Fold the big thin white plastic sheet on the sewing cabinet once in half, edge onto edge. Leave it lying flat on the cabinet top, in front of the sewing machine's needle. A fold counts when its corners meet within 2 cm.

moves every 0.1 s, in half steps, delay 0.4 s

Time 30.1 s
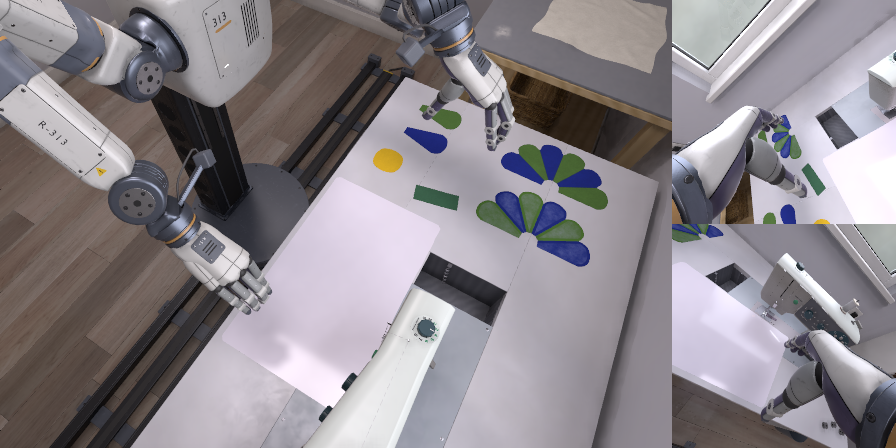C560 R461669319500600500586500449096t515488623i521606624m504606625r487607622l472604602e391561355 L555633370500600500414500551096t515512623i521394624m504394625r487393622l472396602e540632450

hold
R500494500e500494500 L500494500
R500480500e500480500 L500480500e500480500
R500464500e503462503 L500464500e500464500
R500454500e505452507 L499454501e499456499
R500450500e500454506 L499452501e499454499
R500456500e499458501 L500458500e500458500
R499472499e494470489 L501472499e501468501
R499490499e495488490
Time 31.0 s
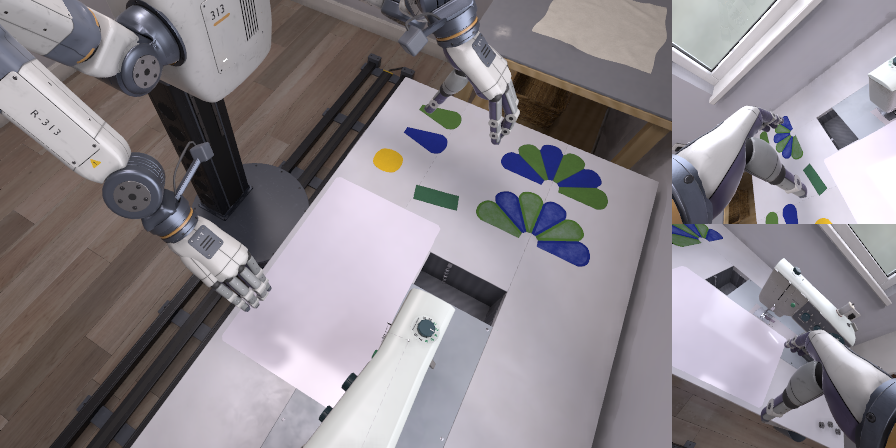C560 R461664319500600500586500449096t515488623i521606624m504606625r487607622l472604602e392556356 L555627370500600500414500551096t515512623i521394624m504394625r487393622l472396602e540628450

Re497498497
L500500500
R501498501
L499498501
B500498500
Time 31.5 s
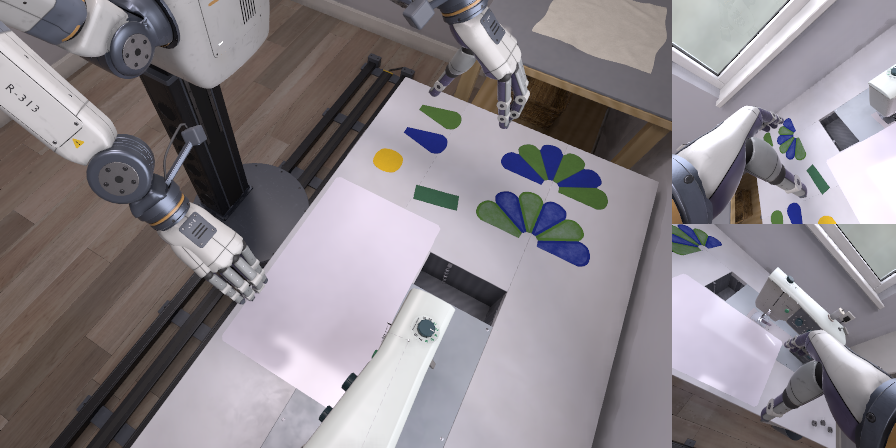C560 R461657318500600500586500449096t515488623i521606624m504606625r487607622l472604602e391548355 L555620370500600500414500551096t515512623i521394624m504394625r487393622l472396602e540619450

B500490500
B500476500
B500461500
B500450499
B500443499
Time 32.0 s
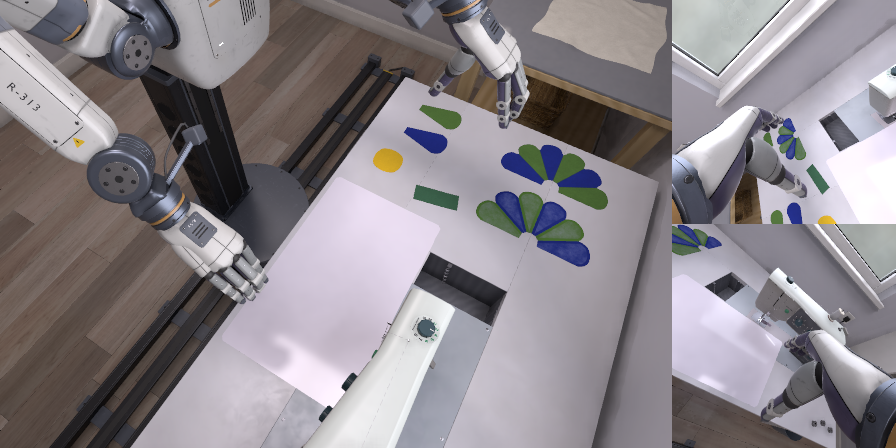C560 R461656319500600500586500449096t515488623i521606624m504606625r487607622l472604602e391547356 L555620370500600500414500551096t515512623i521394624m504394625r487393622l472396602e540619450

B500440500
B500443500
B500449500
B500460500
B500473500
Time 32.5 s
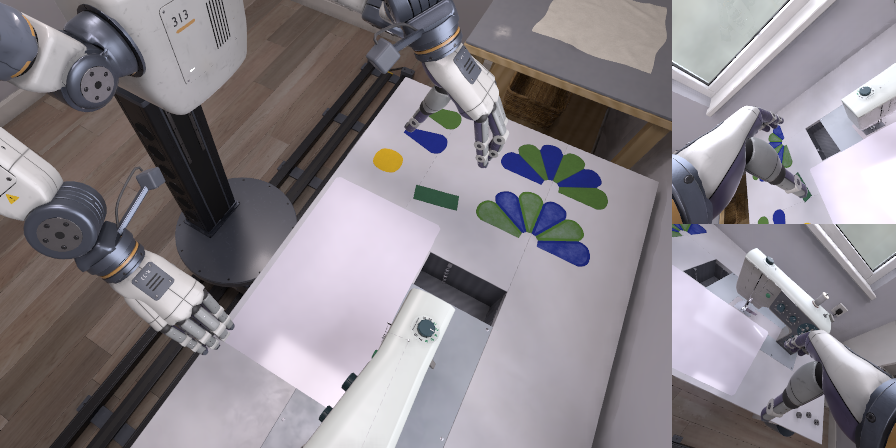C560 R448656297500600500586500449096t515488623i521606624m504606625r487607622l472604602e380547338 L542620348500600500414500551096t515512623i521394624m504394625r487393622l472396602e529620432

B500489500
hold
hold
Lt503498501i500498499 B500499500
Lt530479502i501490496m500493499r500498499
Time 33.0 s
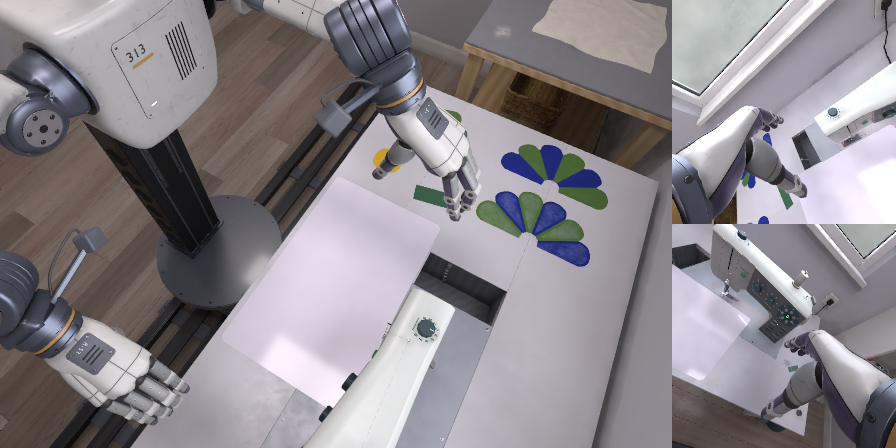C560 R437657278500600501586500449096t515488623i521606624m504606625r487607622l472604602e368547316 L530620329500600501414500551096t515512623i521394624m504394625r487393622l472396602e517619410

Lt555449491i503474485m500482496r499488496l498497498
Lt554423471i505467477m500469489r497480491l494491493
Lt519413454i505473478m500464480r496469480l490483485
Lt488434461i503483483m500477485l491484485
Lt479465479i501493492m501489491r498487489l494490489
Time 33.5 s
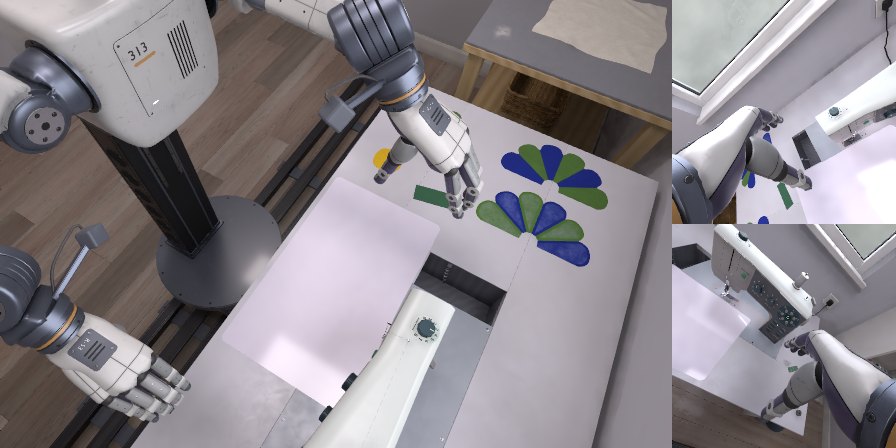C560 R437656278500600500586500449096t515488623i521606624m504606625r487607622l472604602e368547316 L531620330500600500414500551096t535501626i522389622m504389625r487392621l472396602e517619410

Lt488489494i500498498m501495496r499498498l497498497
Lt494500504i501507507m500517512r500508507l498498498
Lt492509512i502517514m500574519r502548521l501519512
Lt485515516i503520516m501606483r506592499l510561511
Lt478517512i501522513m501582445r507589457l516580479
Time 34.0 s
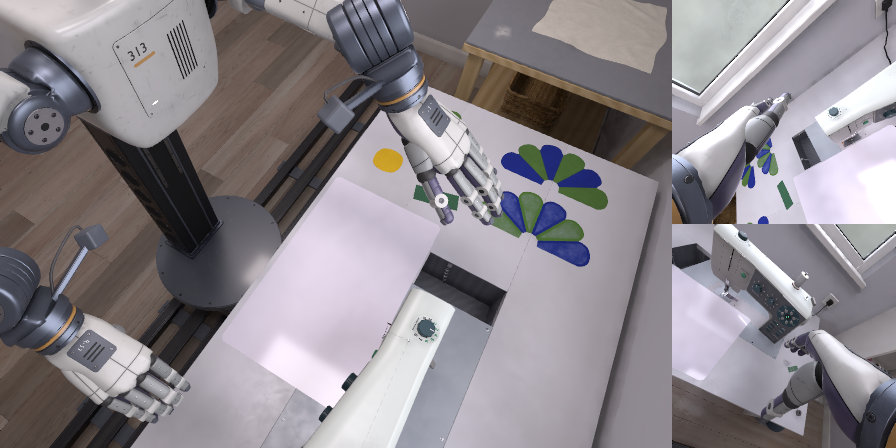C560 R437656279500600500586500449096t515488623i521606624m504606625r487607622l472604602e368547316 L531620330500600500414500551031t562400576i526358600m504350605r483358601l462380589e516619410

Lt481513506i501514507m501535447r504549441l513556453
Li500509504r502512462l508519459
Lt496503501i500504502m500500493r500500488l503501483
L500500500t499502501m500499495r500500494l501499495
Lt500502501r500499496l500499496
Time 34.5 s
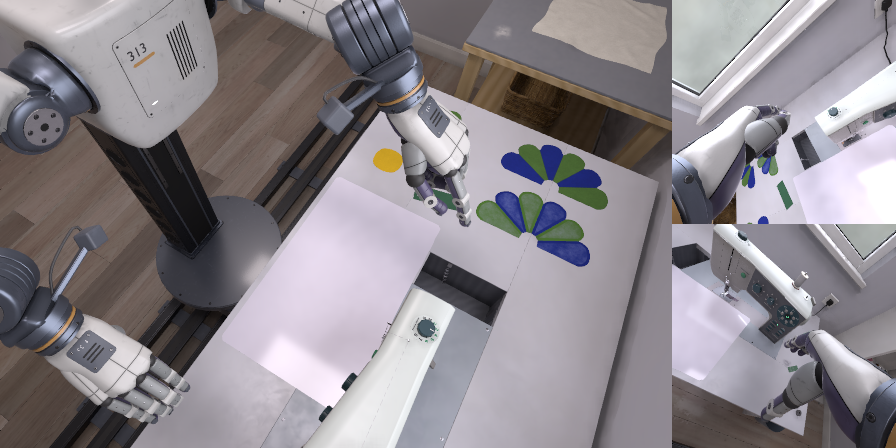C560 R437656279500600500586500449096t515488623i521606624m504606625r487607622l472604602e367547316 L531620330500600500414500551000t539416594i529384619m505460580r489460585l473458587e516619410

Ri498500500m500488501r500494501l500499500 Lt500502500l500499497
Ri496500500m500457488r500467498l502482507
Ri495500500m501442464r502439474l505451500
Rm502458455r502446453l507438474
Ri498500500m502482467r504472453l505458454
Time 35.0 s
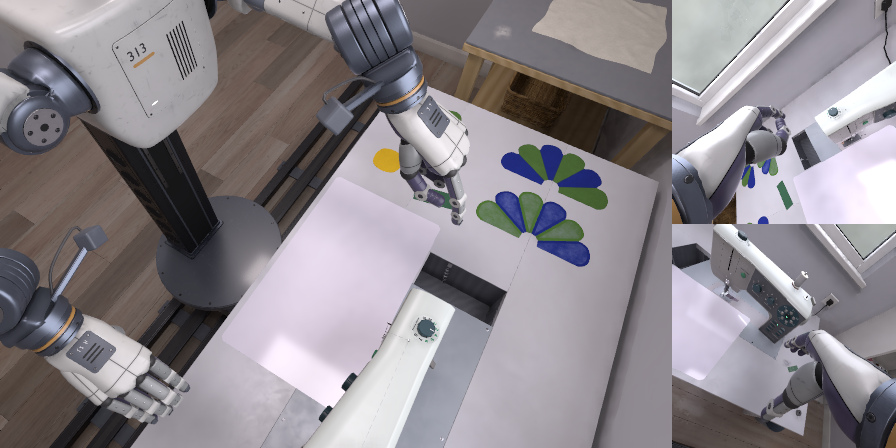C560 R437656278500600500586500449096t515488623i521606624m504606625r487606622l472604602e367547316 L531620330500600500414500551000t533422595i529390621m505460564r490462559l478463555e516619410

Rm501496486r502494474l503485462
Rm500498493r500499492l500501483
Rr500500495l501501494
Rm500500497l501501496
Rr500500498l501500498e475514489
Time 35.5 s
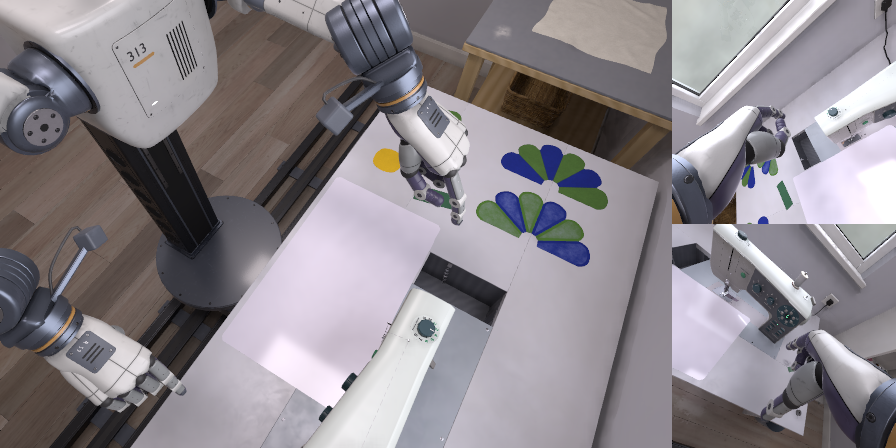C560 R437656278500600500586500449072t515488623i516604624m506545582r490541578l478538579e367547316 L530620330500600500414500551000t533422595i529390621m505460564r490462559l478463554e516619410

Rr500500499l500500499e451532477
Re439544472
Re437550471
Re439556470
Re442562469
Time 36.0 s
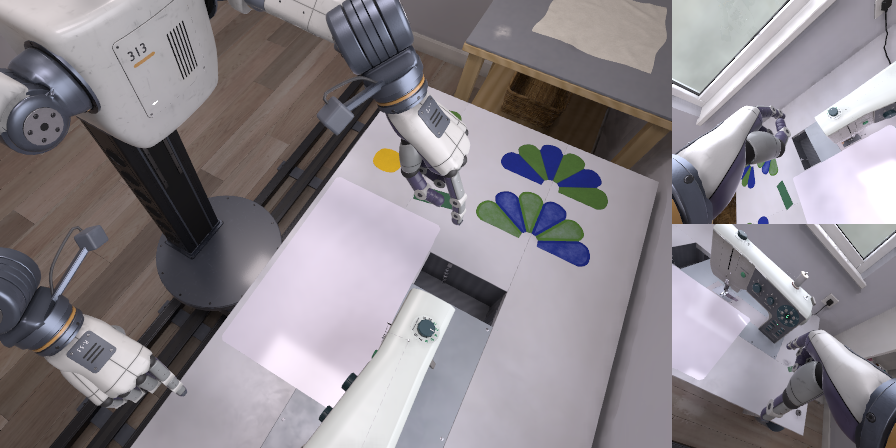C560 R437656279500600500586500449072t515488623i515606624m506544574r490540567l479539560e366548315 L531620330500600500414500551000t533422595i529390621m505460564r490462559l478463554e516619410

Re446566471
Re452568473
Re458568476
Re462568477
R500500500e468568479
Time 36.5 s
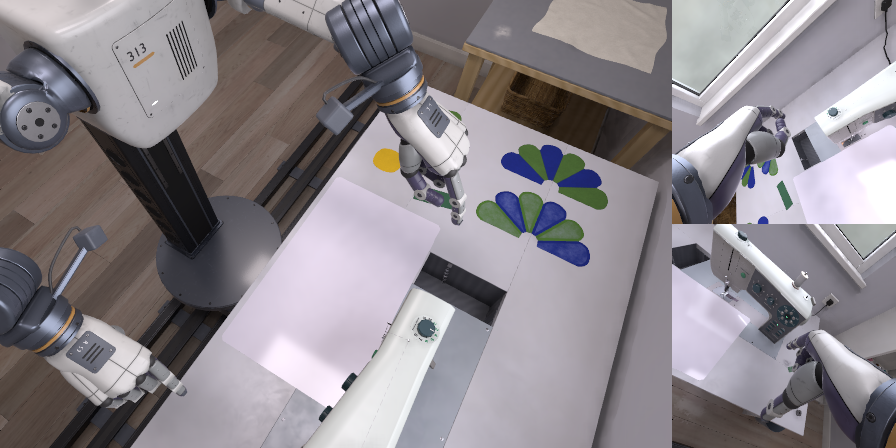C560 R437656279500600500586500449072t515488623i515606624m506544574r490540567l479539560e350562308 L531620330500600500414500551000t533422595i529390621m505460564r490462559l478463554e516619410

Re472568480
Re478566483
Re481560486
Re488556487
R509502505500498500500e496552483 L499500510500502500500
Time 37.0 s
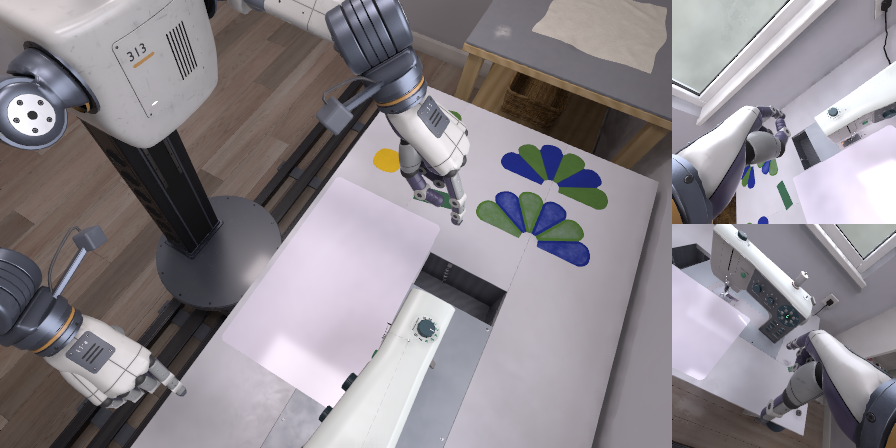C560 R437656278500600500586500449072t515488623i515606624m506544574r490540567l479539560e338580301 L530620330500600500414500551000t533422595i529390621m505460564r490462559l478463554e516619410

R526502513500490500500 L495500533500506500500e520502534
R545506527500480500500 L492502560499512499500e538500569
R561508546500474500500 L491502586499518499500e548492599
R567514563500468500500 L487508601500520500500e549484619
R566516567500466500500 L485510607499522501500e543480632
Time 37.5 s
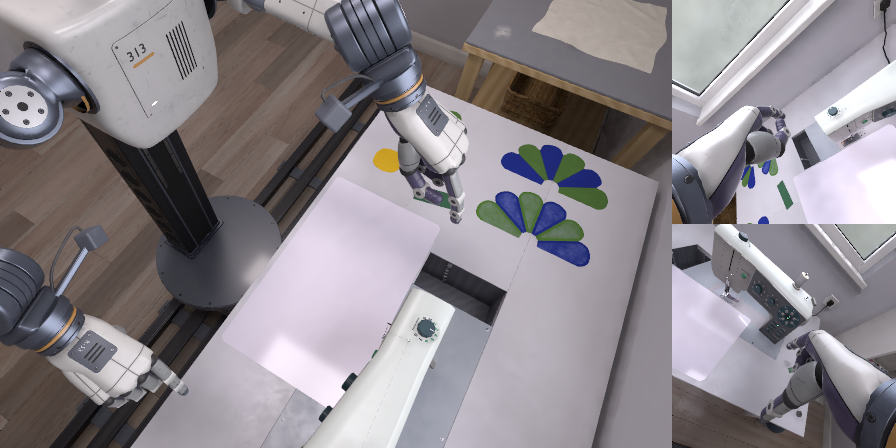C560 R438657279500600500587500450072t515488623i515606624m506544574r490540567l479539560e334596297 L530620331500600500415500552000t533422595i529390621m505460564r490462559l478463554e517620410

R562518569500468500500 L482514604499522501500
R561516570500468500500 L482516604499522501500
R558520573500466500500 L483524603499522501500e509492634
R557520572500466500500 L485526601499522501500e499492639
R554520575501468499500 L483530603499522501500e487514625
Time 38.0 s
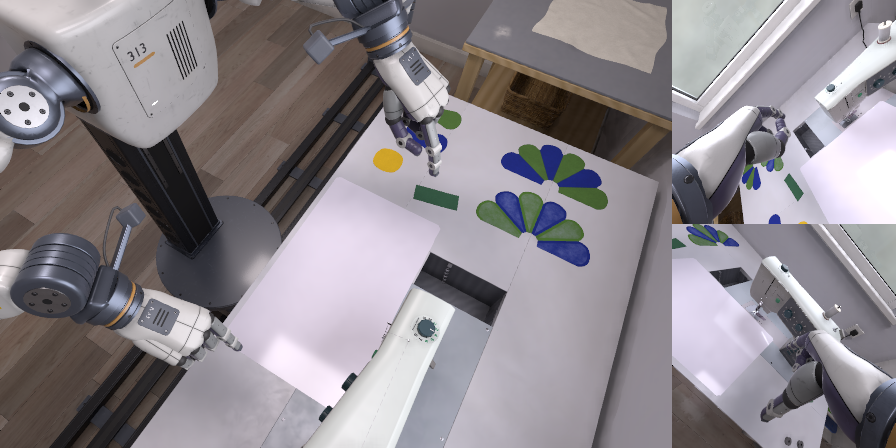C560 R454660293500600500597500474072t515488623i515606624m506544574r490540567l479539560e347615285 L527621355501600498425502566000t533422595i529390621m505460564r490462559l478463554e528618436

R553522576501468499500 L482538599500522500500
R552524573500466500500 L483542594500522500500
R551526572500466500500 L483548592499522501500
R552526573501468499500 L482556589499522501500e443534621
R551526575500468497500 L482562583500522500500
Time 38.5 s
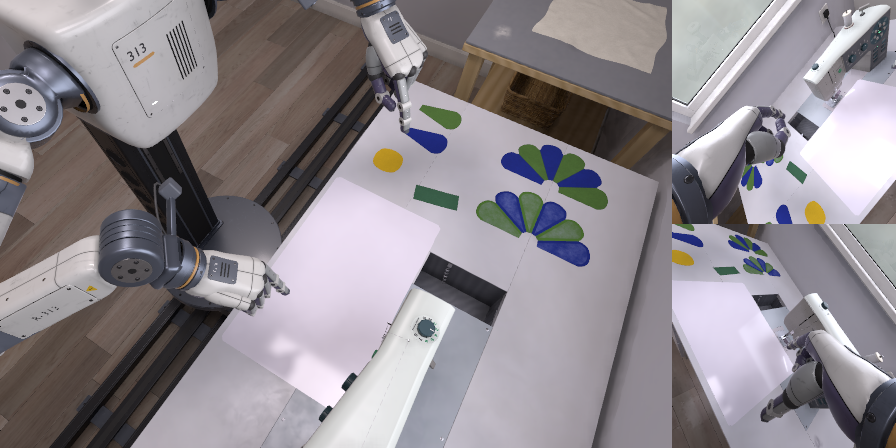C560 R468664310500600501600500502072t515488623i515606624m506544574r490540567l479539560e369639280 L523627379501600497438503578000t533422595i529390621m505460564r490462559l478463554e529620469

R550526576499466499500 L482568578500522500500
R550528574500466500500 L481576572499522501500
R550530574501468499500 L481580563497522500500
R547532574501468499500 L482586556497520500500
R547532574500468500500 L484590548499520499500
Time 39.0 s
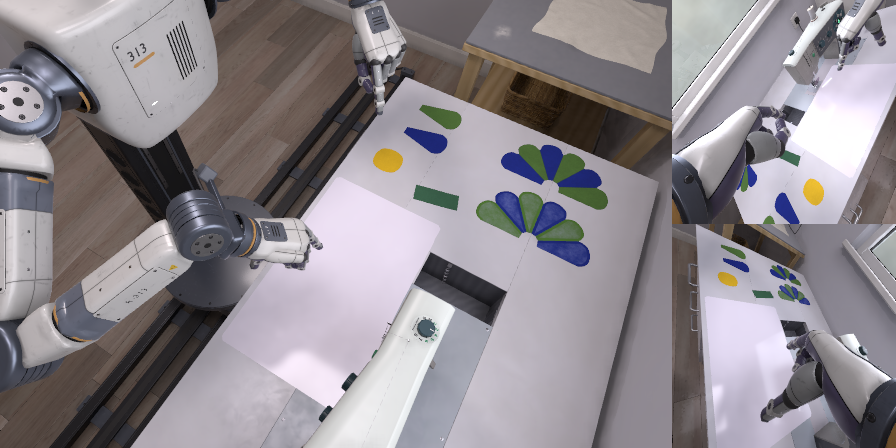C560 R483672331501600501594499535072t515488623i515606624m506544574r490540567l479539560e392652283 L518643405501600496456504590000t533422595i529390621m505460564r490462559l478463554e517628501

R547534574500468500500 L484594539499522499500
R548536572501466499500 L485598532497522500500
R545538572501466499500 L486602525497520500500
R544540571501468499500 L485600516499520499500
R544542571501468499500 L485602508499522499500
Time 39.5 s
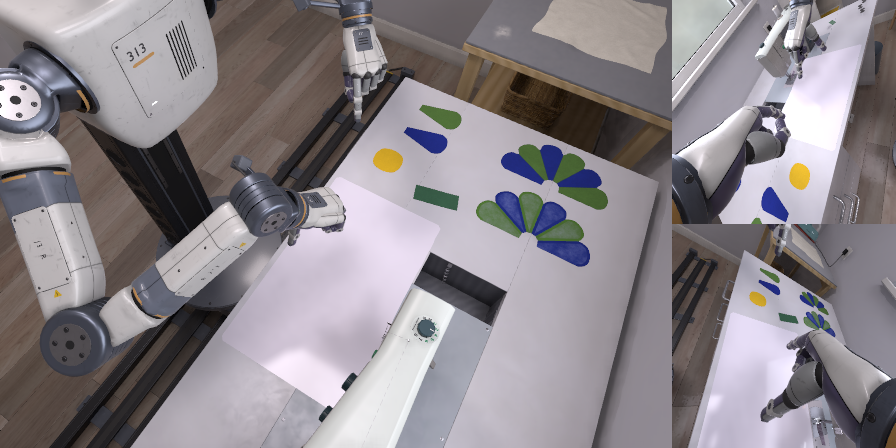C560 R495679349501600501581499559072t515488623i515606624m506544574r490540567l479539560e412660291 L514663419501600495473505596000t533422595i529390621m505460564r490462559l478463554e495619526

R544546568500468497500 L484604499499522499500
R542550567500468497500 L484602494499522499500
R539554564501468499500 L485594490499520499500
R536560562500468500500 L488578487499516499500
R530560551500470500500 L491558486500512500500
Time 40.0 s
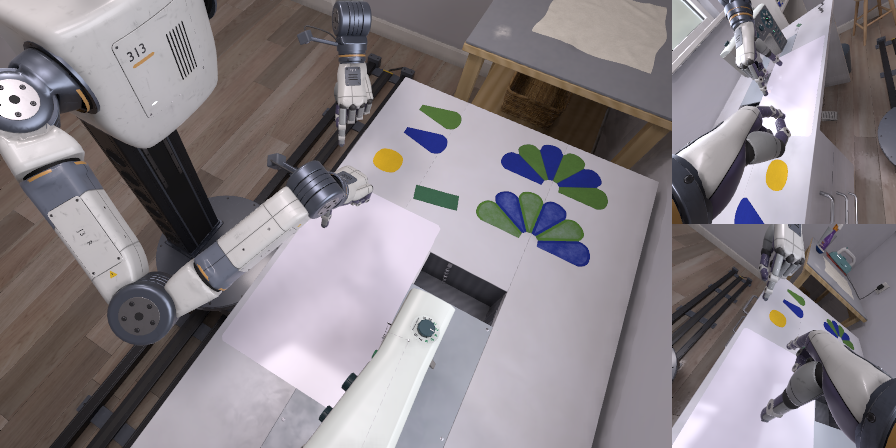C560 R507689368500600502559498580072t515488623i515606624m506544574r490540567l479539560e430664303 L510689424500600493492507599000t533422595i529390621m505460564r490462559l478463554e492618528

R522556538501474499500 L491542489500510500500
R514546523500480497500 L494526492
R506536514500486497500 L496512496
R502524507501492499500
R500512503500496500500
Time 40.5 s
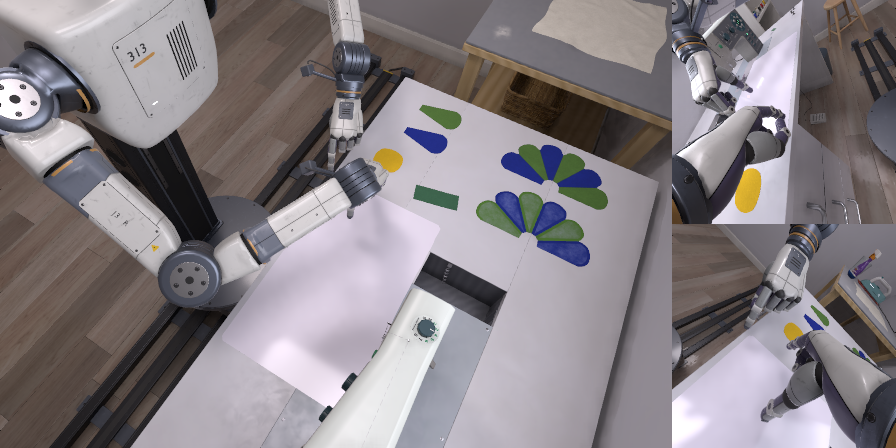C560 R518705386500600502531498595072t515488623i515606624m506544574r490540567l479539560e443667319 L506713422499600492510508599000t533422595i529390621m505460564r490462559l478463554e497632523

hold
hold
hold
R501514499 L505512497499502501500
R501526499 L508524497
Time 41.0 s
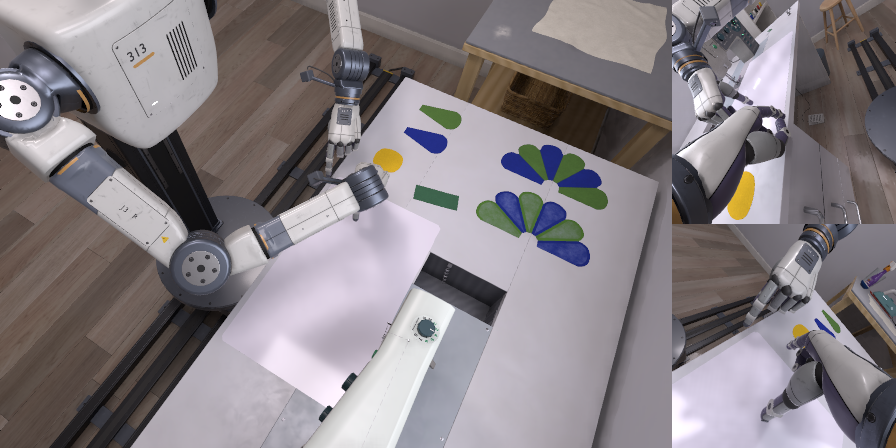C560 R520712388501600503522497598072t515488623i515606624m506544574r490540567l479539560e446668325 L505716421499600492511508599000t533422595i529390621m505460564r490462559l478463554e498635521

R501528501 L508526497e508510491
R501518501 L504520498
R500510500 L501510499
L497504500
hold
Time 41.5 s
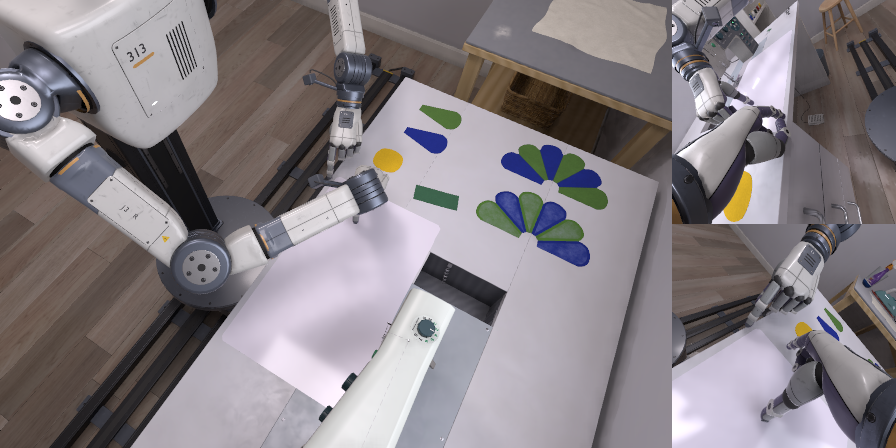C560 R520716388500600503522497598072t515488623i515606624m506544574r490540567l479539560e445669325 L506719420498600491512509599000t533422595i529390621m505460564r490462559l478463554e498637521

hold
hold
R500504500 L500504500i500501500
L500506500
R500506500 L503506500
L505506497
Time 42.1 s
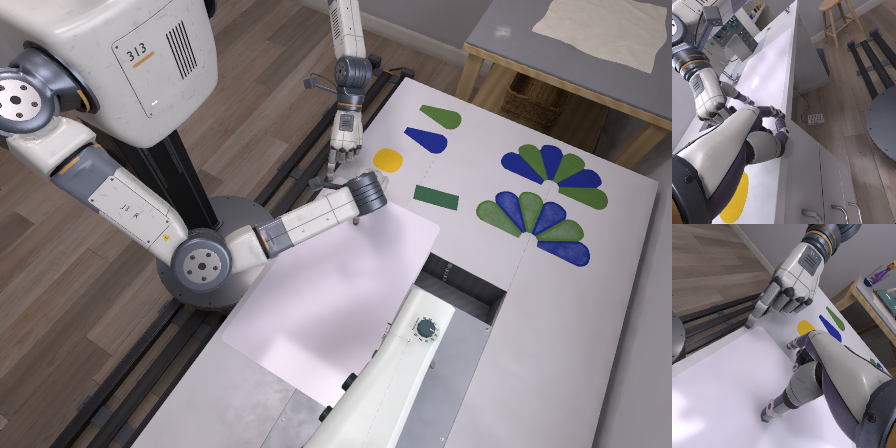C560 R520718388501600502522498598072t515488623i515606624m506544574r490540567l479539560e445670326 L507720420498600491512509599000t533422595i529390621m505460564r490462559l478463554e499638520

R500506497 L510504495i500502501
L511504494
Rt501501501 L514506494
L514506494i499503501
R501508499t501502501 L517506493i498503501
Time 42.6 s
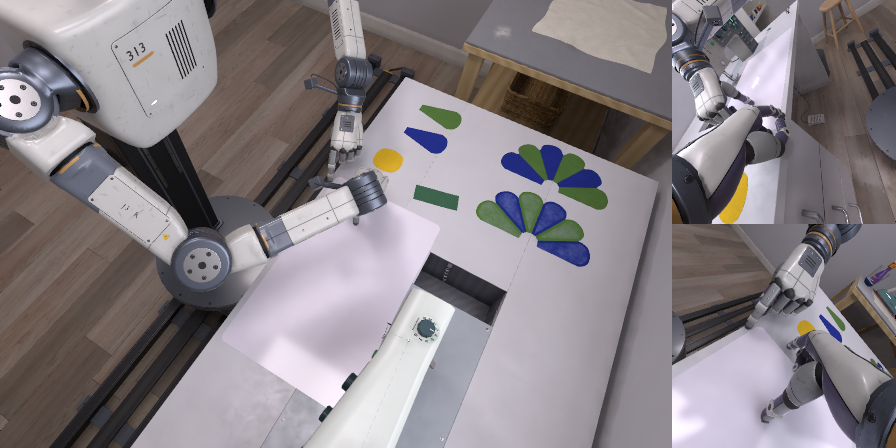C560 R520718389501600502522498598073t515487623i515606624m506544574r490540567l479539560e445670326 L507721420498600490512510599000t533422595i529389621m505460564r490462559l478463554e499638519

L517504493i497503502
L514504496i496503502
Rt501502501
Li496503501
Li496503501
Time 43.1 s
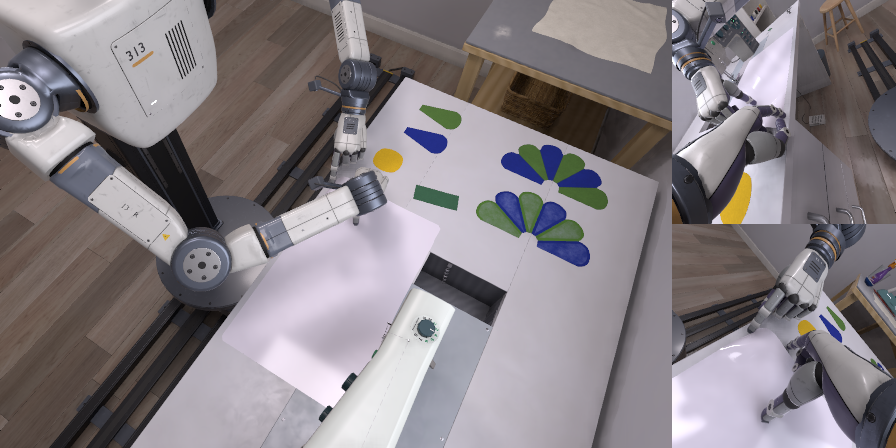C560 R520718389501600502522498598073t515487623i515606624m506544574r490540567l479539560e445670326 L509721418498599490512510599000t533422595i531390621m505460564r490462559l478463554e500640518

R499506499500502500500t501507502i500495502 Li496503501
R496502504490508505500t500514502i499489502 Li496504501
R494498510479512508500i500489501
R494494513474516509500t501511500i500487500 Li497504502
R494496510468518509500i501486501
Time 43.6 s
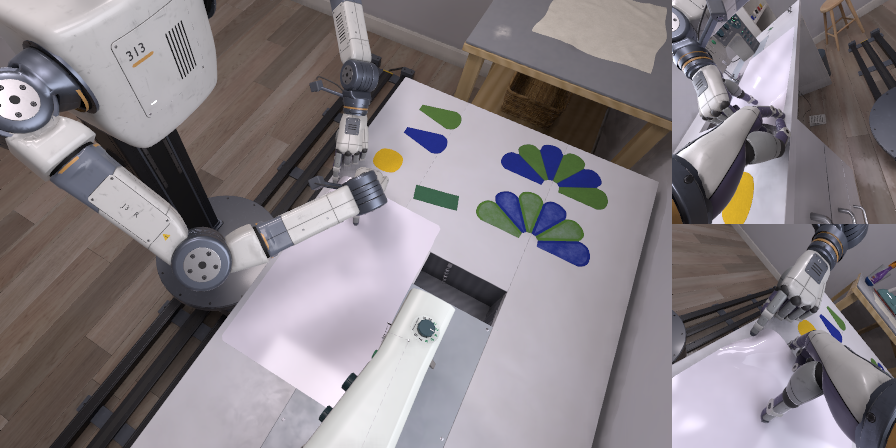C560 R520718389501600502522498598072t515487623i515606624m506544574r490540567l479539560e446669326 L510721418498599490512510599000t533422595i529389621m505460564r490462559l478463554e500640518

R496496507468520512500t500502498i501485501
R500494503471522512500t500504499i501485501e534464516 Li498505502
R504492496478526510500t500511500i501488500e530458503 L500504506
R509484492488526505500t500511500i500494500e525458493 L492500512
R518478486495516503500t500510500i500495500e521456489 L490490523i498504501
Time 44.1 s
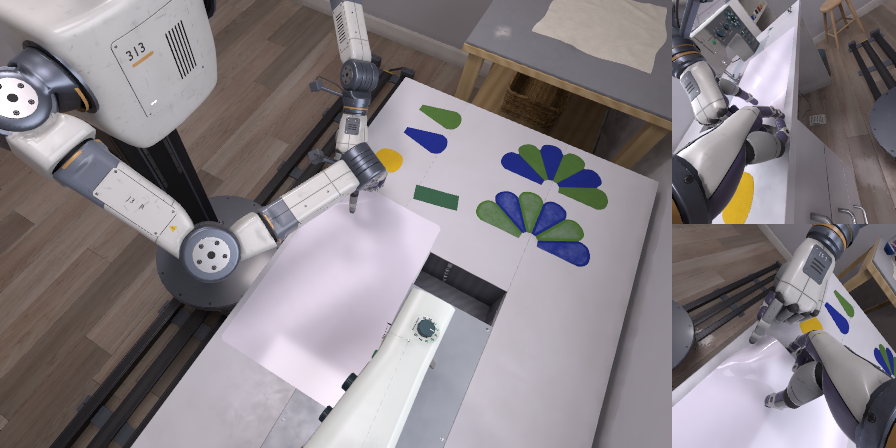C560 R518715391493598482534520592048t515504625i514591625m506544574r490540567l479539560e450666328 L510721418498599490512510599000t533422595i528389621m505460564r490462559l478463554e500640518

R526476477499506501500t500503499i500493499r500500499e519456490 L491478537i500504501
R534476471t501519497i502477495m500500497r500500497l500500498e518454492 L504466552i501501500
R538476469t500503500i500499500m501500500r500501500l501500500e518454495 L519456565i502498499
R537480471t500506500i500496500m500500501r500501500l501500500e518456498 L534452576i502497499
R531482474t499494501i499511502r500500501l500500501e513470501 L541450580
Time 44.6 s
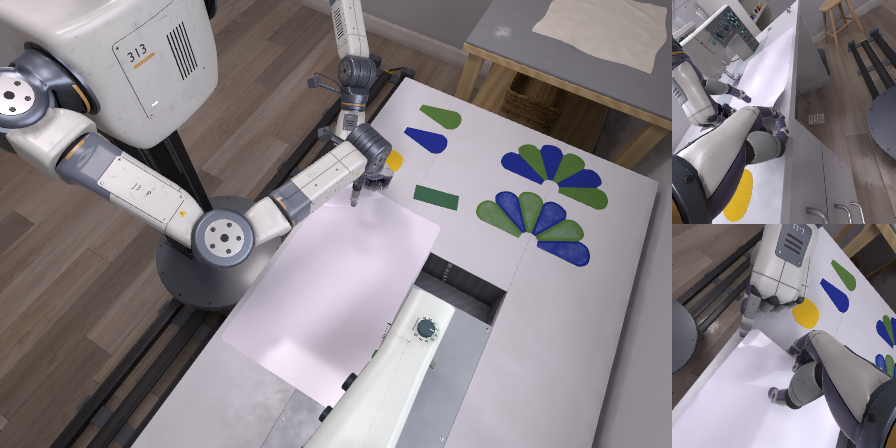C560 R520712388482594471548534581028t515516625i515575626m506544574r490540567l479539560e456656329 L508719421498600491512509599000t533422595i526393622m505460564r490462559l478463554e499638519

R522488482 L539458567
R515492489 L531468552
R508496494t500499500 L519482530
L506494511500500500500
hold
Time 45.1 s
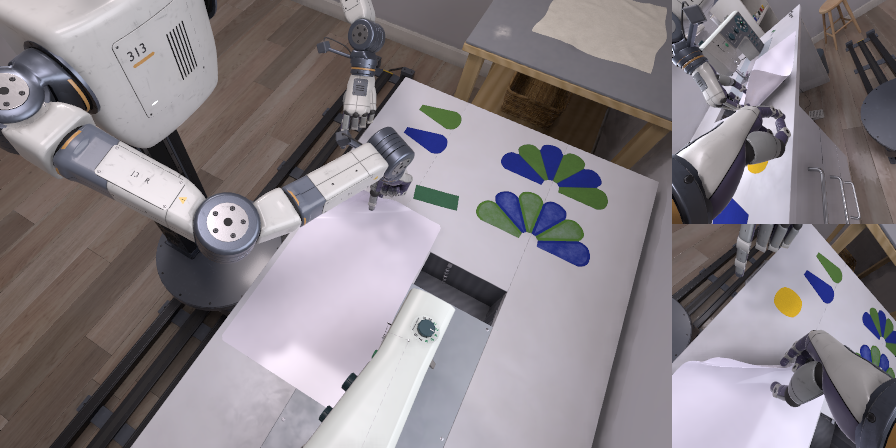C560 R529706381482594472548534581019t515522624i516569625m506544574r490540566l479539559e461645328 L516707439499600491512509599000t533422595i529391622m505460564r490462559l478463554e492619528

hold
hold
R501508501
R501514501
R502516504
R502514504
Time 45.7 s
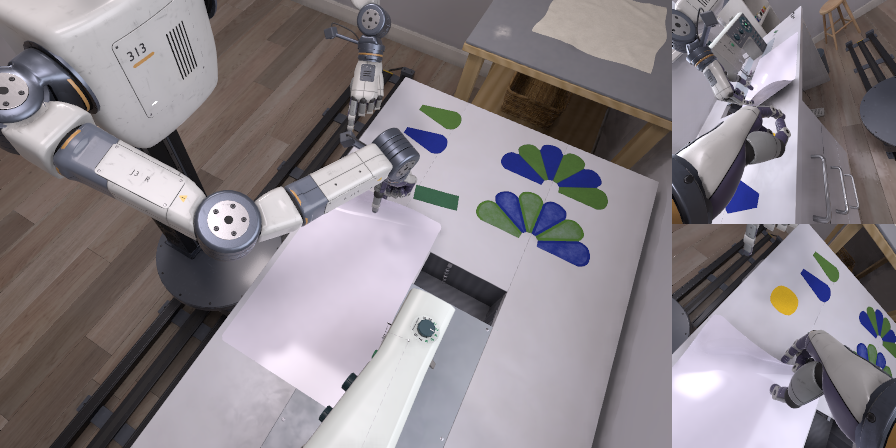C560 R530705380482594472548533581023t515520624i515573625m506544574r490540566l479539559e462644328 L519704445499600491512509599000t533422595i529391622m505460564r490462559l478463554e489613530

hold
R500504500
hold
hold
hold
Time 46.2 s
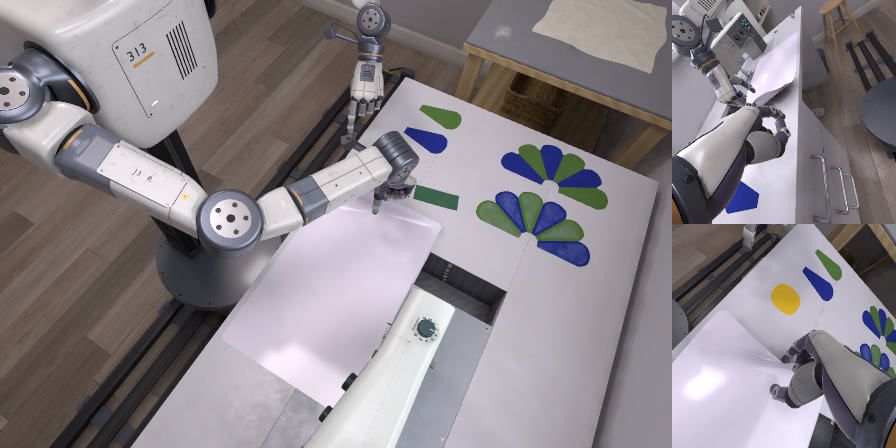C560 R531708380482594472548533581023t515520624i515573625m506544574r490540566l479539559e462646330 L519704444499600491512509599000t533422595i529391622m505460564r490462559l478463554e489613530

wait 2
R508496500489500506500
R516494501477500511500
R519492506474500514500
R517492502474500514500
R516492501478500513500
R511494499485498508500
R504498498492498503500
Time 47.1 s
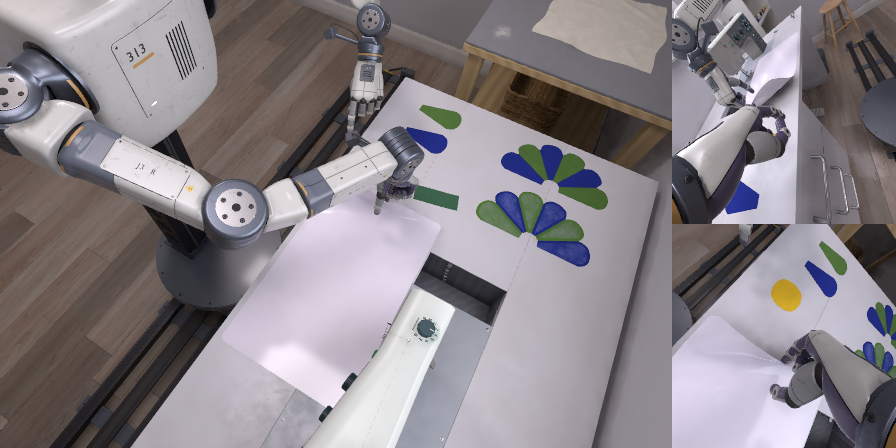C560 R532708380480592467547539579023t515520624i515573625m506544574r490540566l479539559e465643335 L519704444499600491512509599000t533422595i529391622m505460564r490462559l478463554e489613530

R501500499
hold
hold
hold
Rt500505500i499496500
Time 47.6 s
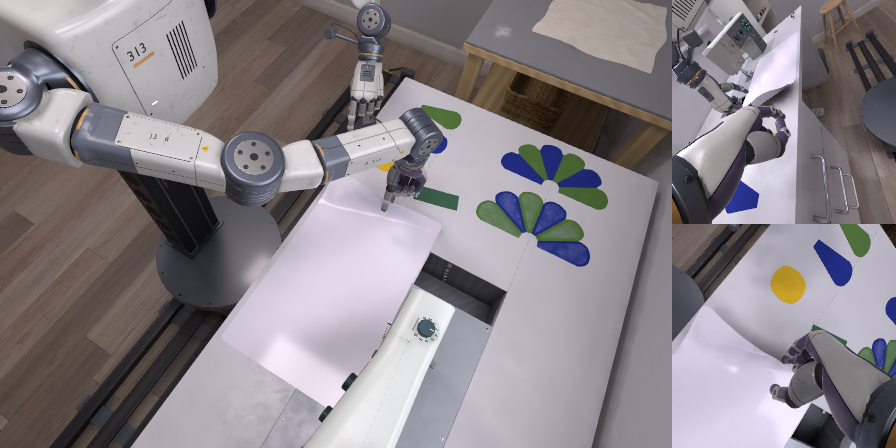C560 R535706380470582450541558570023t515520624i515573625m506544574r490540566l479539559e469639351 L519704445499600491512509599000t533422595i529391622m505460564r490462559l478463554e489613530

hold
Rt500505500i500495500
Rt500504500i500495500
Rt500503500i500495500
Rt500503500i500495500
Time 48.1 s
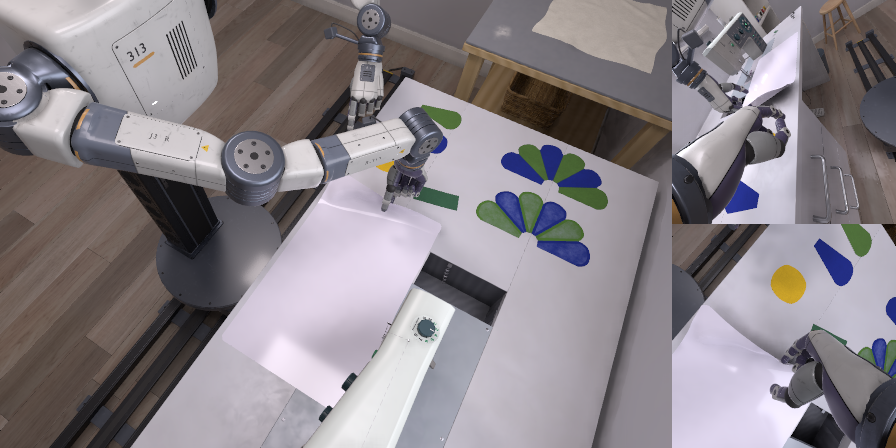C560 R535706380471582450541558570022t515521624i515573625m506544574r490540566l479539559e469639352 L519704444499600491512509599000t533422595i529391622m505460564r490462559l478463554e489613530

Rt500504500i500495500
Rt500504500i501494500
Rt500504500i501494500
Rt500504500i501494500
Rt500504500i500494500
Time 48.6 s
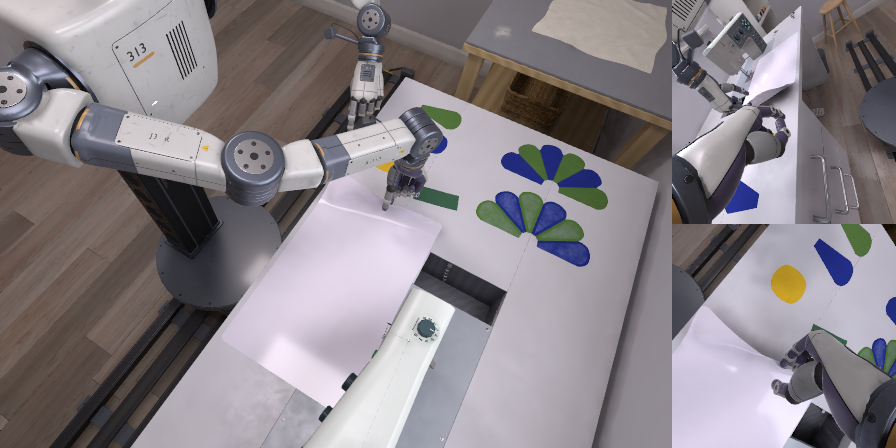C560 R535706380471582450541558570012t515528624i515566626m506544574r490540566l479539559e469639351 L519704444499600491512509599000t533422595i529391622m505460564r490462559l478463554e489613530

Rt500504500i501494500
Rt500504500i501494499
Rt500504500i501494499
Rt499504500i500495499
Rt499505500
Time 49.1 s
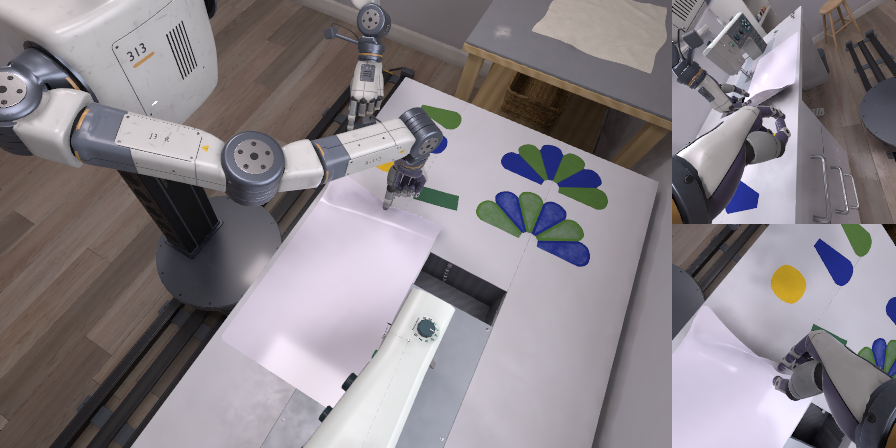C560 R535706380471582450541558570001t515534624i516557626m506544574r490540566l479539559e469639351 L519704444499600491512509599000t533422595i529391622m505460564r490462559l478463554e489613530

Rt500505500i501496499
Rt501507500
Rt501507499
Ri500498500
Rt501508497i501494498m500500499r500500499l500500499
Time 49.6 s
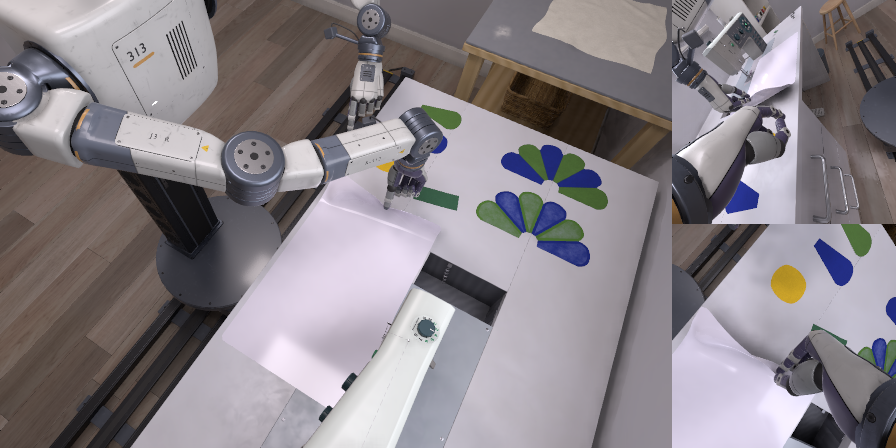C560 R535706380471582450541558570000t515539625i517550625m506544574r490540566l479539559e469639351 L519704444499600491512509599000t533422595i529391622m505460564r490462559l478463554e489613530

Rt501512495i501489496m500500497r500500497l501500497
Rt502513495i502488495
Rt502513495m500500497r500500497l501501497
Rt502514496i502488496m500500497r500500497
Rm500500497r500500497l500500498
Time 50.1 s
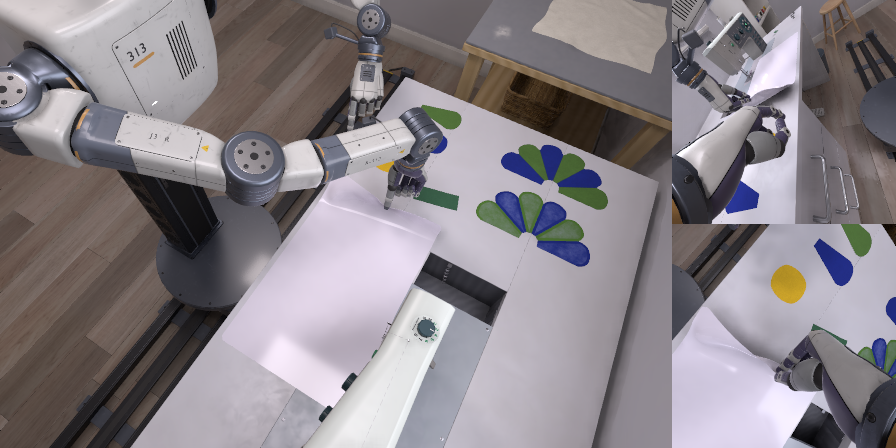C560 R535706380471582450541558570000t515541626i517551626m506544574r490540566l479539559e469639351 L519704444499600491512509599000t533422595i529391622m505460564r490462559l478463554e489613530

Rm500500497r500500497l500500498
Rm500500497r500500497l500500498
Rm500500497l500501498
Rm500500497r500501498l500501498
Rm500500497
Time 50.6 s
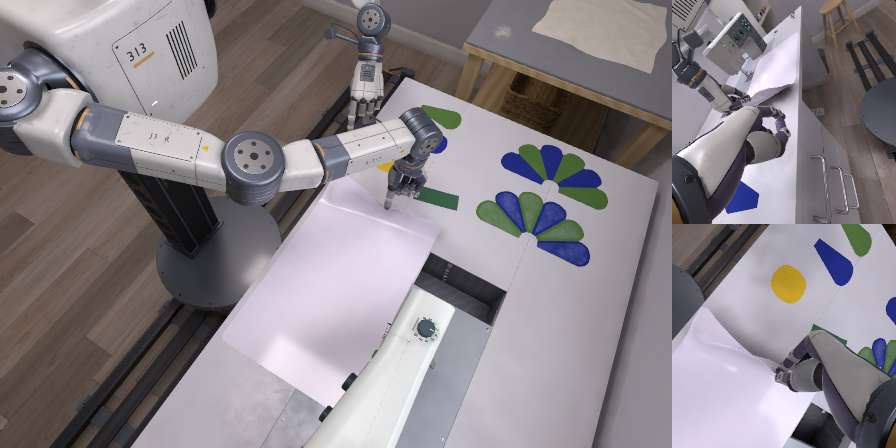C560 R535706380471582450541558570000t514541625i518550625m506544569r490540561l479540555e469639351 L519704444499600491512509599000t533422595i529391622m505460564r490462559l478463554e489613530

Rm500501498l500501499
Rr499501499l500501499
Rm500501499
Rr499501499
Rr500502499
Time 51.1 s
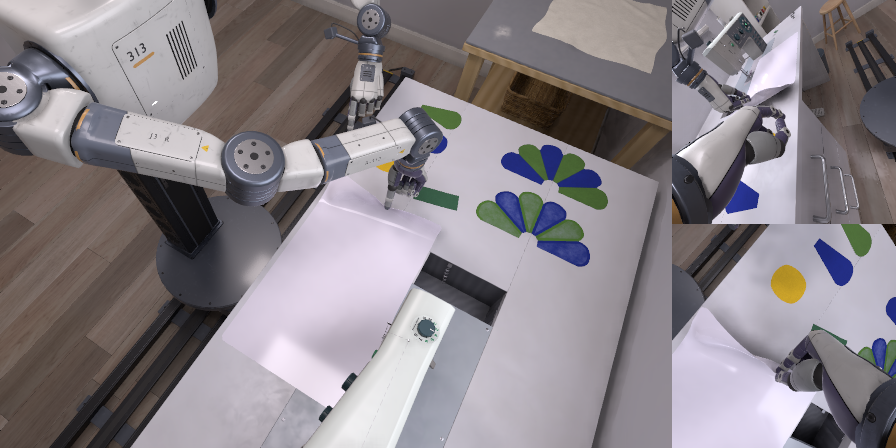C560 R535706380471582450541558570000t513541625i517550625m506544564r491540557l479541552e469639351 L519704444499600491512509599000t533422595i529391622m505460564r490462559l478463554e489613530

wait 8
R496492496507502495500
R492480491516502491500
R489468482525500487500 L501500499
R485460478530500484500e470502393
R478458470533500481500
R474458466533500481500
R472462462533500481500
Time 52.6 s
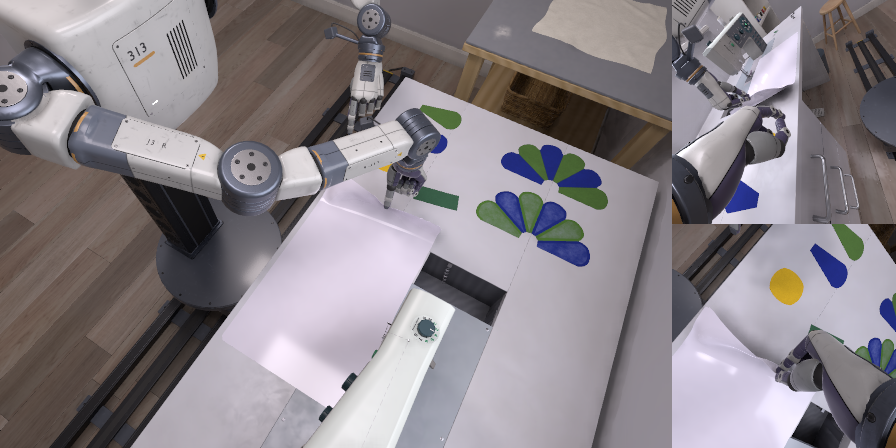C560 R534704379473585455544553573000t513541625i517550625m506545563r490543556l478542551e468639344 L519704445499600491512509599000t533422595i529391622m505460564r490462559l478463554e489613530

R471468461532500483500
R481480473521500489500
hold
R501500501501500501500
Rt502506498i500496499m500499502r500499502l501499502
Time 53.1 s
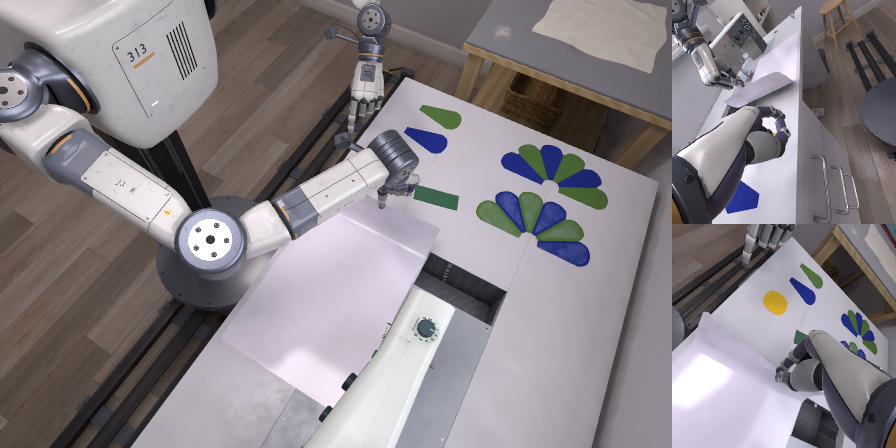C560 R529694372489597480550522584000t513541625i517550625m506545563r490543556l478542551e456642317 L519704444499600491512509599000t533422595i529391622m505460564r490462559l478463554e489614530

Rm500499505r500499504l501499503
Rt502507497i501494498m500499506r500499505l501499504
Rt502509497i501492497r500499503l500499503
Rt502510497i501491497m500500501r500500501l500500501
Rt502512496i501490496m500500498r500500498l500500499
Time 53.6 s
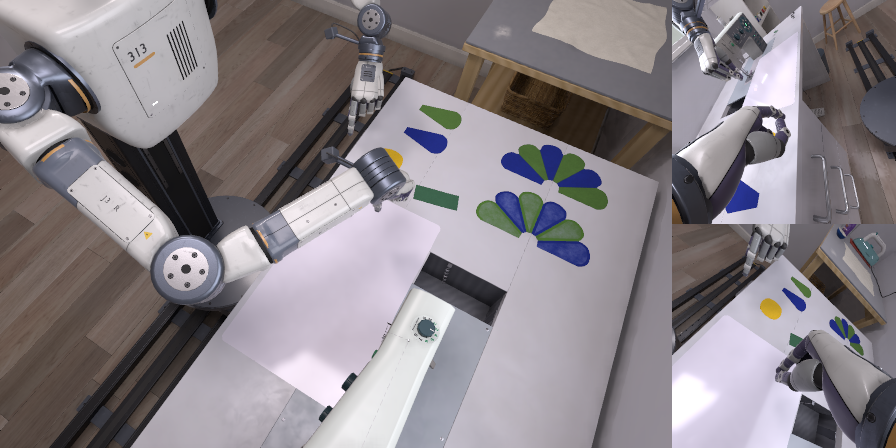C560 R527692370494599489551512585000t514541625i517551626m506545563r490543556l478542551e451644310 L519704445499600491512509599000t533422595i529391622m505460564r490462559l478463554e489614530

Rm500500497l500501498
Rt502510497i501491497r500501498l500501498
Rt503512496i502489496m500501498r500501498l500501498
Rt503511496i502489496m500501498r500501498
Rt502509497i501491497
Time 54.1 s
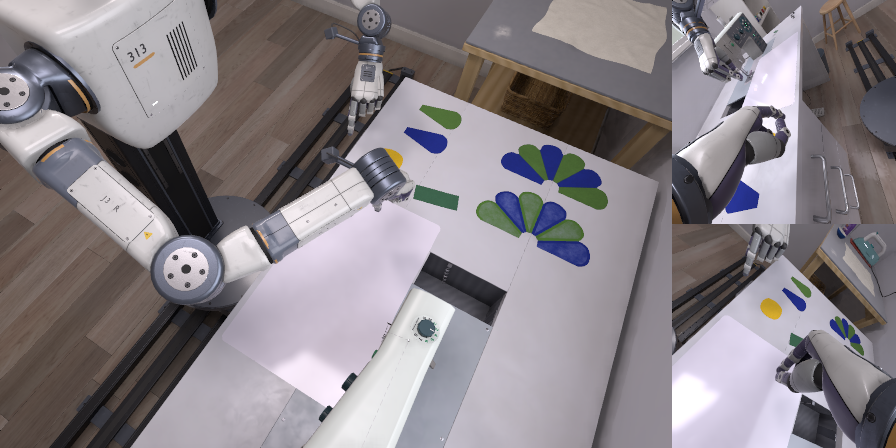C560 R527692369494599489551512585000t513542625i517551626m506544568r490541560l479540555e451644310 L519704444499600491512509599000t533422595i529391622m505460564r490462559l478463554e489614530

Rt502510497i501491497m501500500
hold
Rt502509497i501493497m500500501r500500501l501499501
Rt503508498i501494498m499499502r500499502l501499502
Rt502503499i500499500m499499504r500499504l501499503
Rt502503499i500501500m500499505r500499505l500499504
Rt502504499i500499500m500500505r500499505l500499504
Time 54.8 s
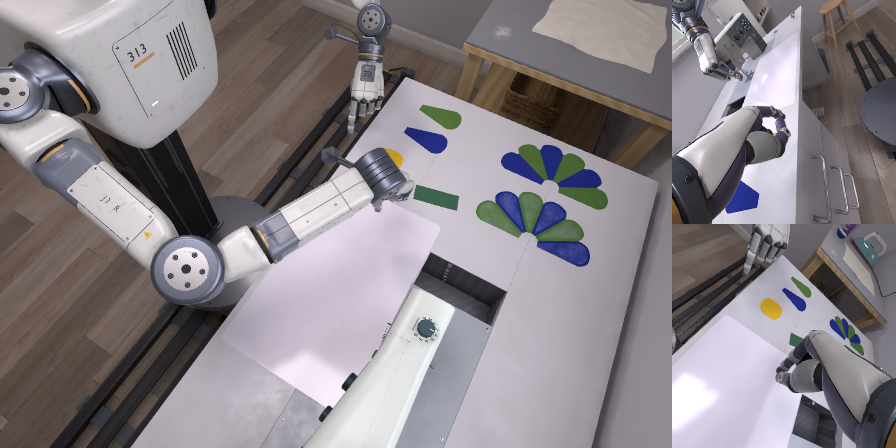C560 R527692369494599489551512585000t513541625i517551625m507545565r490543557l478542552e451644310 L519704444499600491512509599000t533422595i529391622m505460564r490462559l478463554e489614530

Rt502509497i501495498r500499502
Ri501495498
Rt502513496i502489496m500500497r500500497l500501498
Rr500500498l501500498
R493508517503494500500t502505499i501496499m500500498 L491504484
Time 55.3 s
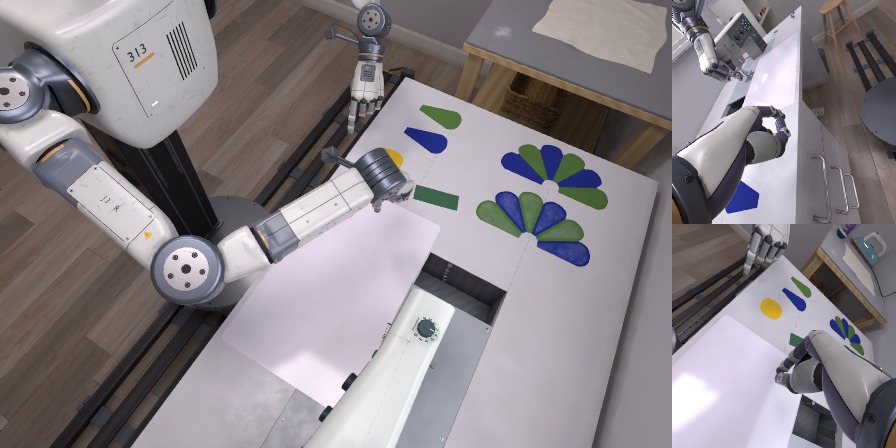C560 R527692369494599489551512585000t513540625i517551625m506543570r490541563l479540557e451644310 L519704444499600491512509599000t533422595i529391622m505460564r490462559l478463554e489614530

R485520543507486498500t501479503i498521503m500500502r500500502l500500501 L476508460
R478538566511478497500t500454501i497545501m500500505r499500503l500500502 L462518437
R474554574512472495500t501449498i498549498m500500505r499501503l500500503 L456526423
R475562564511472497500i500535495m500500502r500500502 L459532426
R481560542510478498500m500500501r500500502e494536524 L468532440
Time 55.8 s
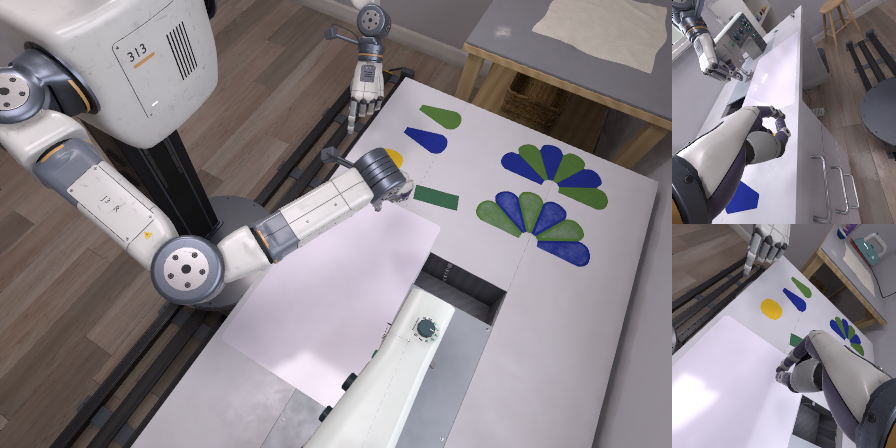C560 R527692371494599490549511586000t513542625i517552626m506544569r490540562l479540556e451645310 L518705443499600491512509599000t533422595i529391622m505460564r490462559l478463554e490614529

R486554525508482497500e493530517 L476532455
R489548512508486497500e491528513 L484530467
R492532506506490500500 L492522479
R497514503 L497510492
hold
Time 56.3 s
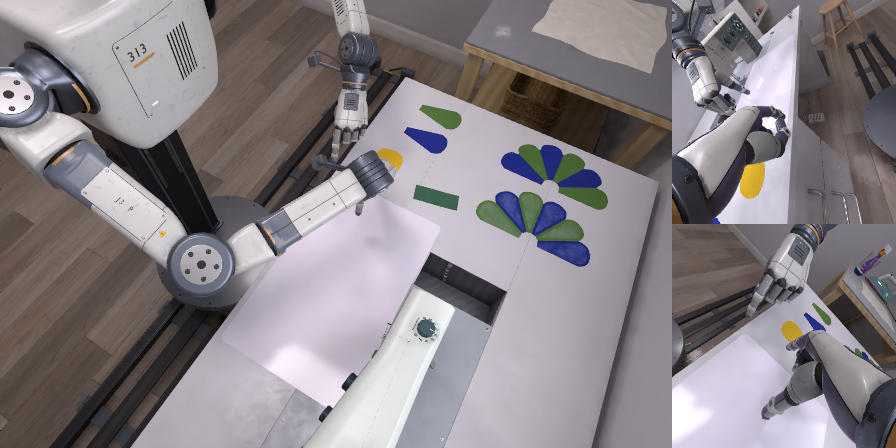C560 R522704386498600498531502595068t515490624i515603625m506544574r490541565l479540559e451655318 L509710427499600491512509599000t533422595i529391622m505460564r490462559l478463554e496629524

R500500500
hold
hold
hold
hold
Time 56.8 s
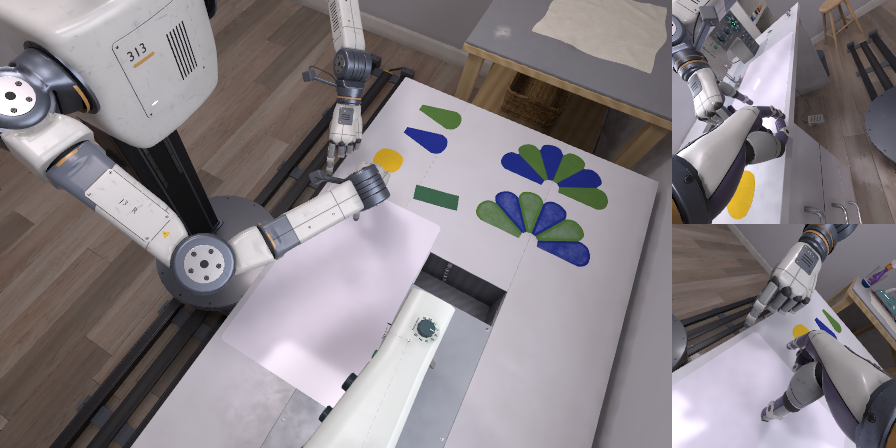C560 R520713389499600503522498597072t515488623i515606624m506543574r490541566l479540559e449659320 L506716421499600491512509599000t533422595i529391622m505460564r490462559l478463554e498635521

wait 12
R501512499500500497500 L502510494501500499500
R500524497 L504520490
R500528497500500497500 L502522491
R501520499 L501518499
R500510500 L500510500
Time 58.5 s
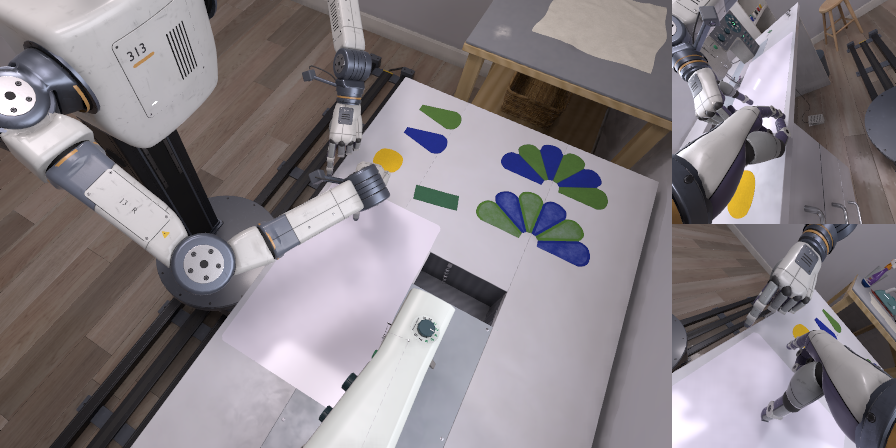C560 R520713389499600503522498597072t515488623i515606624m506543574r490541566l479540559e449659320 L506716421499600491512509599000t533422595i529391622m505460564r490462559l478463554e498635521

L500504500
hold
hold
hold
hold
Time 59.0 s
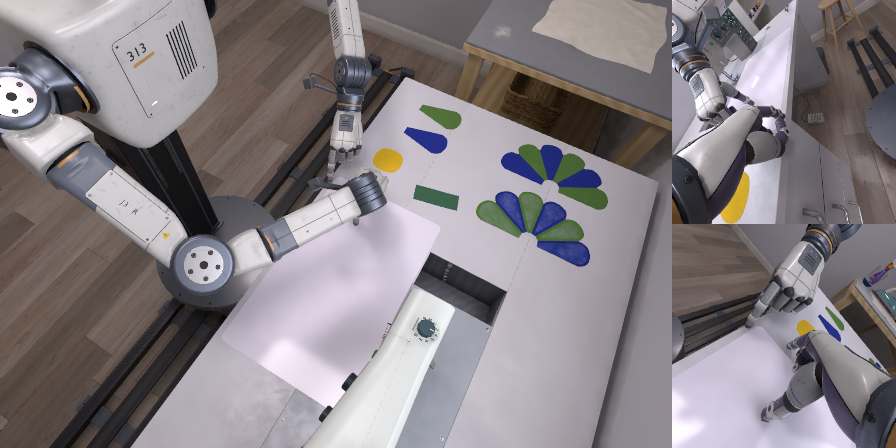C560 R520718388501600503522497597072t515488623i515606624m506543574r490541566l479540559e448662321 L507720420499600492512508599000t533422595i529390621m505460564r490462559l478463554e498639520

hold
R500502500 L500502500
R500506500 L500506500
R500508500 L501506499
L504506498
L510504495
R500508497 L511504494
L514506494
Rt501502501 L514506494
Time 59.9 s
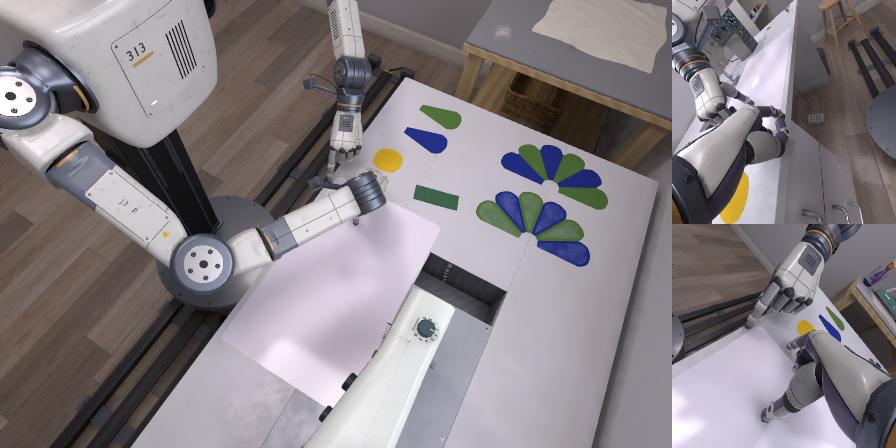C560 R520718389501600502522497597072t515487623i515606624m506543574r490541566l479540559e448662321 L507721420499600491512509599000t533422595i529390621m505460564r490462559l478463554e498639520

L517504493
L518504492i497502501
Rt502502500 L517506493
L513506498
Li496503501
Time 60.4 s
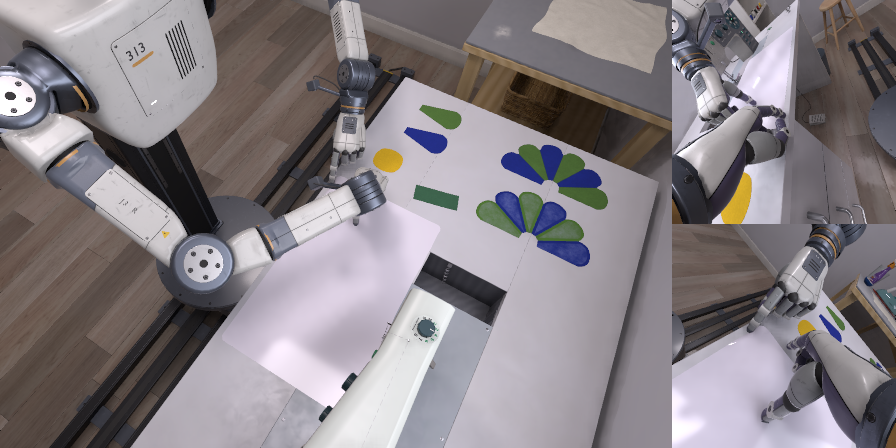C560 R520718389501600502522498598072t514487623i515606624m506543574r490541566l479540559e448662321 L509721418499600490512510599000t533422595i531389621m505460564r490462559l478463554e499640518

Li495504502
hold
Rt502503501 Li495505502
Rt503504501
hold
Li496505502
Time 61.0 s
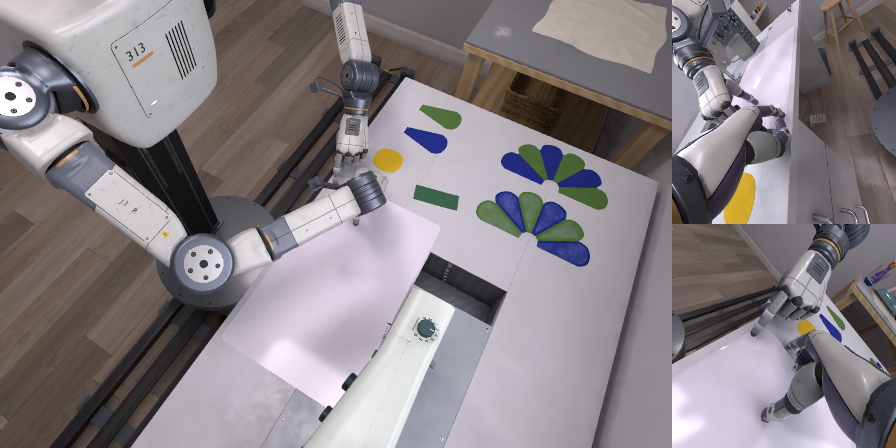C560 R520718388501600501522498598072t515488622i515606624m506543574r490541566l479540559e448662321 L510721417499600490513510599000t533422595i530388621m505460564r490462559l478463554e500641517

Li496505502
Li496506502
hold
hold
Li495506502
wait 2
Li496507503
L501498501501498499500
L503490503504496498500
L498488509506494500500
L487492515
L481502515i502497499
L489510509i503495498
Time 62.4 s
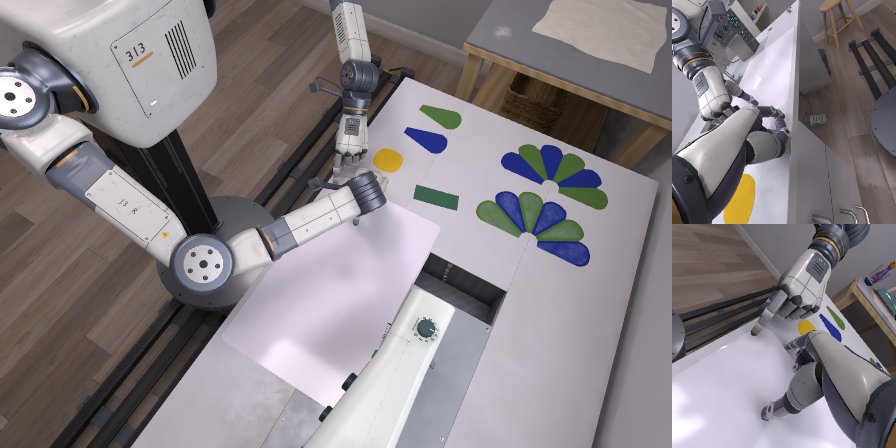C560 R520718388501600501522498598070t515489623i515606624m506543574r490541566l479540559e448662321 L510720417499599490513510599000t533422595i527391622m505460564r490462559l478463554e500641518

L497514503i503495498
L501514501
L501510501i501499499
Li501500500
hold
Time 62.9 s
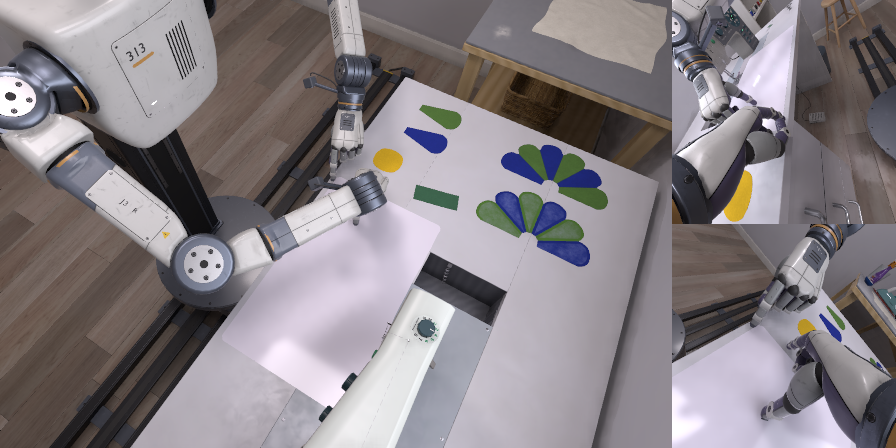C560 R520718388501600501522499598070t516489623i515606624m506543574r490541566l479540559e448662321 L507719420499600492510508599000t533422595i526394623m505460564r490462559l478463554e498639520

L500506500
hold
Li500502501
hold
hold
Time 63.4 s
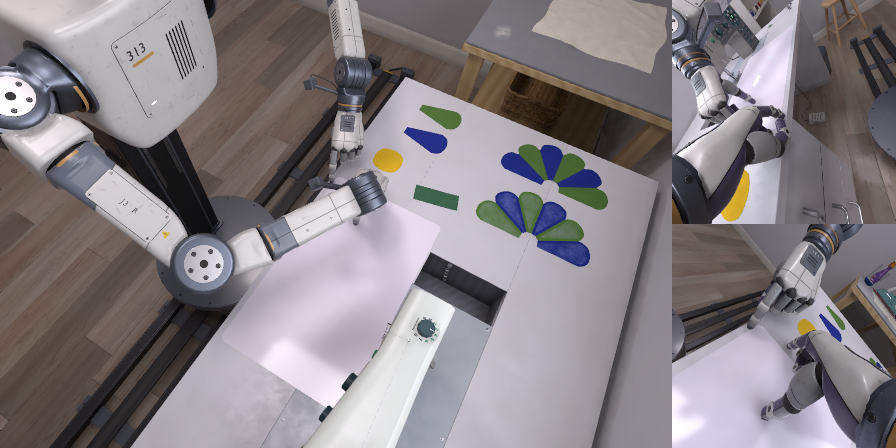C560 R520718388501600501522498598070t516489623i515606624m506543574r490541566l479540559e448662321 L507721420499600491510509599000t533422595i529389621m505460564r490462559l478463554e498639520

hold
L500508500i500503501
Rt501503500 L503508500
L506508500
L507506498
Rt502501500 L508506497
Rt502501500 L511506497504500498500
Rt502502501 L514506496
L515506495i498502501
L514506496i497502501
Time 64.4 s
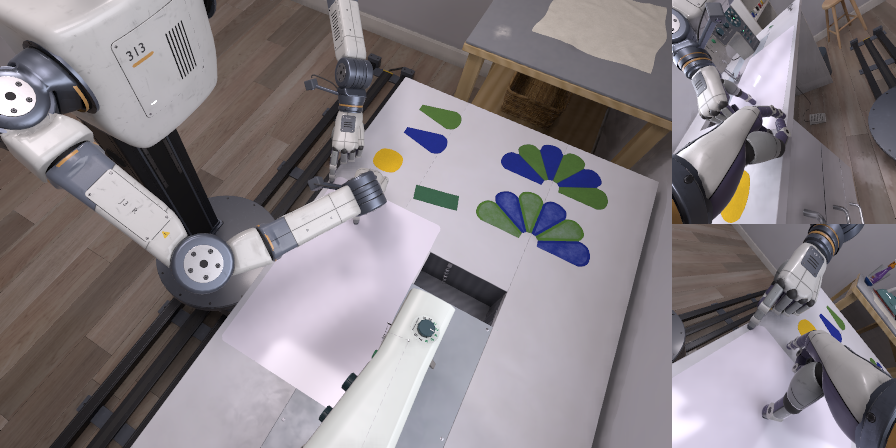C560 R520718388501600501522498598069t515491623i515606624m506543574r490541566l479540559e448662321 L508721419499600491510509599000t533422595i530390621m505460564r490462559l478463554e498639519

Rt503502500 L510506498
Rt503501500
Li496503502
Rt503502501
Li496504502
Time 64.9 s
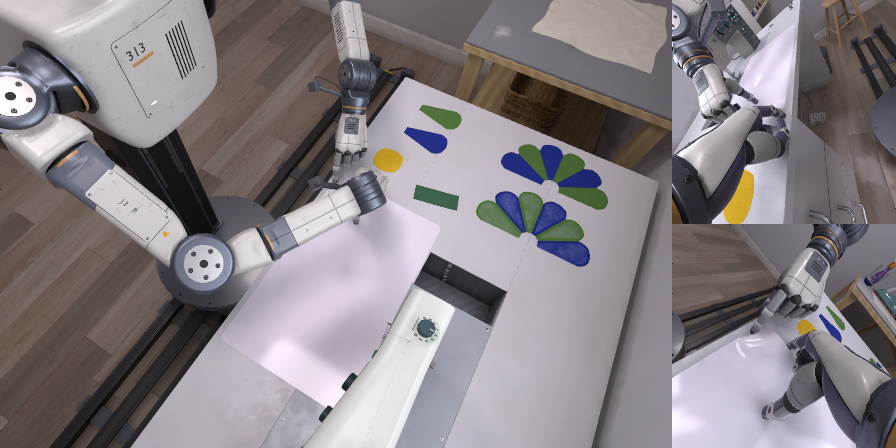C560 R520718388501600502522498598069t515491623i515606624m506543574r490541566l479540559e448662321 L510721418499600491511509599000t533422595i531389621m505460564r490462559l478463554e499641518

Li497502501
hold
Rt504501500
hold
hold
Li499503500
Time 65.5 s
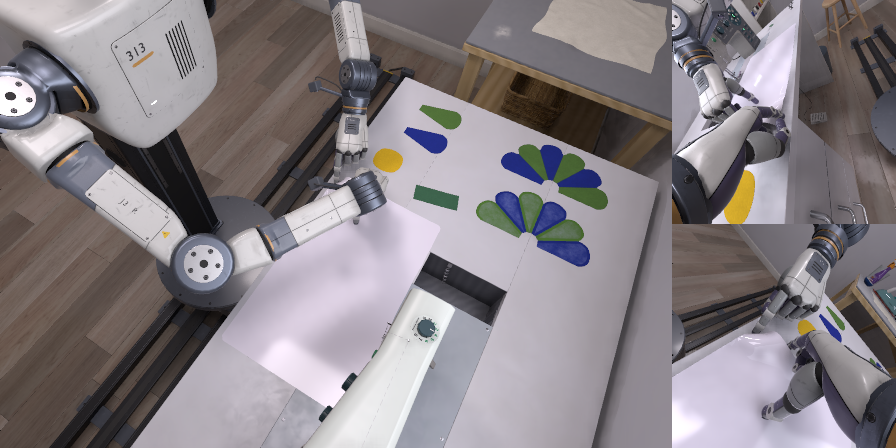C560 R520718388501600502522498598069t515491623i515606624m506543574r490541566l479540559e448662321 L510721418499600491511509599000t533422595i528389621m505460564r490462559l478463554e499641518

hold
Li499504501
Li498506502
hold
Li499506502
Li499506502
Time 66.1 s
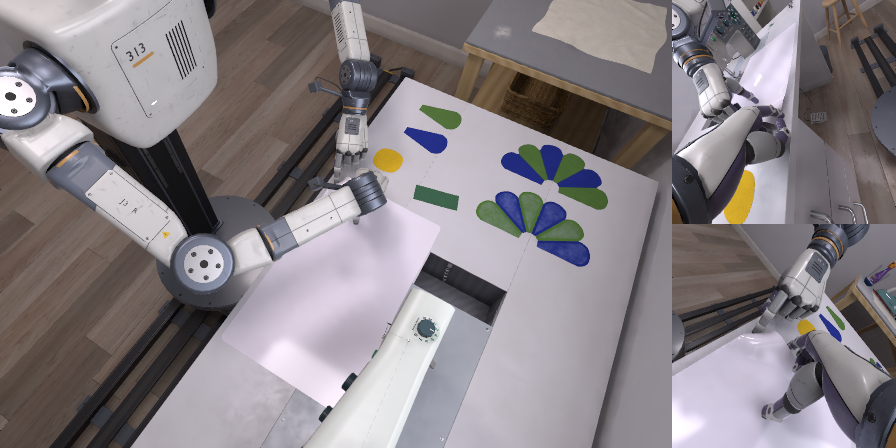C560 R520718388501600502522498598069t516491622i515606624m506543574r490541566l479540559e448662321 L510721418500600491511509599000t533422595i528389620m505460564r490462559l478463554e499641518

R496504504497504503500t501519503i500490501 Li499507502
R494500510485510508500t500519503i500489502
R492496515475516510500t500517502i500487501 Li498507503
R494494513469518510500t499508500i500486501 Li499505503
R494496510469518510500t499505499i500486500 Li499506503
R498496506468520512500t499505499i500487500
R500496500474524511500t500507499i501488500 L500506503i499507502
R504496493482528508500t500501500i501496500 L493502507
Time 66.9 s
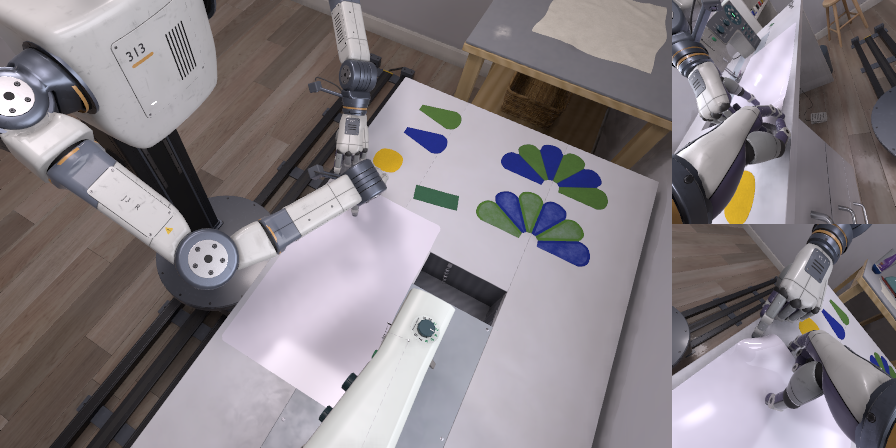C560 R519717390497600492528508596047t516508625i515597625m506543574r490541566l479540559e451659322 L510721418500600491510509599000t533422595i529390621m505460564r490462559l478463554e499641518

R512494484490524505500t501513498i502485498m500500498r500500498l500500499 L488498519
R521490476t502528494i503472494m500500497r500500497l500500497 L486490531
R531490471t500500501i500499501m500500501r500500501l500499501 L494484543
R535490470t499492502i498508502m500500502r500500502l500500501 L509480559i500501500
R535492472i498514503l500500502 L525482574i501496499
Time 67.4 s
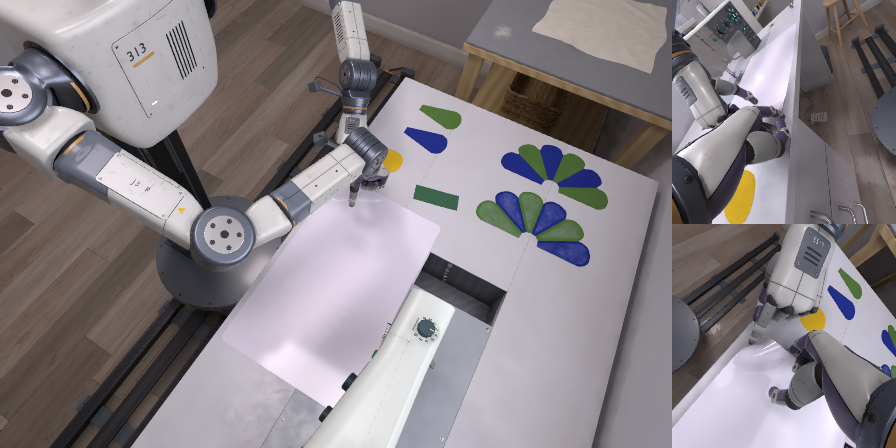C560 R518715390484595472544532584030t515516624i515579625m506543574r490541566l479540559e457652327 L510720418500600491510509599000t533422595i528391622m505460564r490462559l478463554e499640518

R535492472i498507501 L536486580i501494498
R530492478i499505500 L538490577
R523494483i499503500 L535494566
R515496489i499501500 L525496544
Ri499500500 L514498520
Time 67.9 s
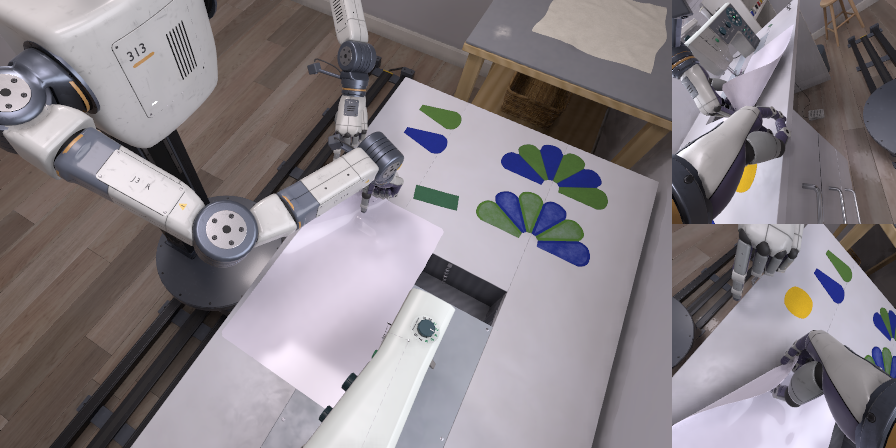C560 R524712384482594471548534581020t515522624i516571625m506543574r490540566l478539559e459650328 L510717429500600492510508599000t533422595i528396623m505460564r490462559l478463554e495628525

Ri500498500
hold
Ri500497500
hold
Ri500497500
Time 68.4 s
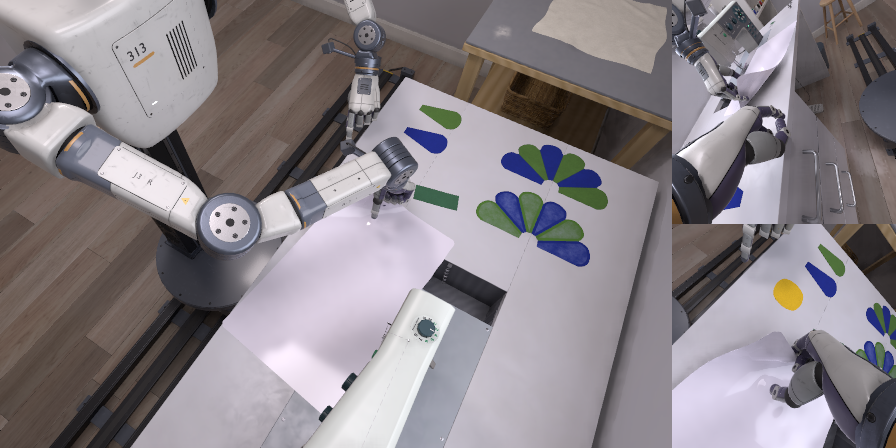C560 R530711379482594471548534581025t515520624i514577626m506544574r490541566l478539560e461648330 L518715445500600492510508599000t533422595i529390621m505460564r490462559l478463554e492619528

hold
hold
Ri500499499
hold
hold
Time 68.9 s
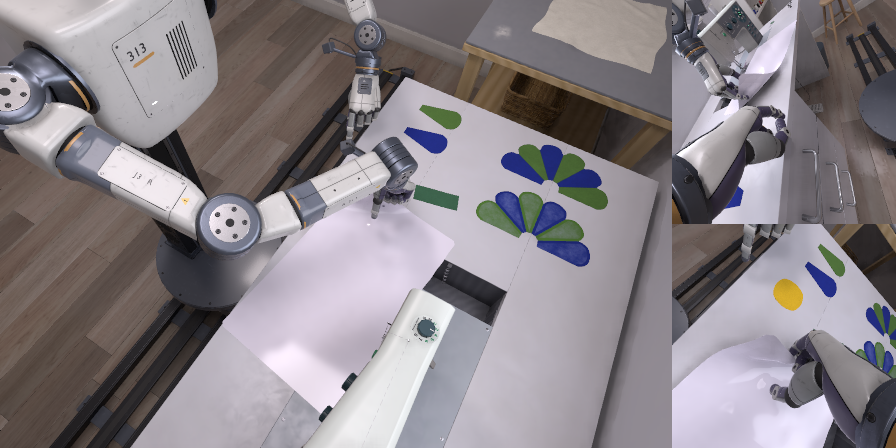C560 R530711379482594471548534581024t515520624i515574626m506543574r490541566l478539560e461648330 L518715445500600492510507599000t533422595i529390621m505460564r490462559l478463554e492619528

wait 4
R501498499
R503492500499502499500i500500501e503490497
R504484501499504499500e504484496
R507482498499506499500
R512484492500510500500
R519490488500510500500
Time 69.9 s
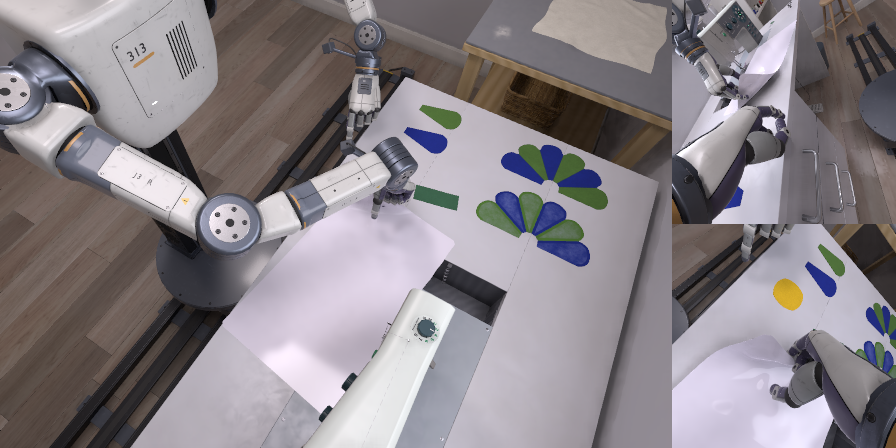C560 R530711379482594471548534581023t515520624i515573625m506543574r490541566l478539560e461648330 L518715445500600492510507599000t533422595i529390621m505460564r490462559l478463554e492619528

R523496486500510500500
R525498484500508500500
R522500485500506500500
R512500489
R505500494
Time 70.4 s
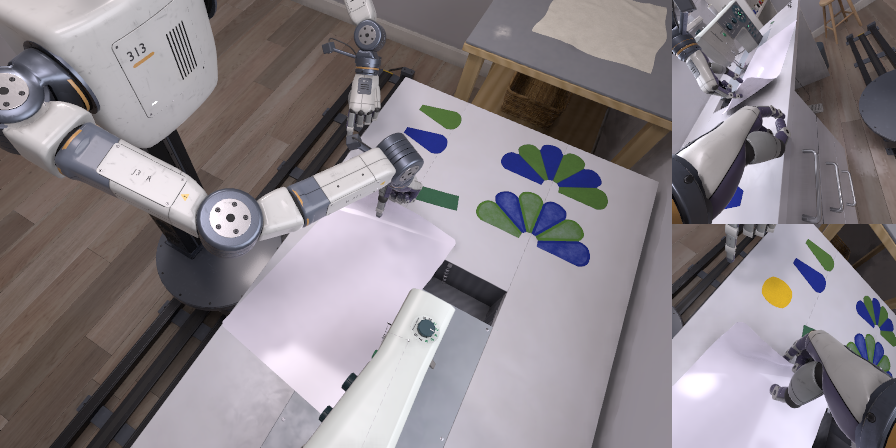C560 R533707378481594472554534577023t515520624i515573626m506543574r490541566l478539560e462645330 L518715445500600493510507599000t533422595i529390621m505460564r490462559l478463554e492619528

R501500499
hold
hold
hold
R501502501501502499500t500505500i500493499
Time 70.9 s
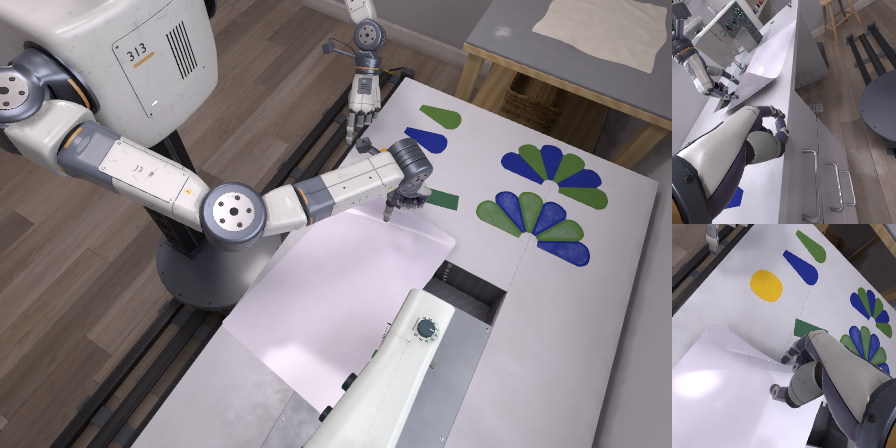C560 R537707374479594473557534575023t515520624i515573626m506543574r490541566l478539560e463644332 L518715445500600493510507599000t533422595i529390621m505460564r490462559l478463554e492619528

R504504504503502497500
R504504504505500497500t500505500i500494500
R504504504t500504500i500496500
R504504504503500497500t500504500i500495500
R506502505504500496500t500504500i500495500e501494496
R504502504t500505500i500495500e500490494
R503502503504500498500t500504500i501495500e501492496
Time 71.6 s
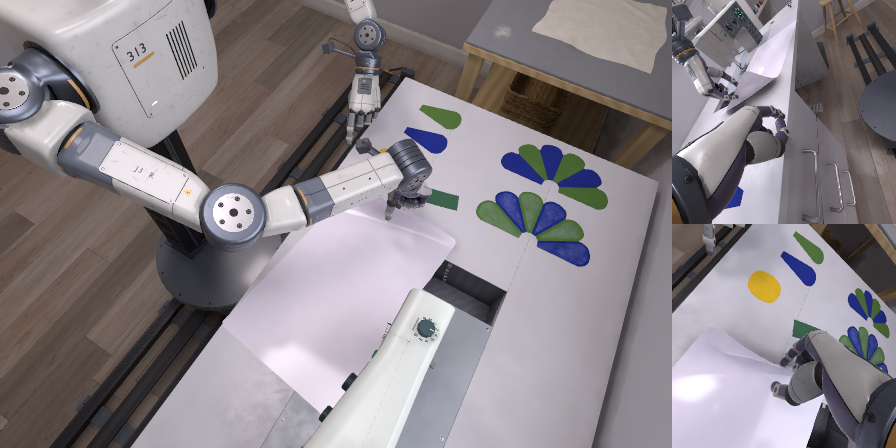C560 R538707375480595474558532575016t515524624i515568625m506543574r490541566l478539560e463645332 L518715445500600493510507599000t533422595i529390621m505460564r490462559l478463554e492619528

R503504505505500497500t500505500i501494500e500498497
R504502504t500505500i501495500
R504502504503500497500t500505500i500494500
R504502504504500496500t500505500i500494500
R504502504505500497500t500505500i501494499
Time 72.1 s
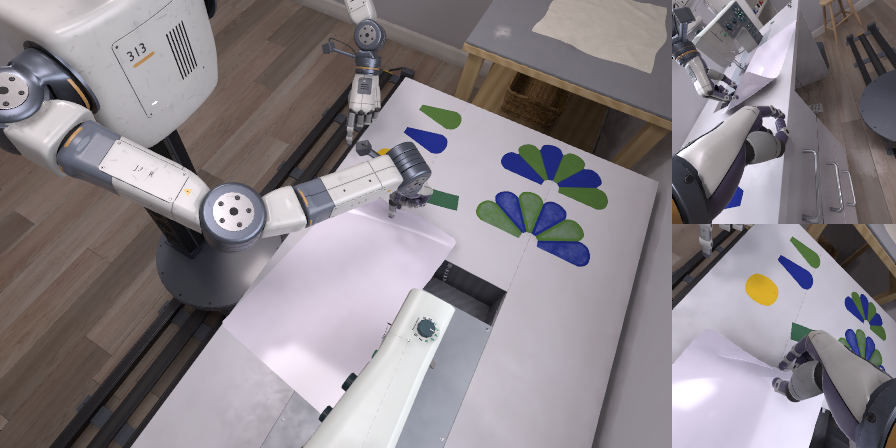C560 R539708377483596478558528576005t515531624i516560626m506543574r490541566l478539560e463644332 L518715445500600493510507599000t533422595i529390621m505460564r490462559l478463554e492619528

R504502504504500498500t500505500i501493498
R505504507503500497500t500506500
R503504505503500497500t500508499i500499499
R503502503t501509497i501494498m500500499r500500499
Rt502513495i502489496m500500497r500500497l501500498
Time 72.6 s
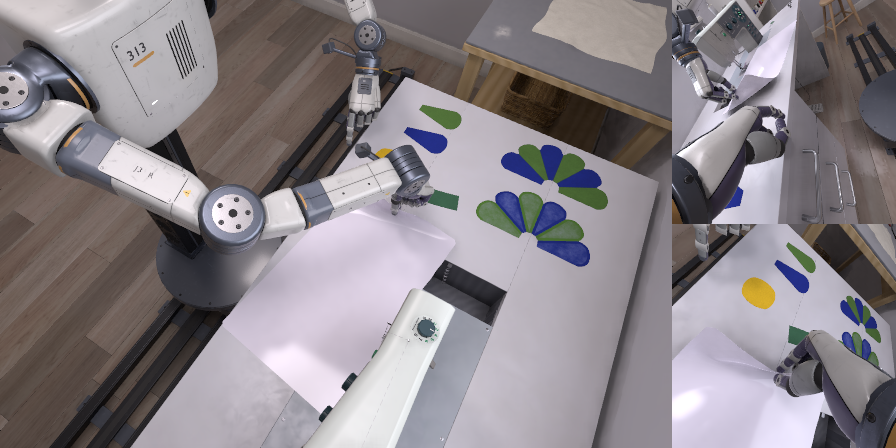C560 R541709378486597481559523577000t515537625i516552626m506544574r490541566l478539560e462645331 L518715445500600492510508599000t533422595i529390621m505460564r490462559l478463554e492619528

Rt502516495i503487495
Ri502488495m500500497r500500497l501501497
Rm500500497r500500497
Rm500500497r500500497l501500498
Rm500500497r500500497l500500498
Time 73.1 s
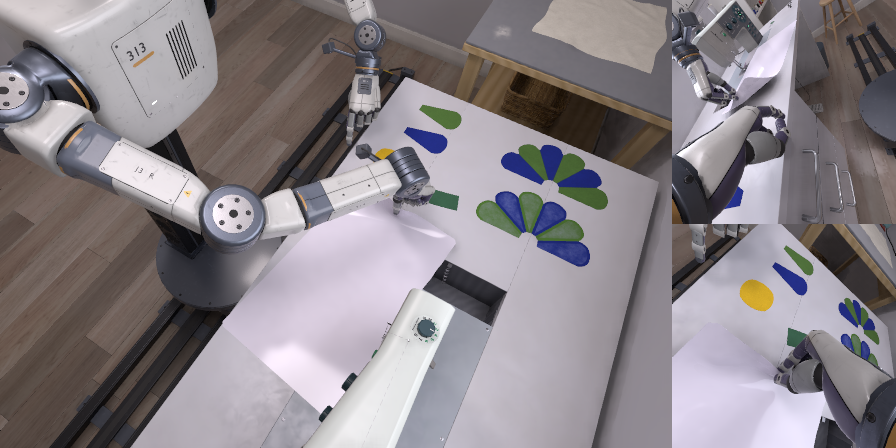C560 R541709379487598483560521577000t514538626i517550625m506544573r490541565l478539559e462646332 L518715445500600493510507599000t533422595i529390621m505460564r490462559l478463554e492619528

Rm500500497l500500498
Rm500500497r500501497l500500498
Rm500500497l500501498
Rm500500497r500501498l500501498
Rm500501498r500501498l500501498
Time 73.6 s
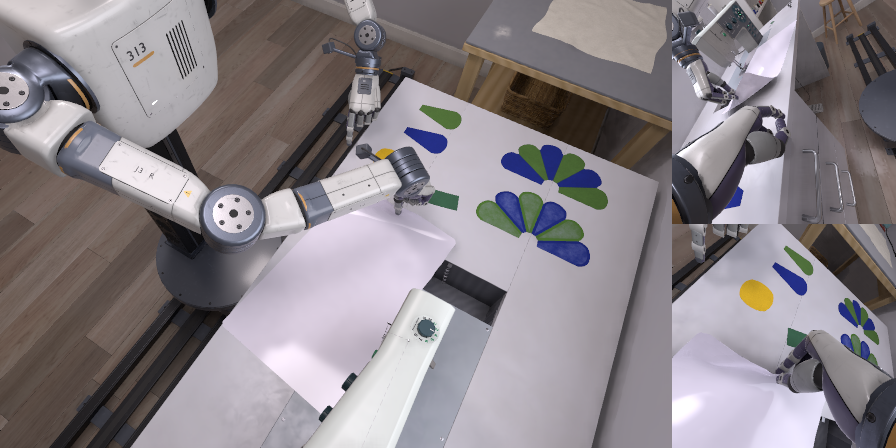C560 R541709379488598483560521577000t511539625i517548624m506544568r490540561l479540555e462646332 L518715445500600493510507599000t533422595i529390621m505460564r490462559l478463554e492619528

hold
Rm500501499r500501499l500501499
Rr499501499
hold
R495498503500498500500
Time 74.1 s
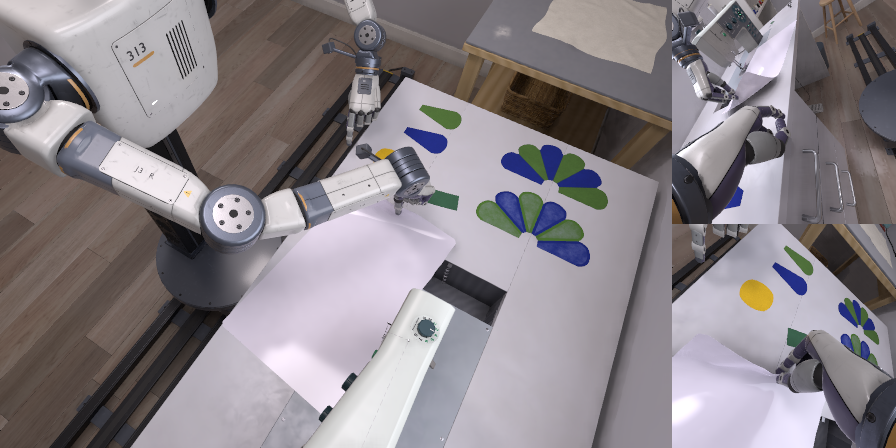C560 R541709379488598483560521577000t511540625i517548624m506544563r490542557l478541552e462646332 L518715445500600493510507599000t533422595i529390621m505460564r490462559l478463554e492619528

R488496508501496501500
R479494511501492501500
R473494516500490500500
R470492516500488500500
R470490513500490500500
R472486507501492501500
R475482501
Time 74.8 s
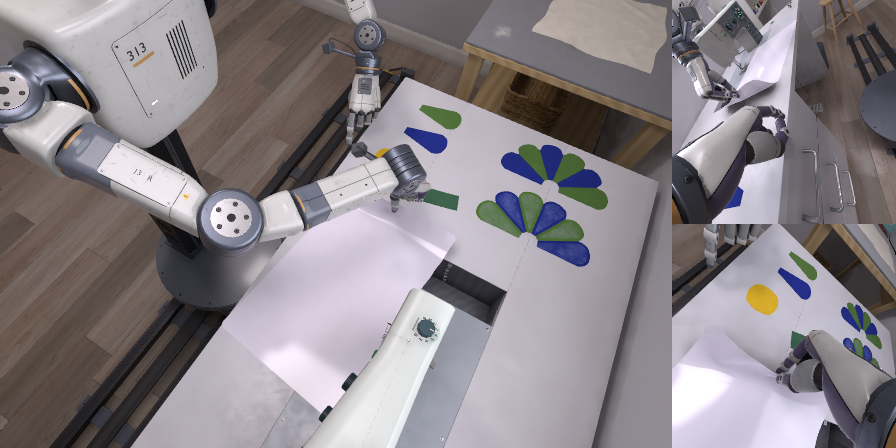C560 R539708380488598483556521580000t510540625i517548625m506545563r490543556l478542551e462646330 L518715445500600492510508599000t533422595i529390621m505460564r490462559l478463554e492619528

R486482498500498500500
R493490499
hold
hold
hold
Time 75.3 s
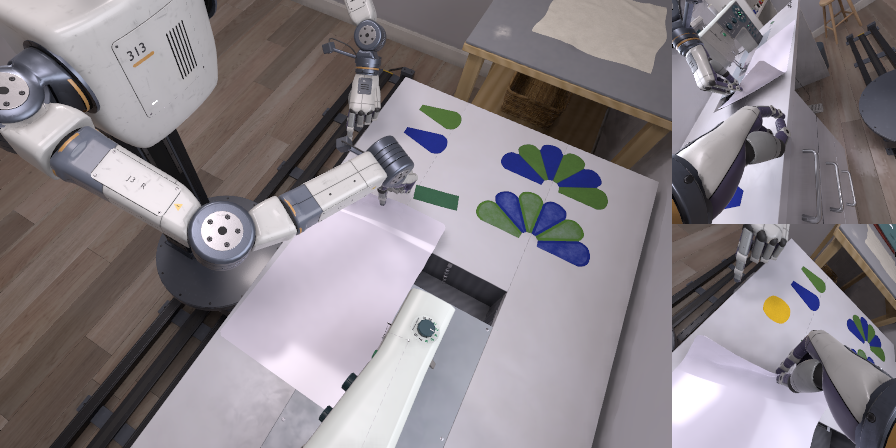C560 R531705383489598483551520584000t510540625i517548625m506545563r490543556l478542551e459646325 L518715445500600492510508599000t533422595i529390621m505460564r490462559l478463554e492619528

hold
R500498497
R498480482504502498500
R491462462508504497500
R479448449512504492500
R466446442518502489500e448490417
R455450436522500487500e430500411
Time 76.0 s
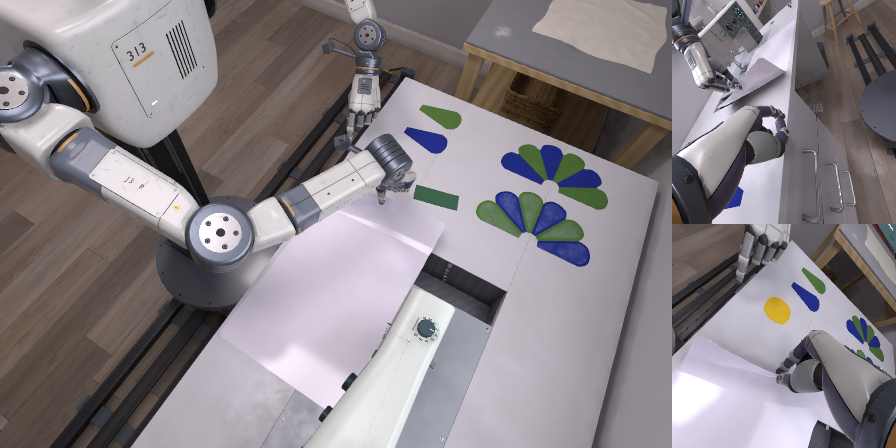C560 R531704382489598482550521584000t510540625i517548625m506545563r490543556l478542551e459645324 L518715445500600493510507599000t533422595i529390621m505460564r490462559l478463554e492619528

R449460428525500487500e416512414
R441476416527500484500
R434496409532500483500
R431514409533500481500
R434526409533500481500
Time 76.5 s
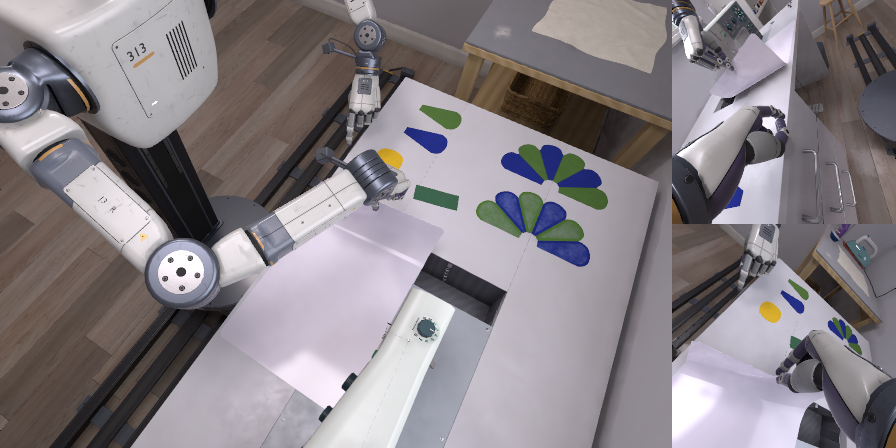C560 R524692370497600495553506584000t510540625i517548624m506545563r490543556l478542551e447644306 L518715445500600492510508599000t533422595i529390621m505460564r490462559l478463554e492619528

R437538409533500481500
R441544413532500483500
R450540424526500486500
R464530438521500489500e444522503
R470522449518500489500e459514504
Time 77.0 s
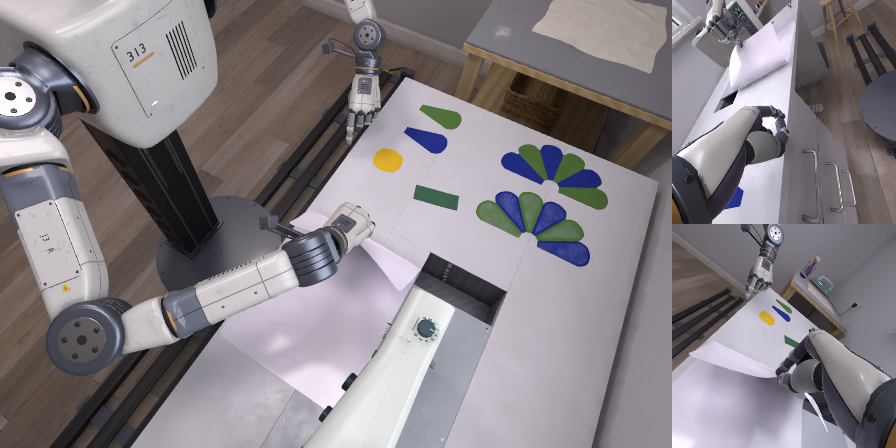C560 R508691348514596522552474581000t510539625i517547624m506545563r490543556l478542551e415654289 L518715445500600492510508599000t533422595i529390621m505460564r490462559l478463554e492619528

R469522448518500489500
R458530433521498489500
R447538412525498487500
R443540401525500484500
R446540401522500487500e495514509
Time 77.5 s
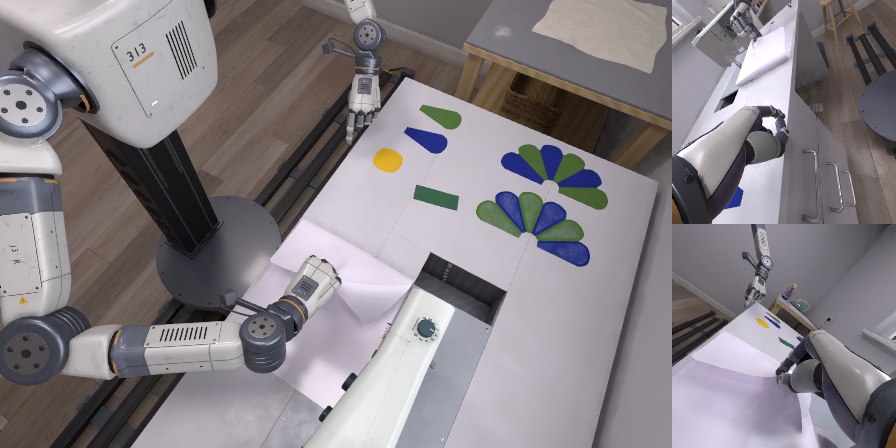C560 R496699330527586543546449573000t510539625i517547624m506545563r490543556l478542551e394662288 L518715445500600492510508599000t533422595i529390621m505460564r490462559l478463554e492619528

R454538411e510502501
R460534419504500498500e518496498
R463526427e520494496
R467520435
R479512460
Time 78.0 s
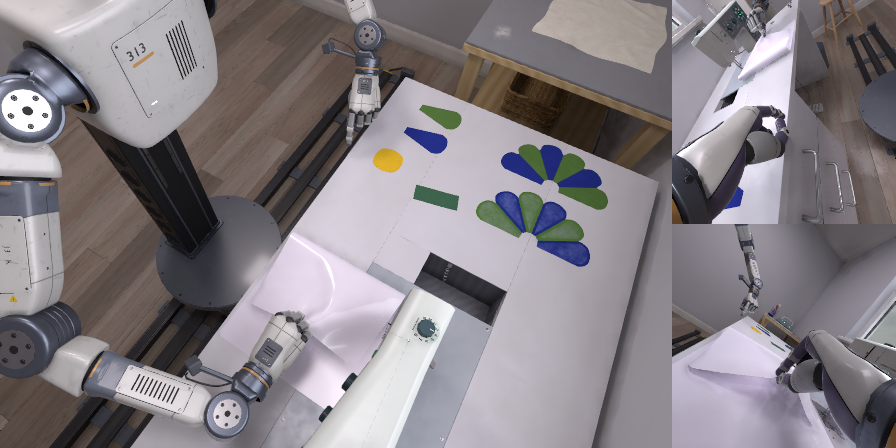C560 R483707309537572559539430561000t510539625i517547624m506545563r490543556l478542551e387668292 L518715445500600492510507599000t533422595i529390621m505460564r490462559l478463554e492619528

hold
R500502500499498501500
R501500501
hold
hold
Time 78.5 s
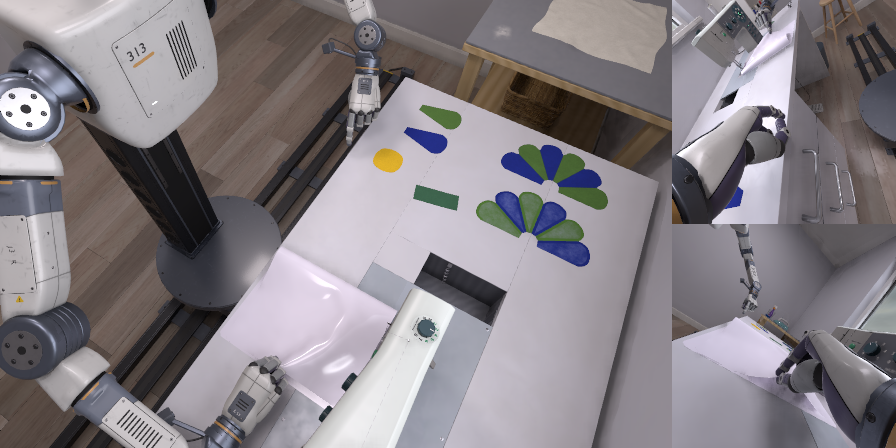C560 R474713291539570560538429559000t510539625i517547624m506545563r490543556l478542551e391667291 L518715445500600493510507599000t533422595i529390621m505460564r490462559l478463554e492619528

hold
hold
hold
R494500498
R490500496
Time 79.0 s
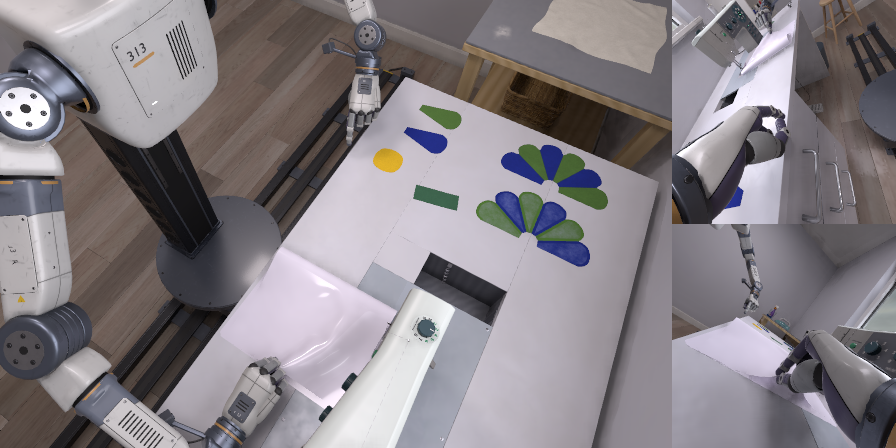C560 R474714291538571560538429560000t510539625i517547624m506545563r490543556l478542551e392667291 L518715445500600493510507599000t533422595i529390621m505460564r490462559l478463554e492619528

hold
hold
hold
hold
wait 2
R499500499t506510497i501495498m500500502r500500501l501499501
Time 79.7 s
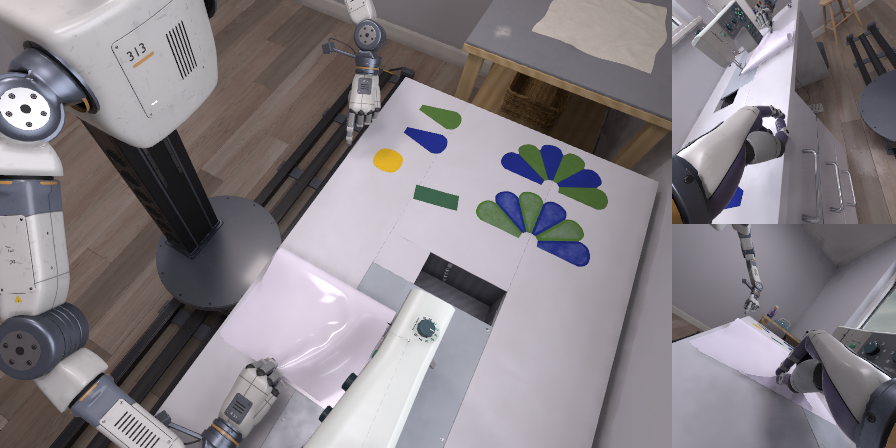C560 R473714291538571560538429560000t510539625i517547624m506545563r490543556l478542551e391666291 L518715445500600493510507599000t533422595i529390621m505460564r490462559l478463554e492619528

R497496495t505497499i499509501m500499506r500499504l501498503
R494492489t505485499i498522501m500499510r501498508l501499505
R485486478496500502500t505483499i498524501r500499505l501498507
R475476467493500505500m500500505
R465460458488500508500i499507500r500500502
R458444454482500511500t500498500l500500501
R455430454478500513500m500500501r500500502
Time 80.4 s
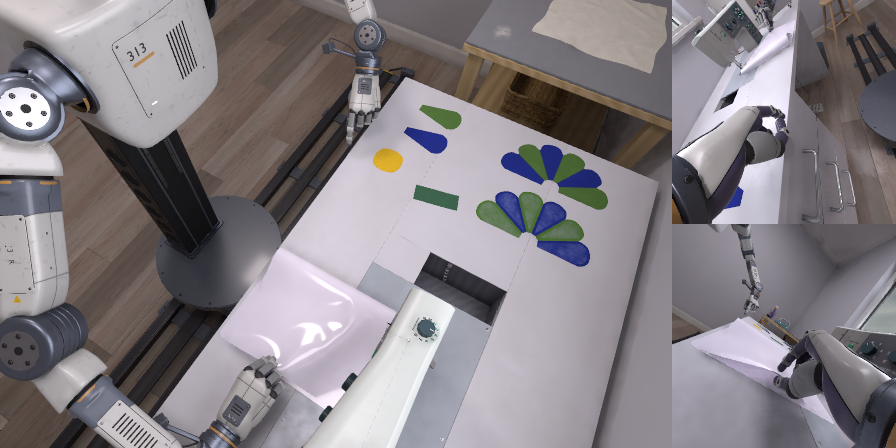C560 R472713290538571560538429560000t514535625i516556625m506544569r490541560l479540554e391666291 L518715445500600492510507599000t533422595i529390621m505460564r490462559l478463554e492619528

R457424461477500514500r500500502e443432471
R466432472481500512500
R476450484486500509500
R490474494
R497492497 L500500500
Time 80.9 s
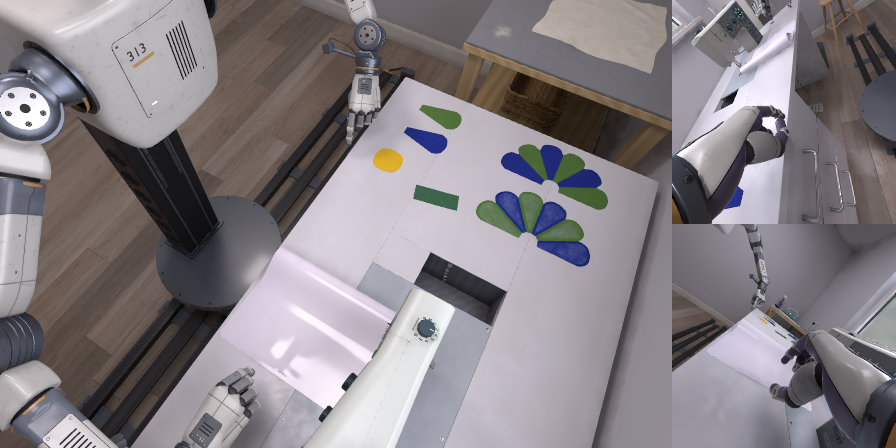C560 R462700278531582548544443569022t515521624i515573625m506544574r490541565l479539559e380656285 L518715445500600492510508599000t533422595i529390621m505460564r490462559l478463554e492619528

hold
hold
hold
hold
hold
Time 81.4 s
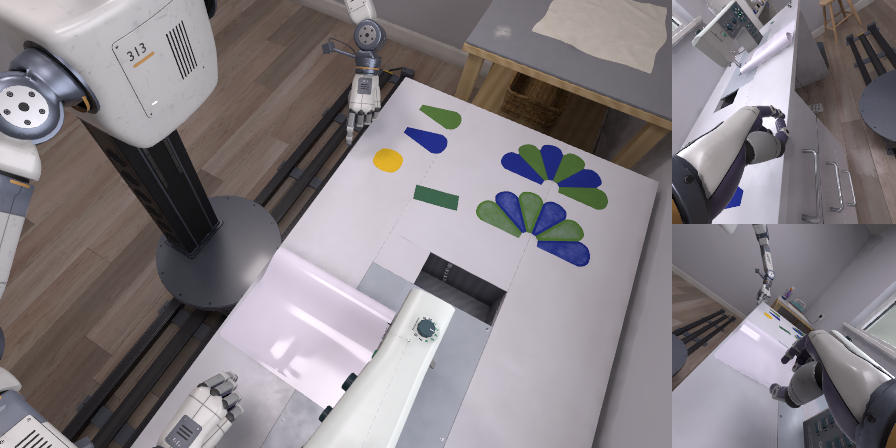C560 R457691274526587541547452574022t515521624i515573625m506544574r490541566l479539559e373647282 L518715445500600492510508599000t533422595i529390621m505460564r490462559l478463554e492619528

hold
hold
hold
hold
hold
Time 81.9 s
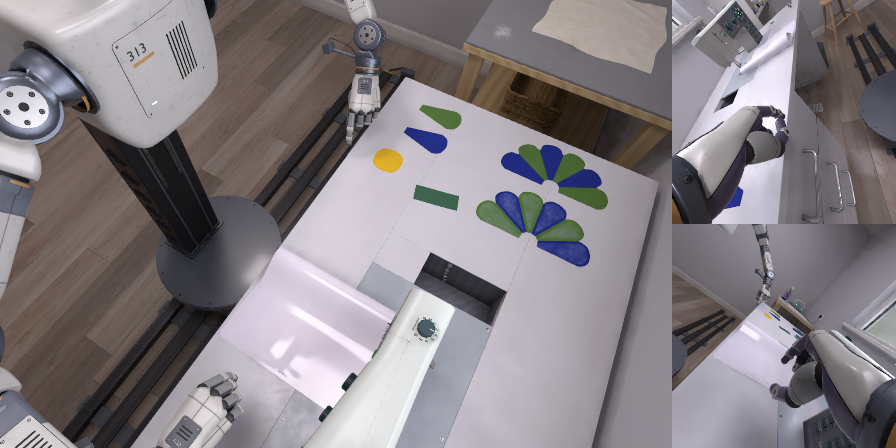C560 R457691274526587541547451574022t515521624i515573625m506544574r490541566l479539559e373647282 L518715445500600493510507599000t533422595i529390621m505460564r490462559l478463554e492619528

hold
hold
hold
hold
hold
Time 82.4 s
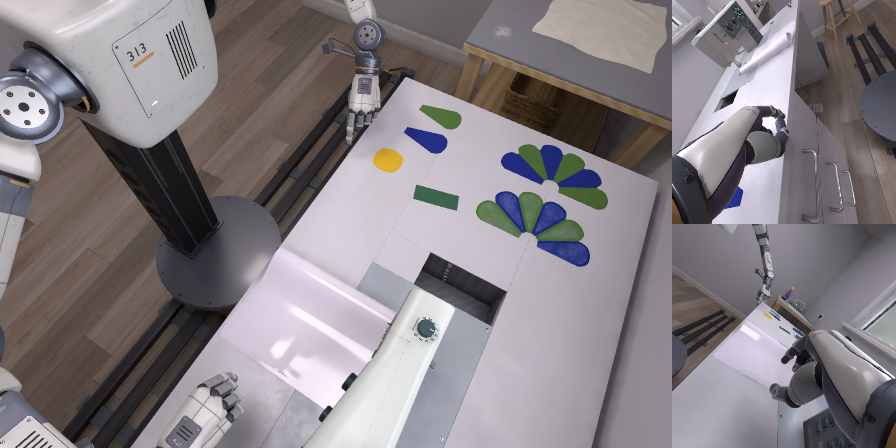C560 R457691274526587541547451574022t515521624i515573625m506544574r490541566l479539559e373647282 L518715445500600493510507599000t533422595i529390621m505460564r490462559l478463554e492619528

done
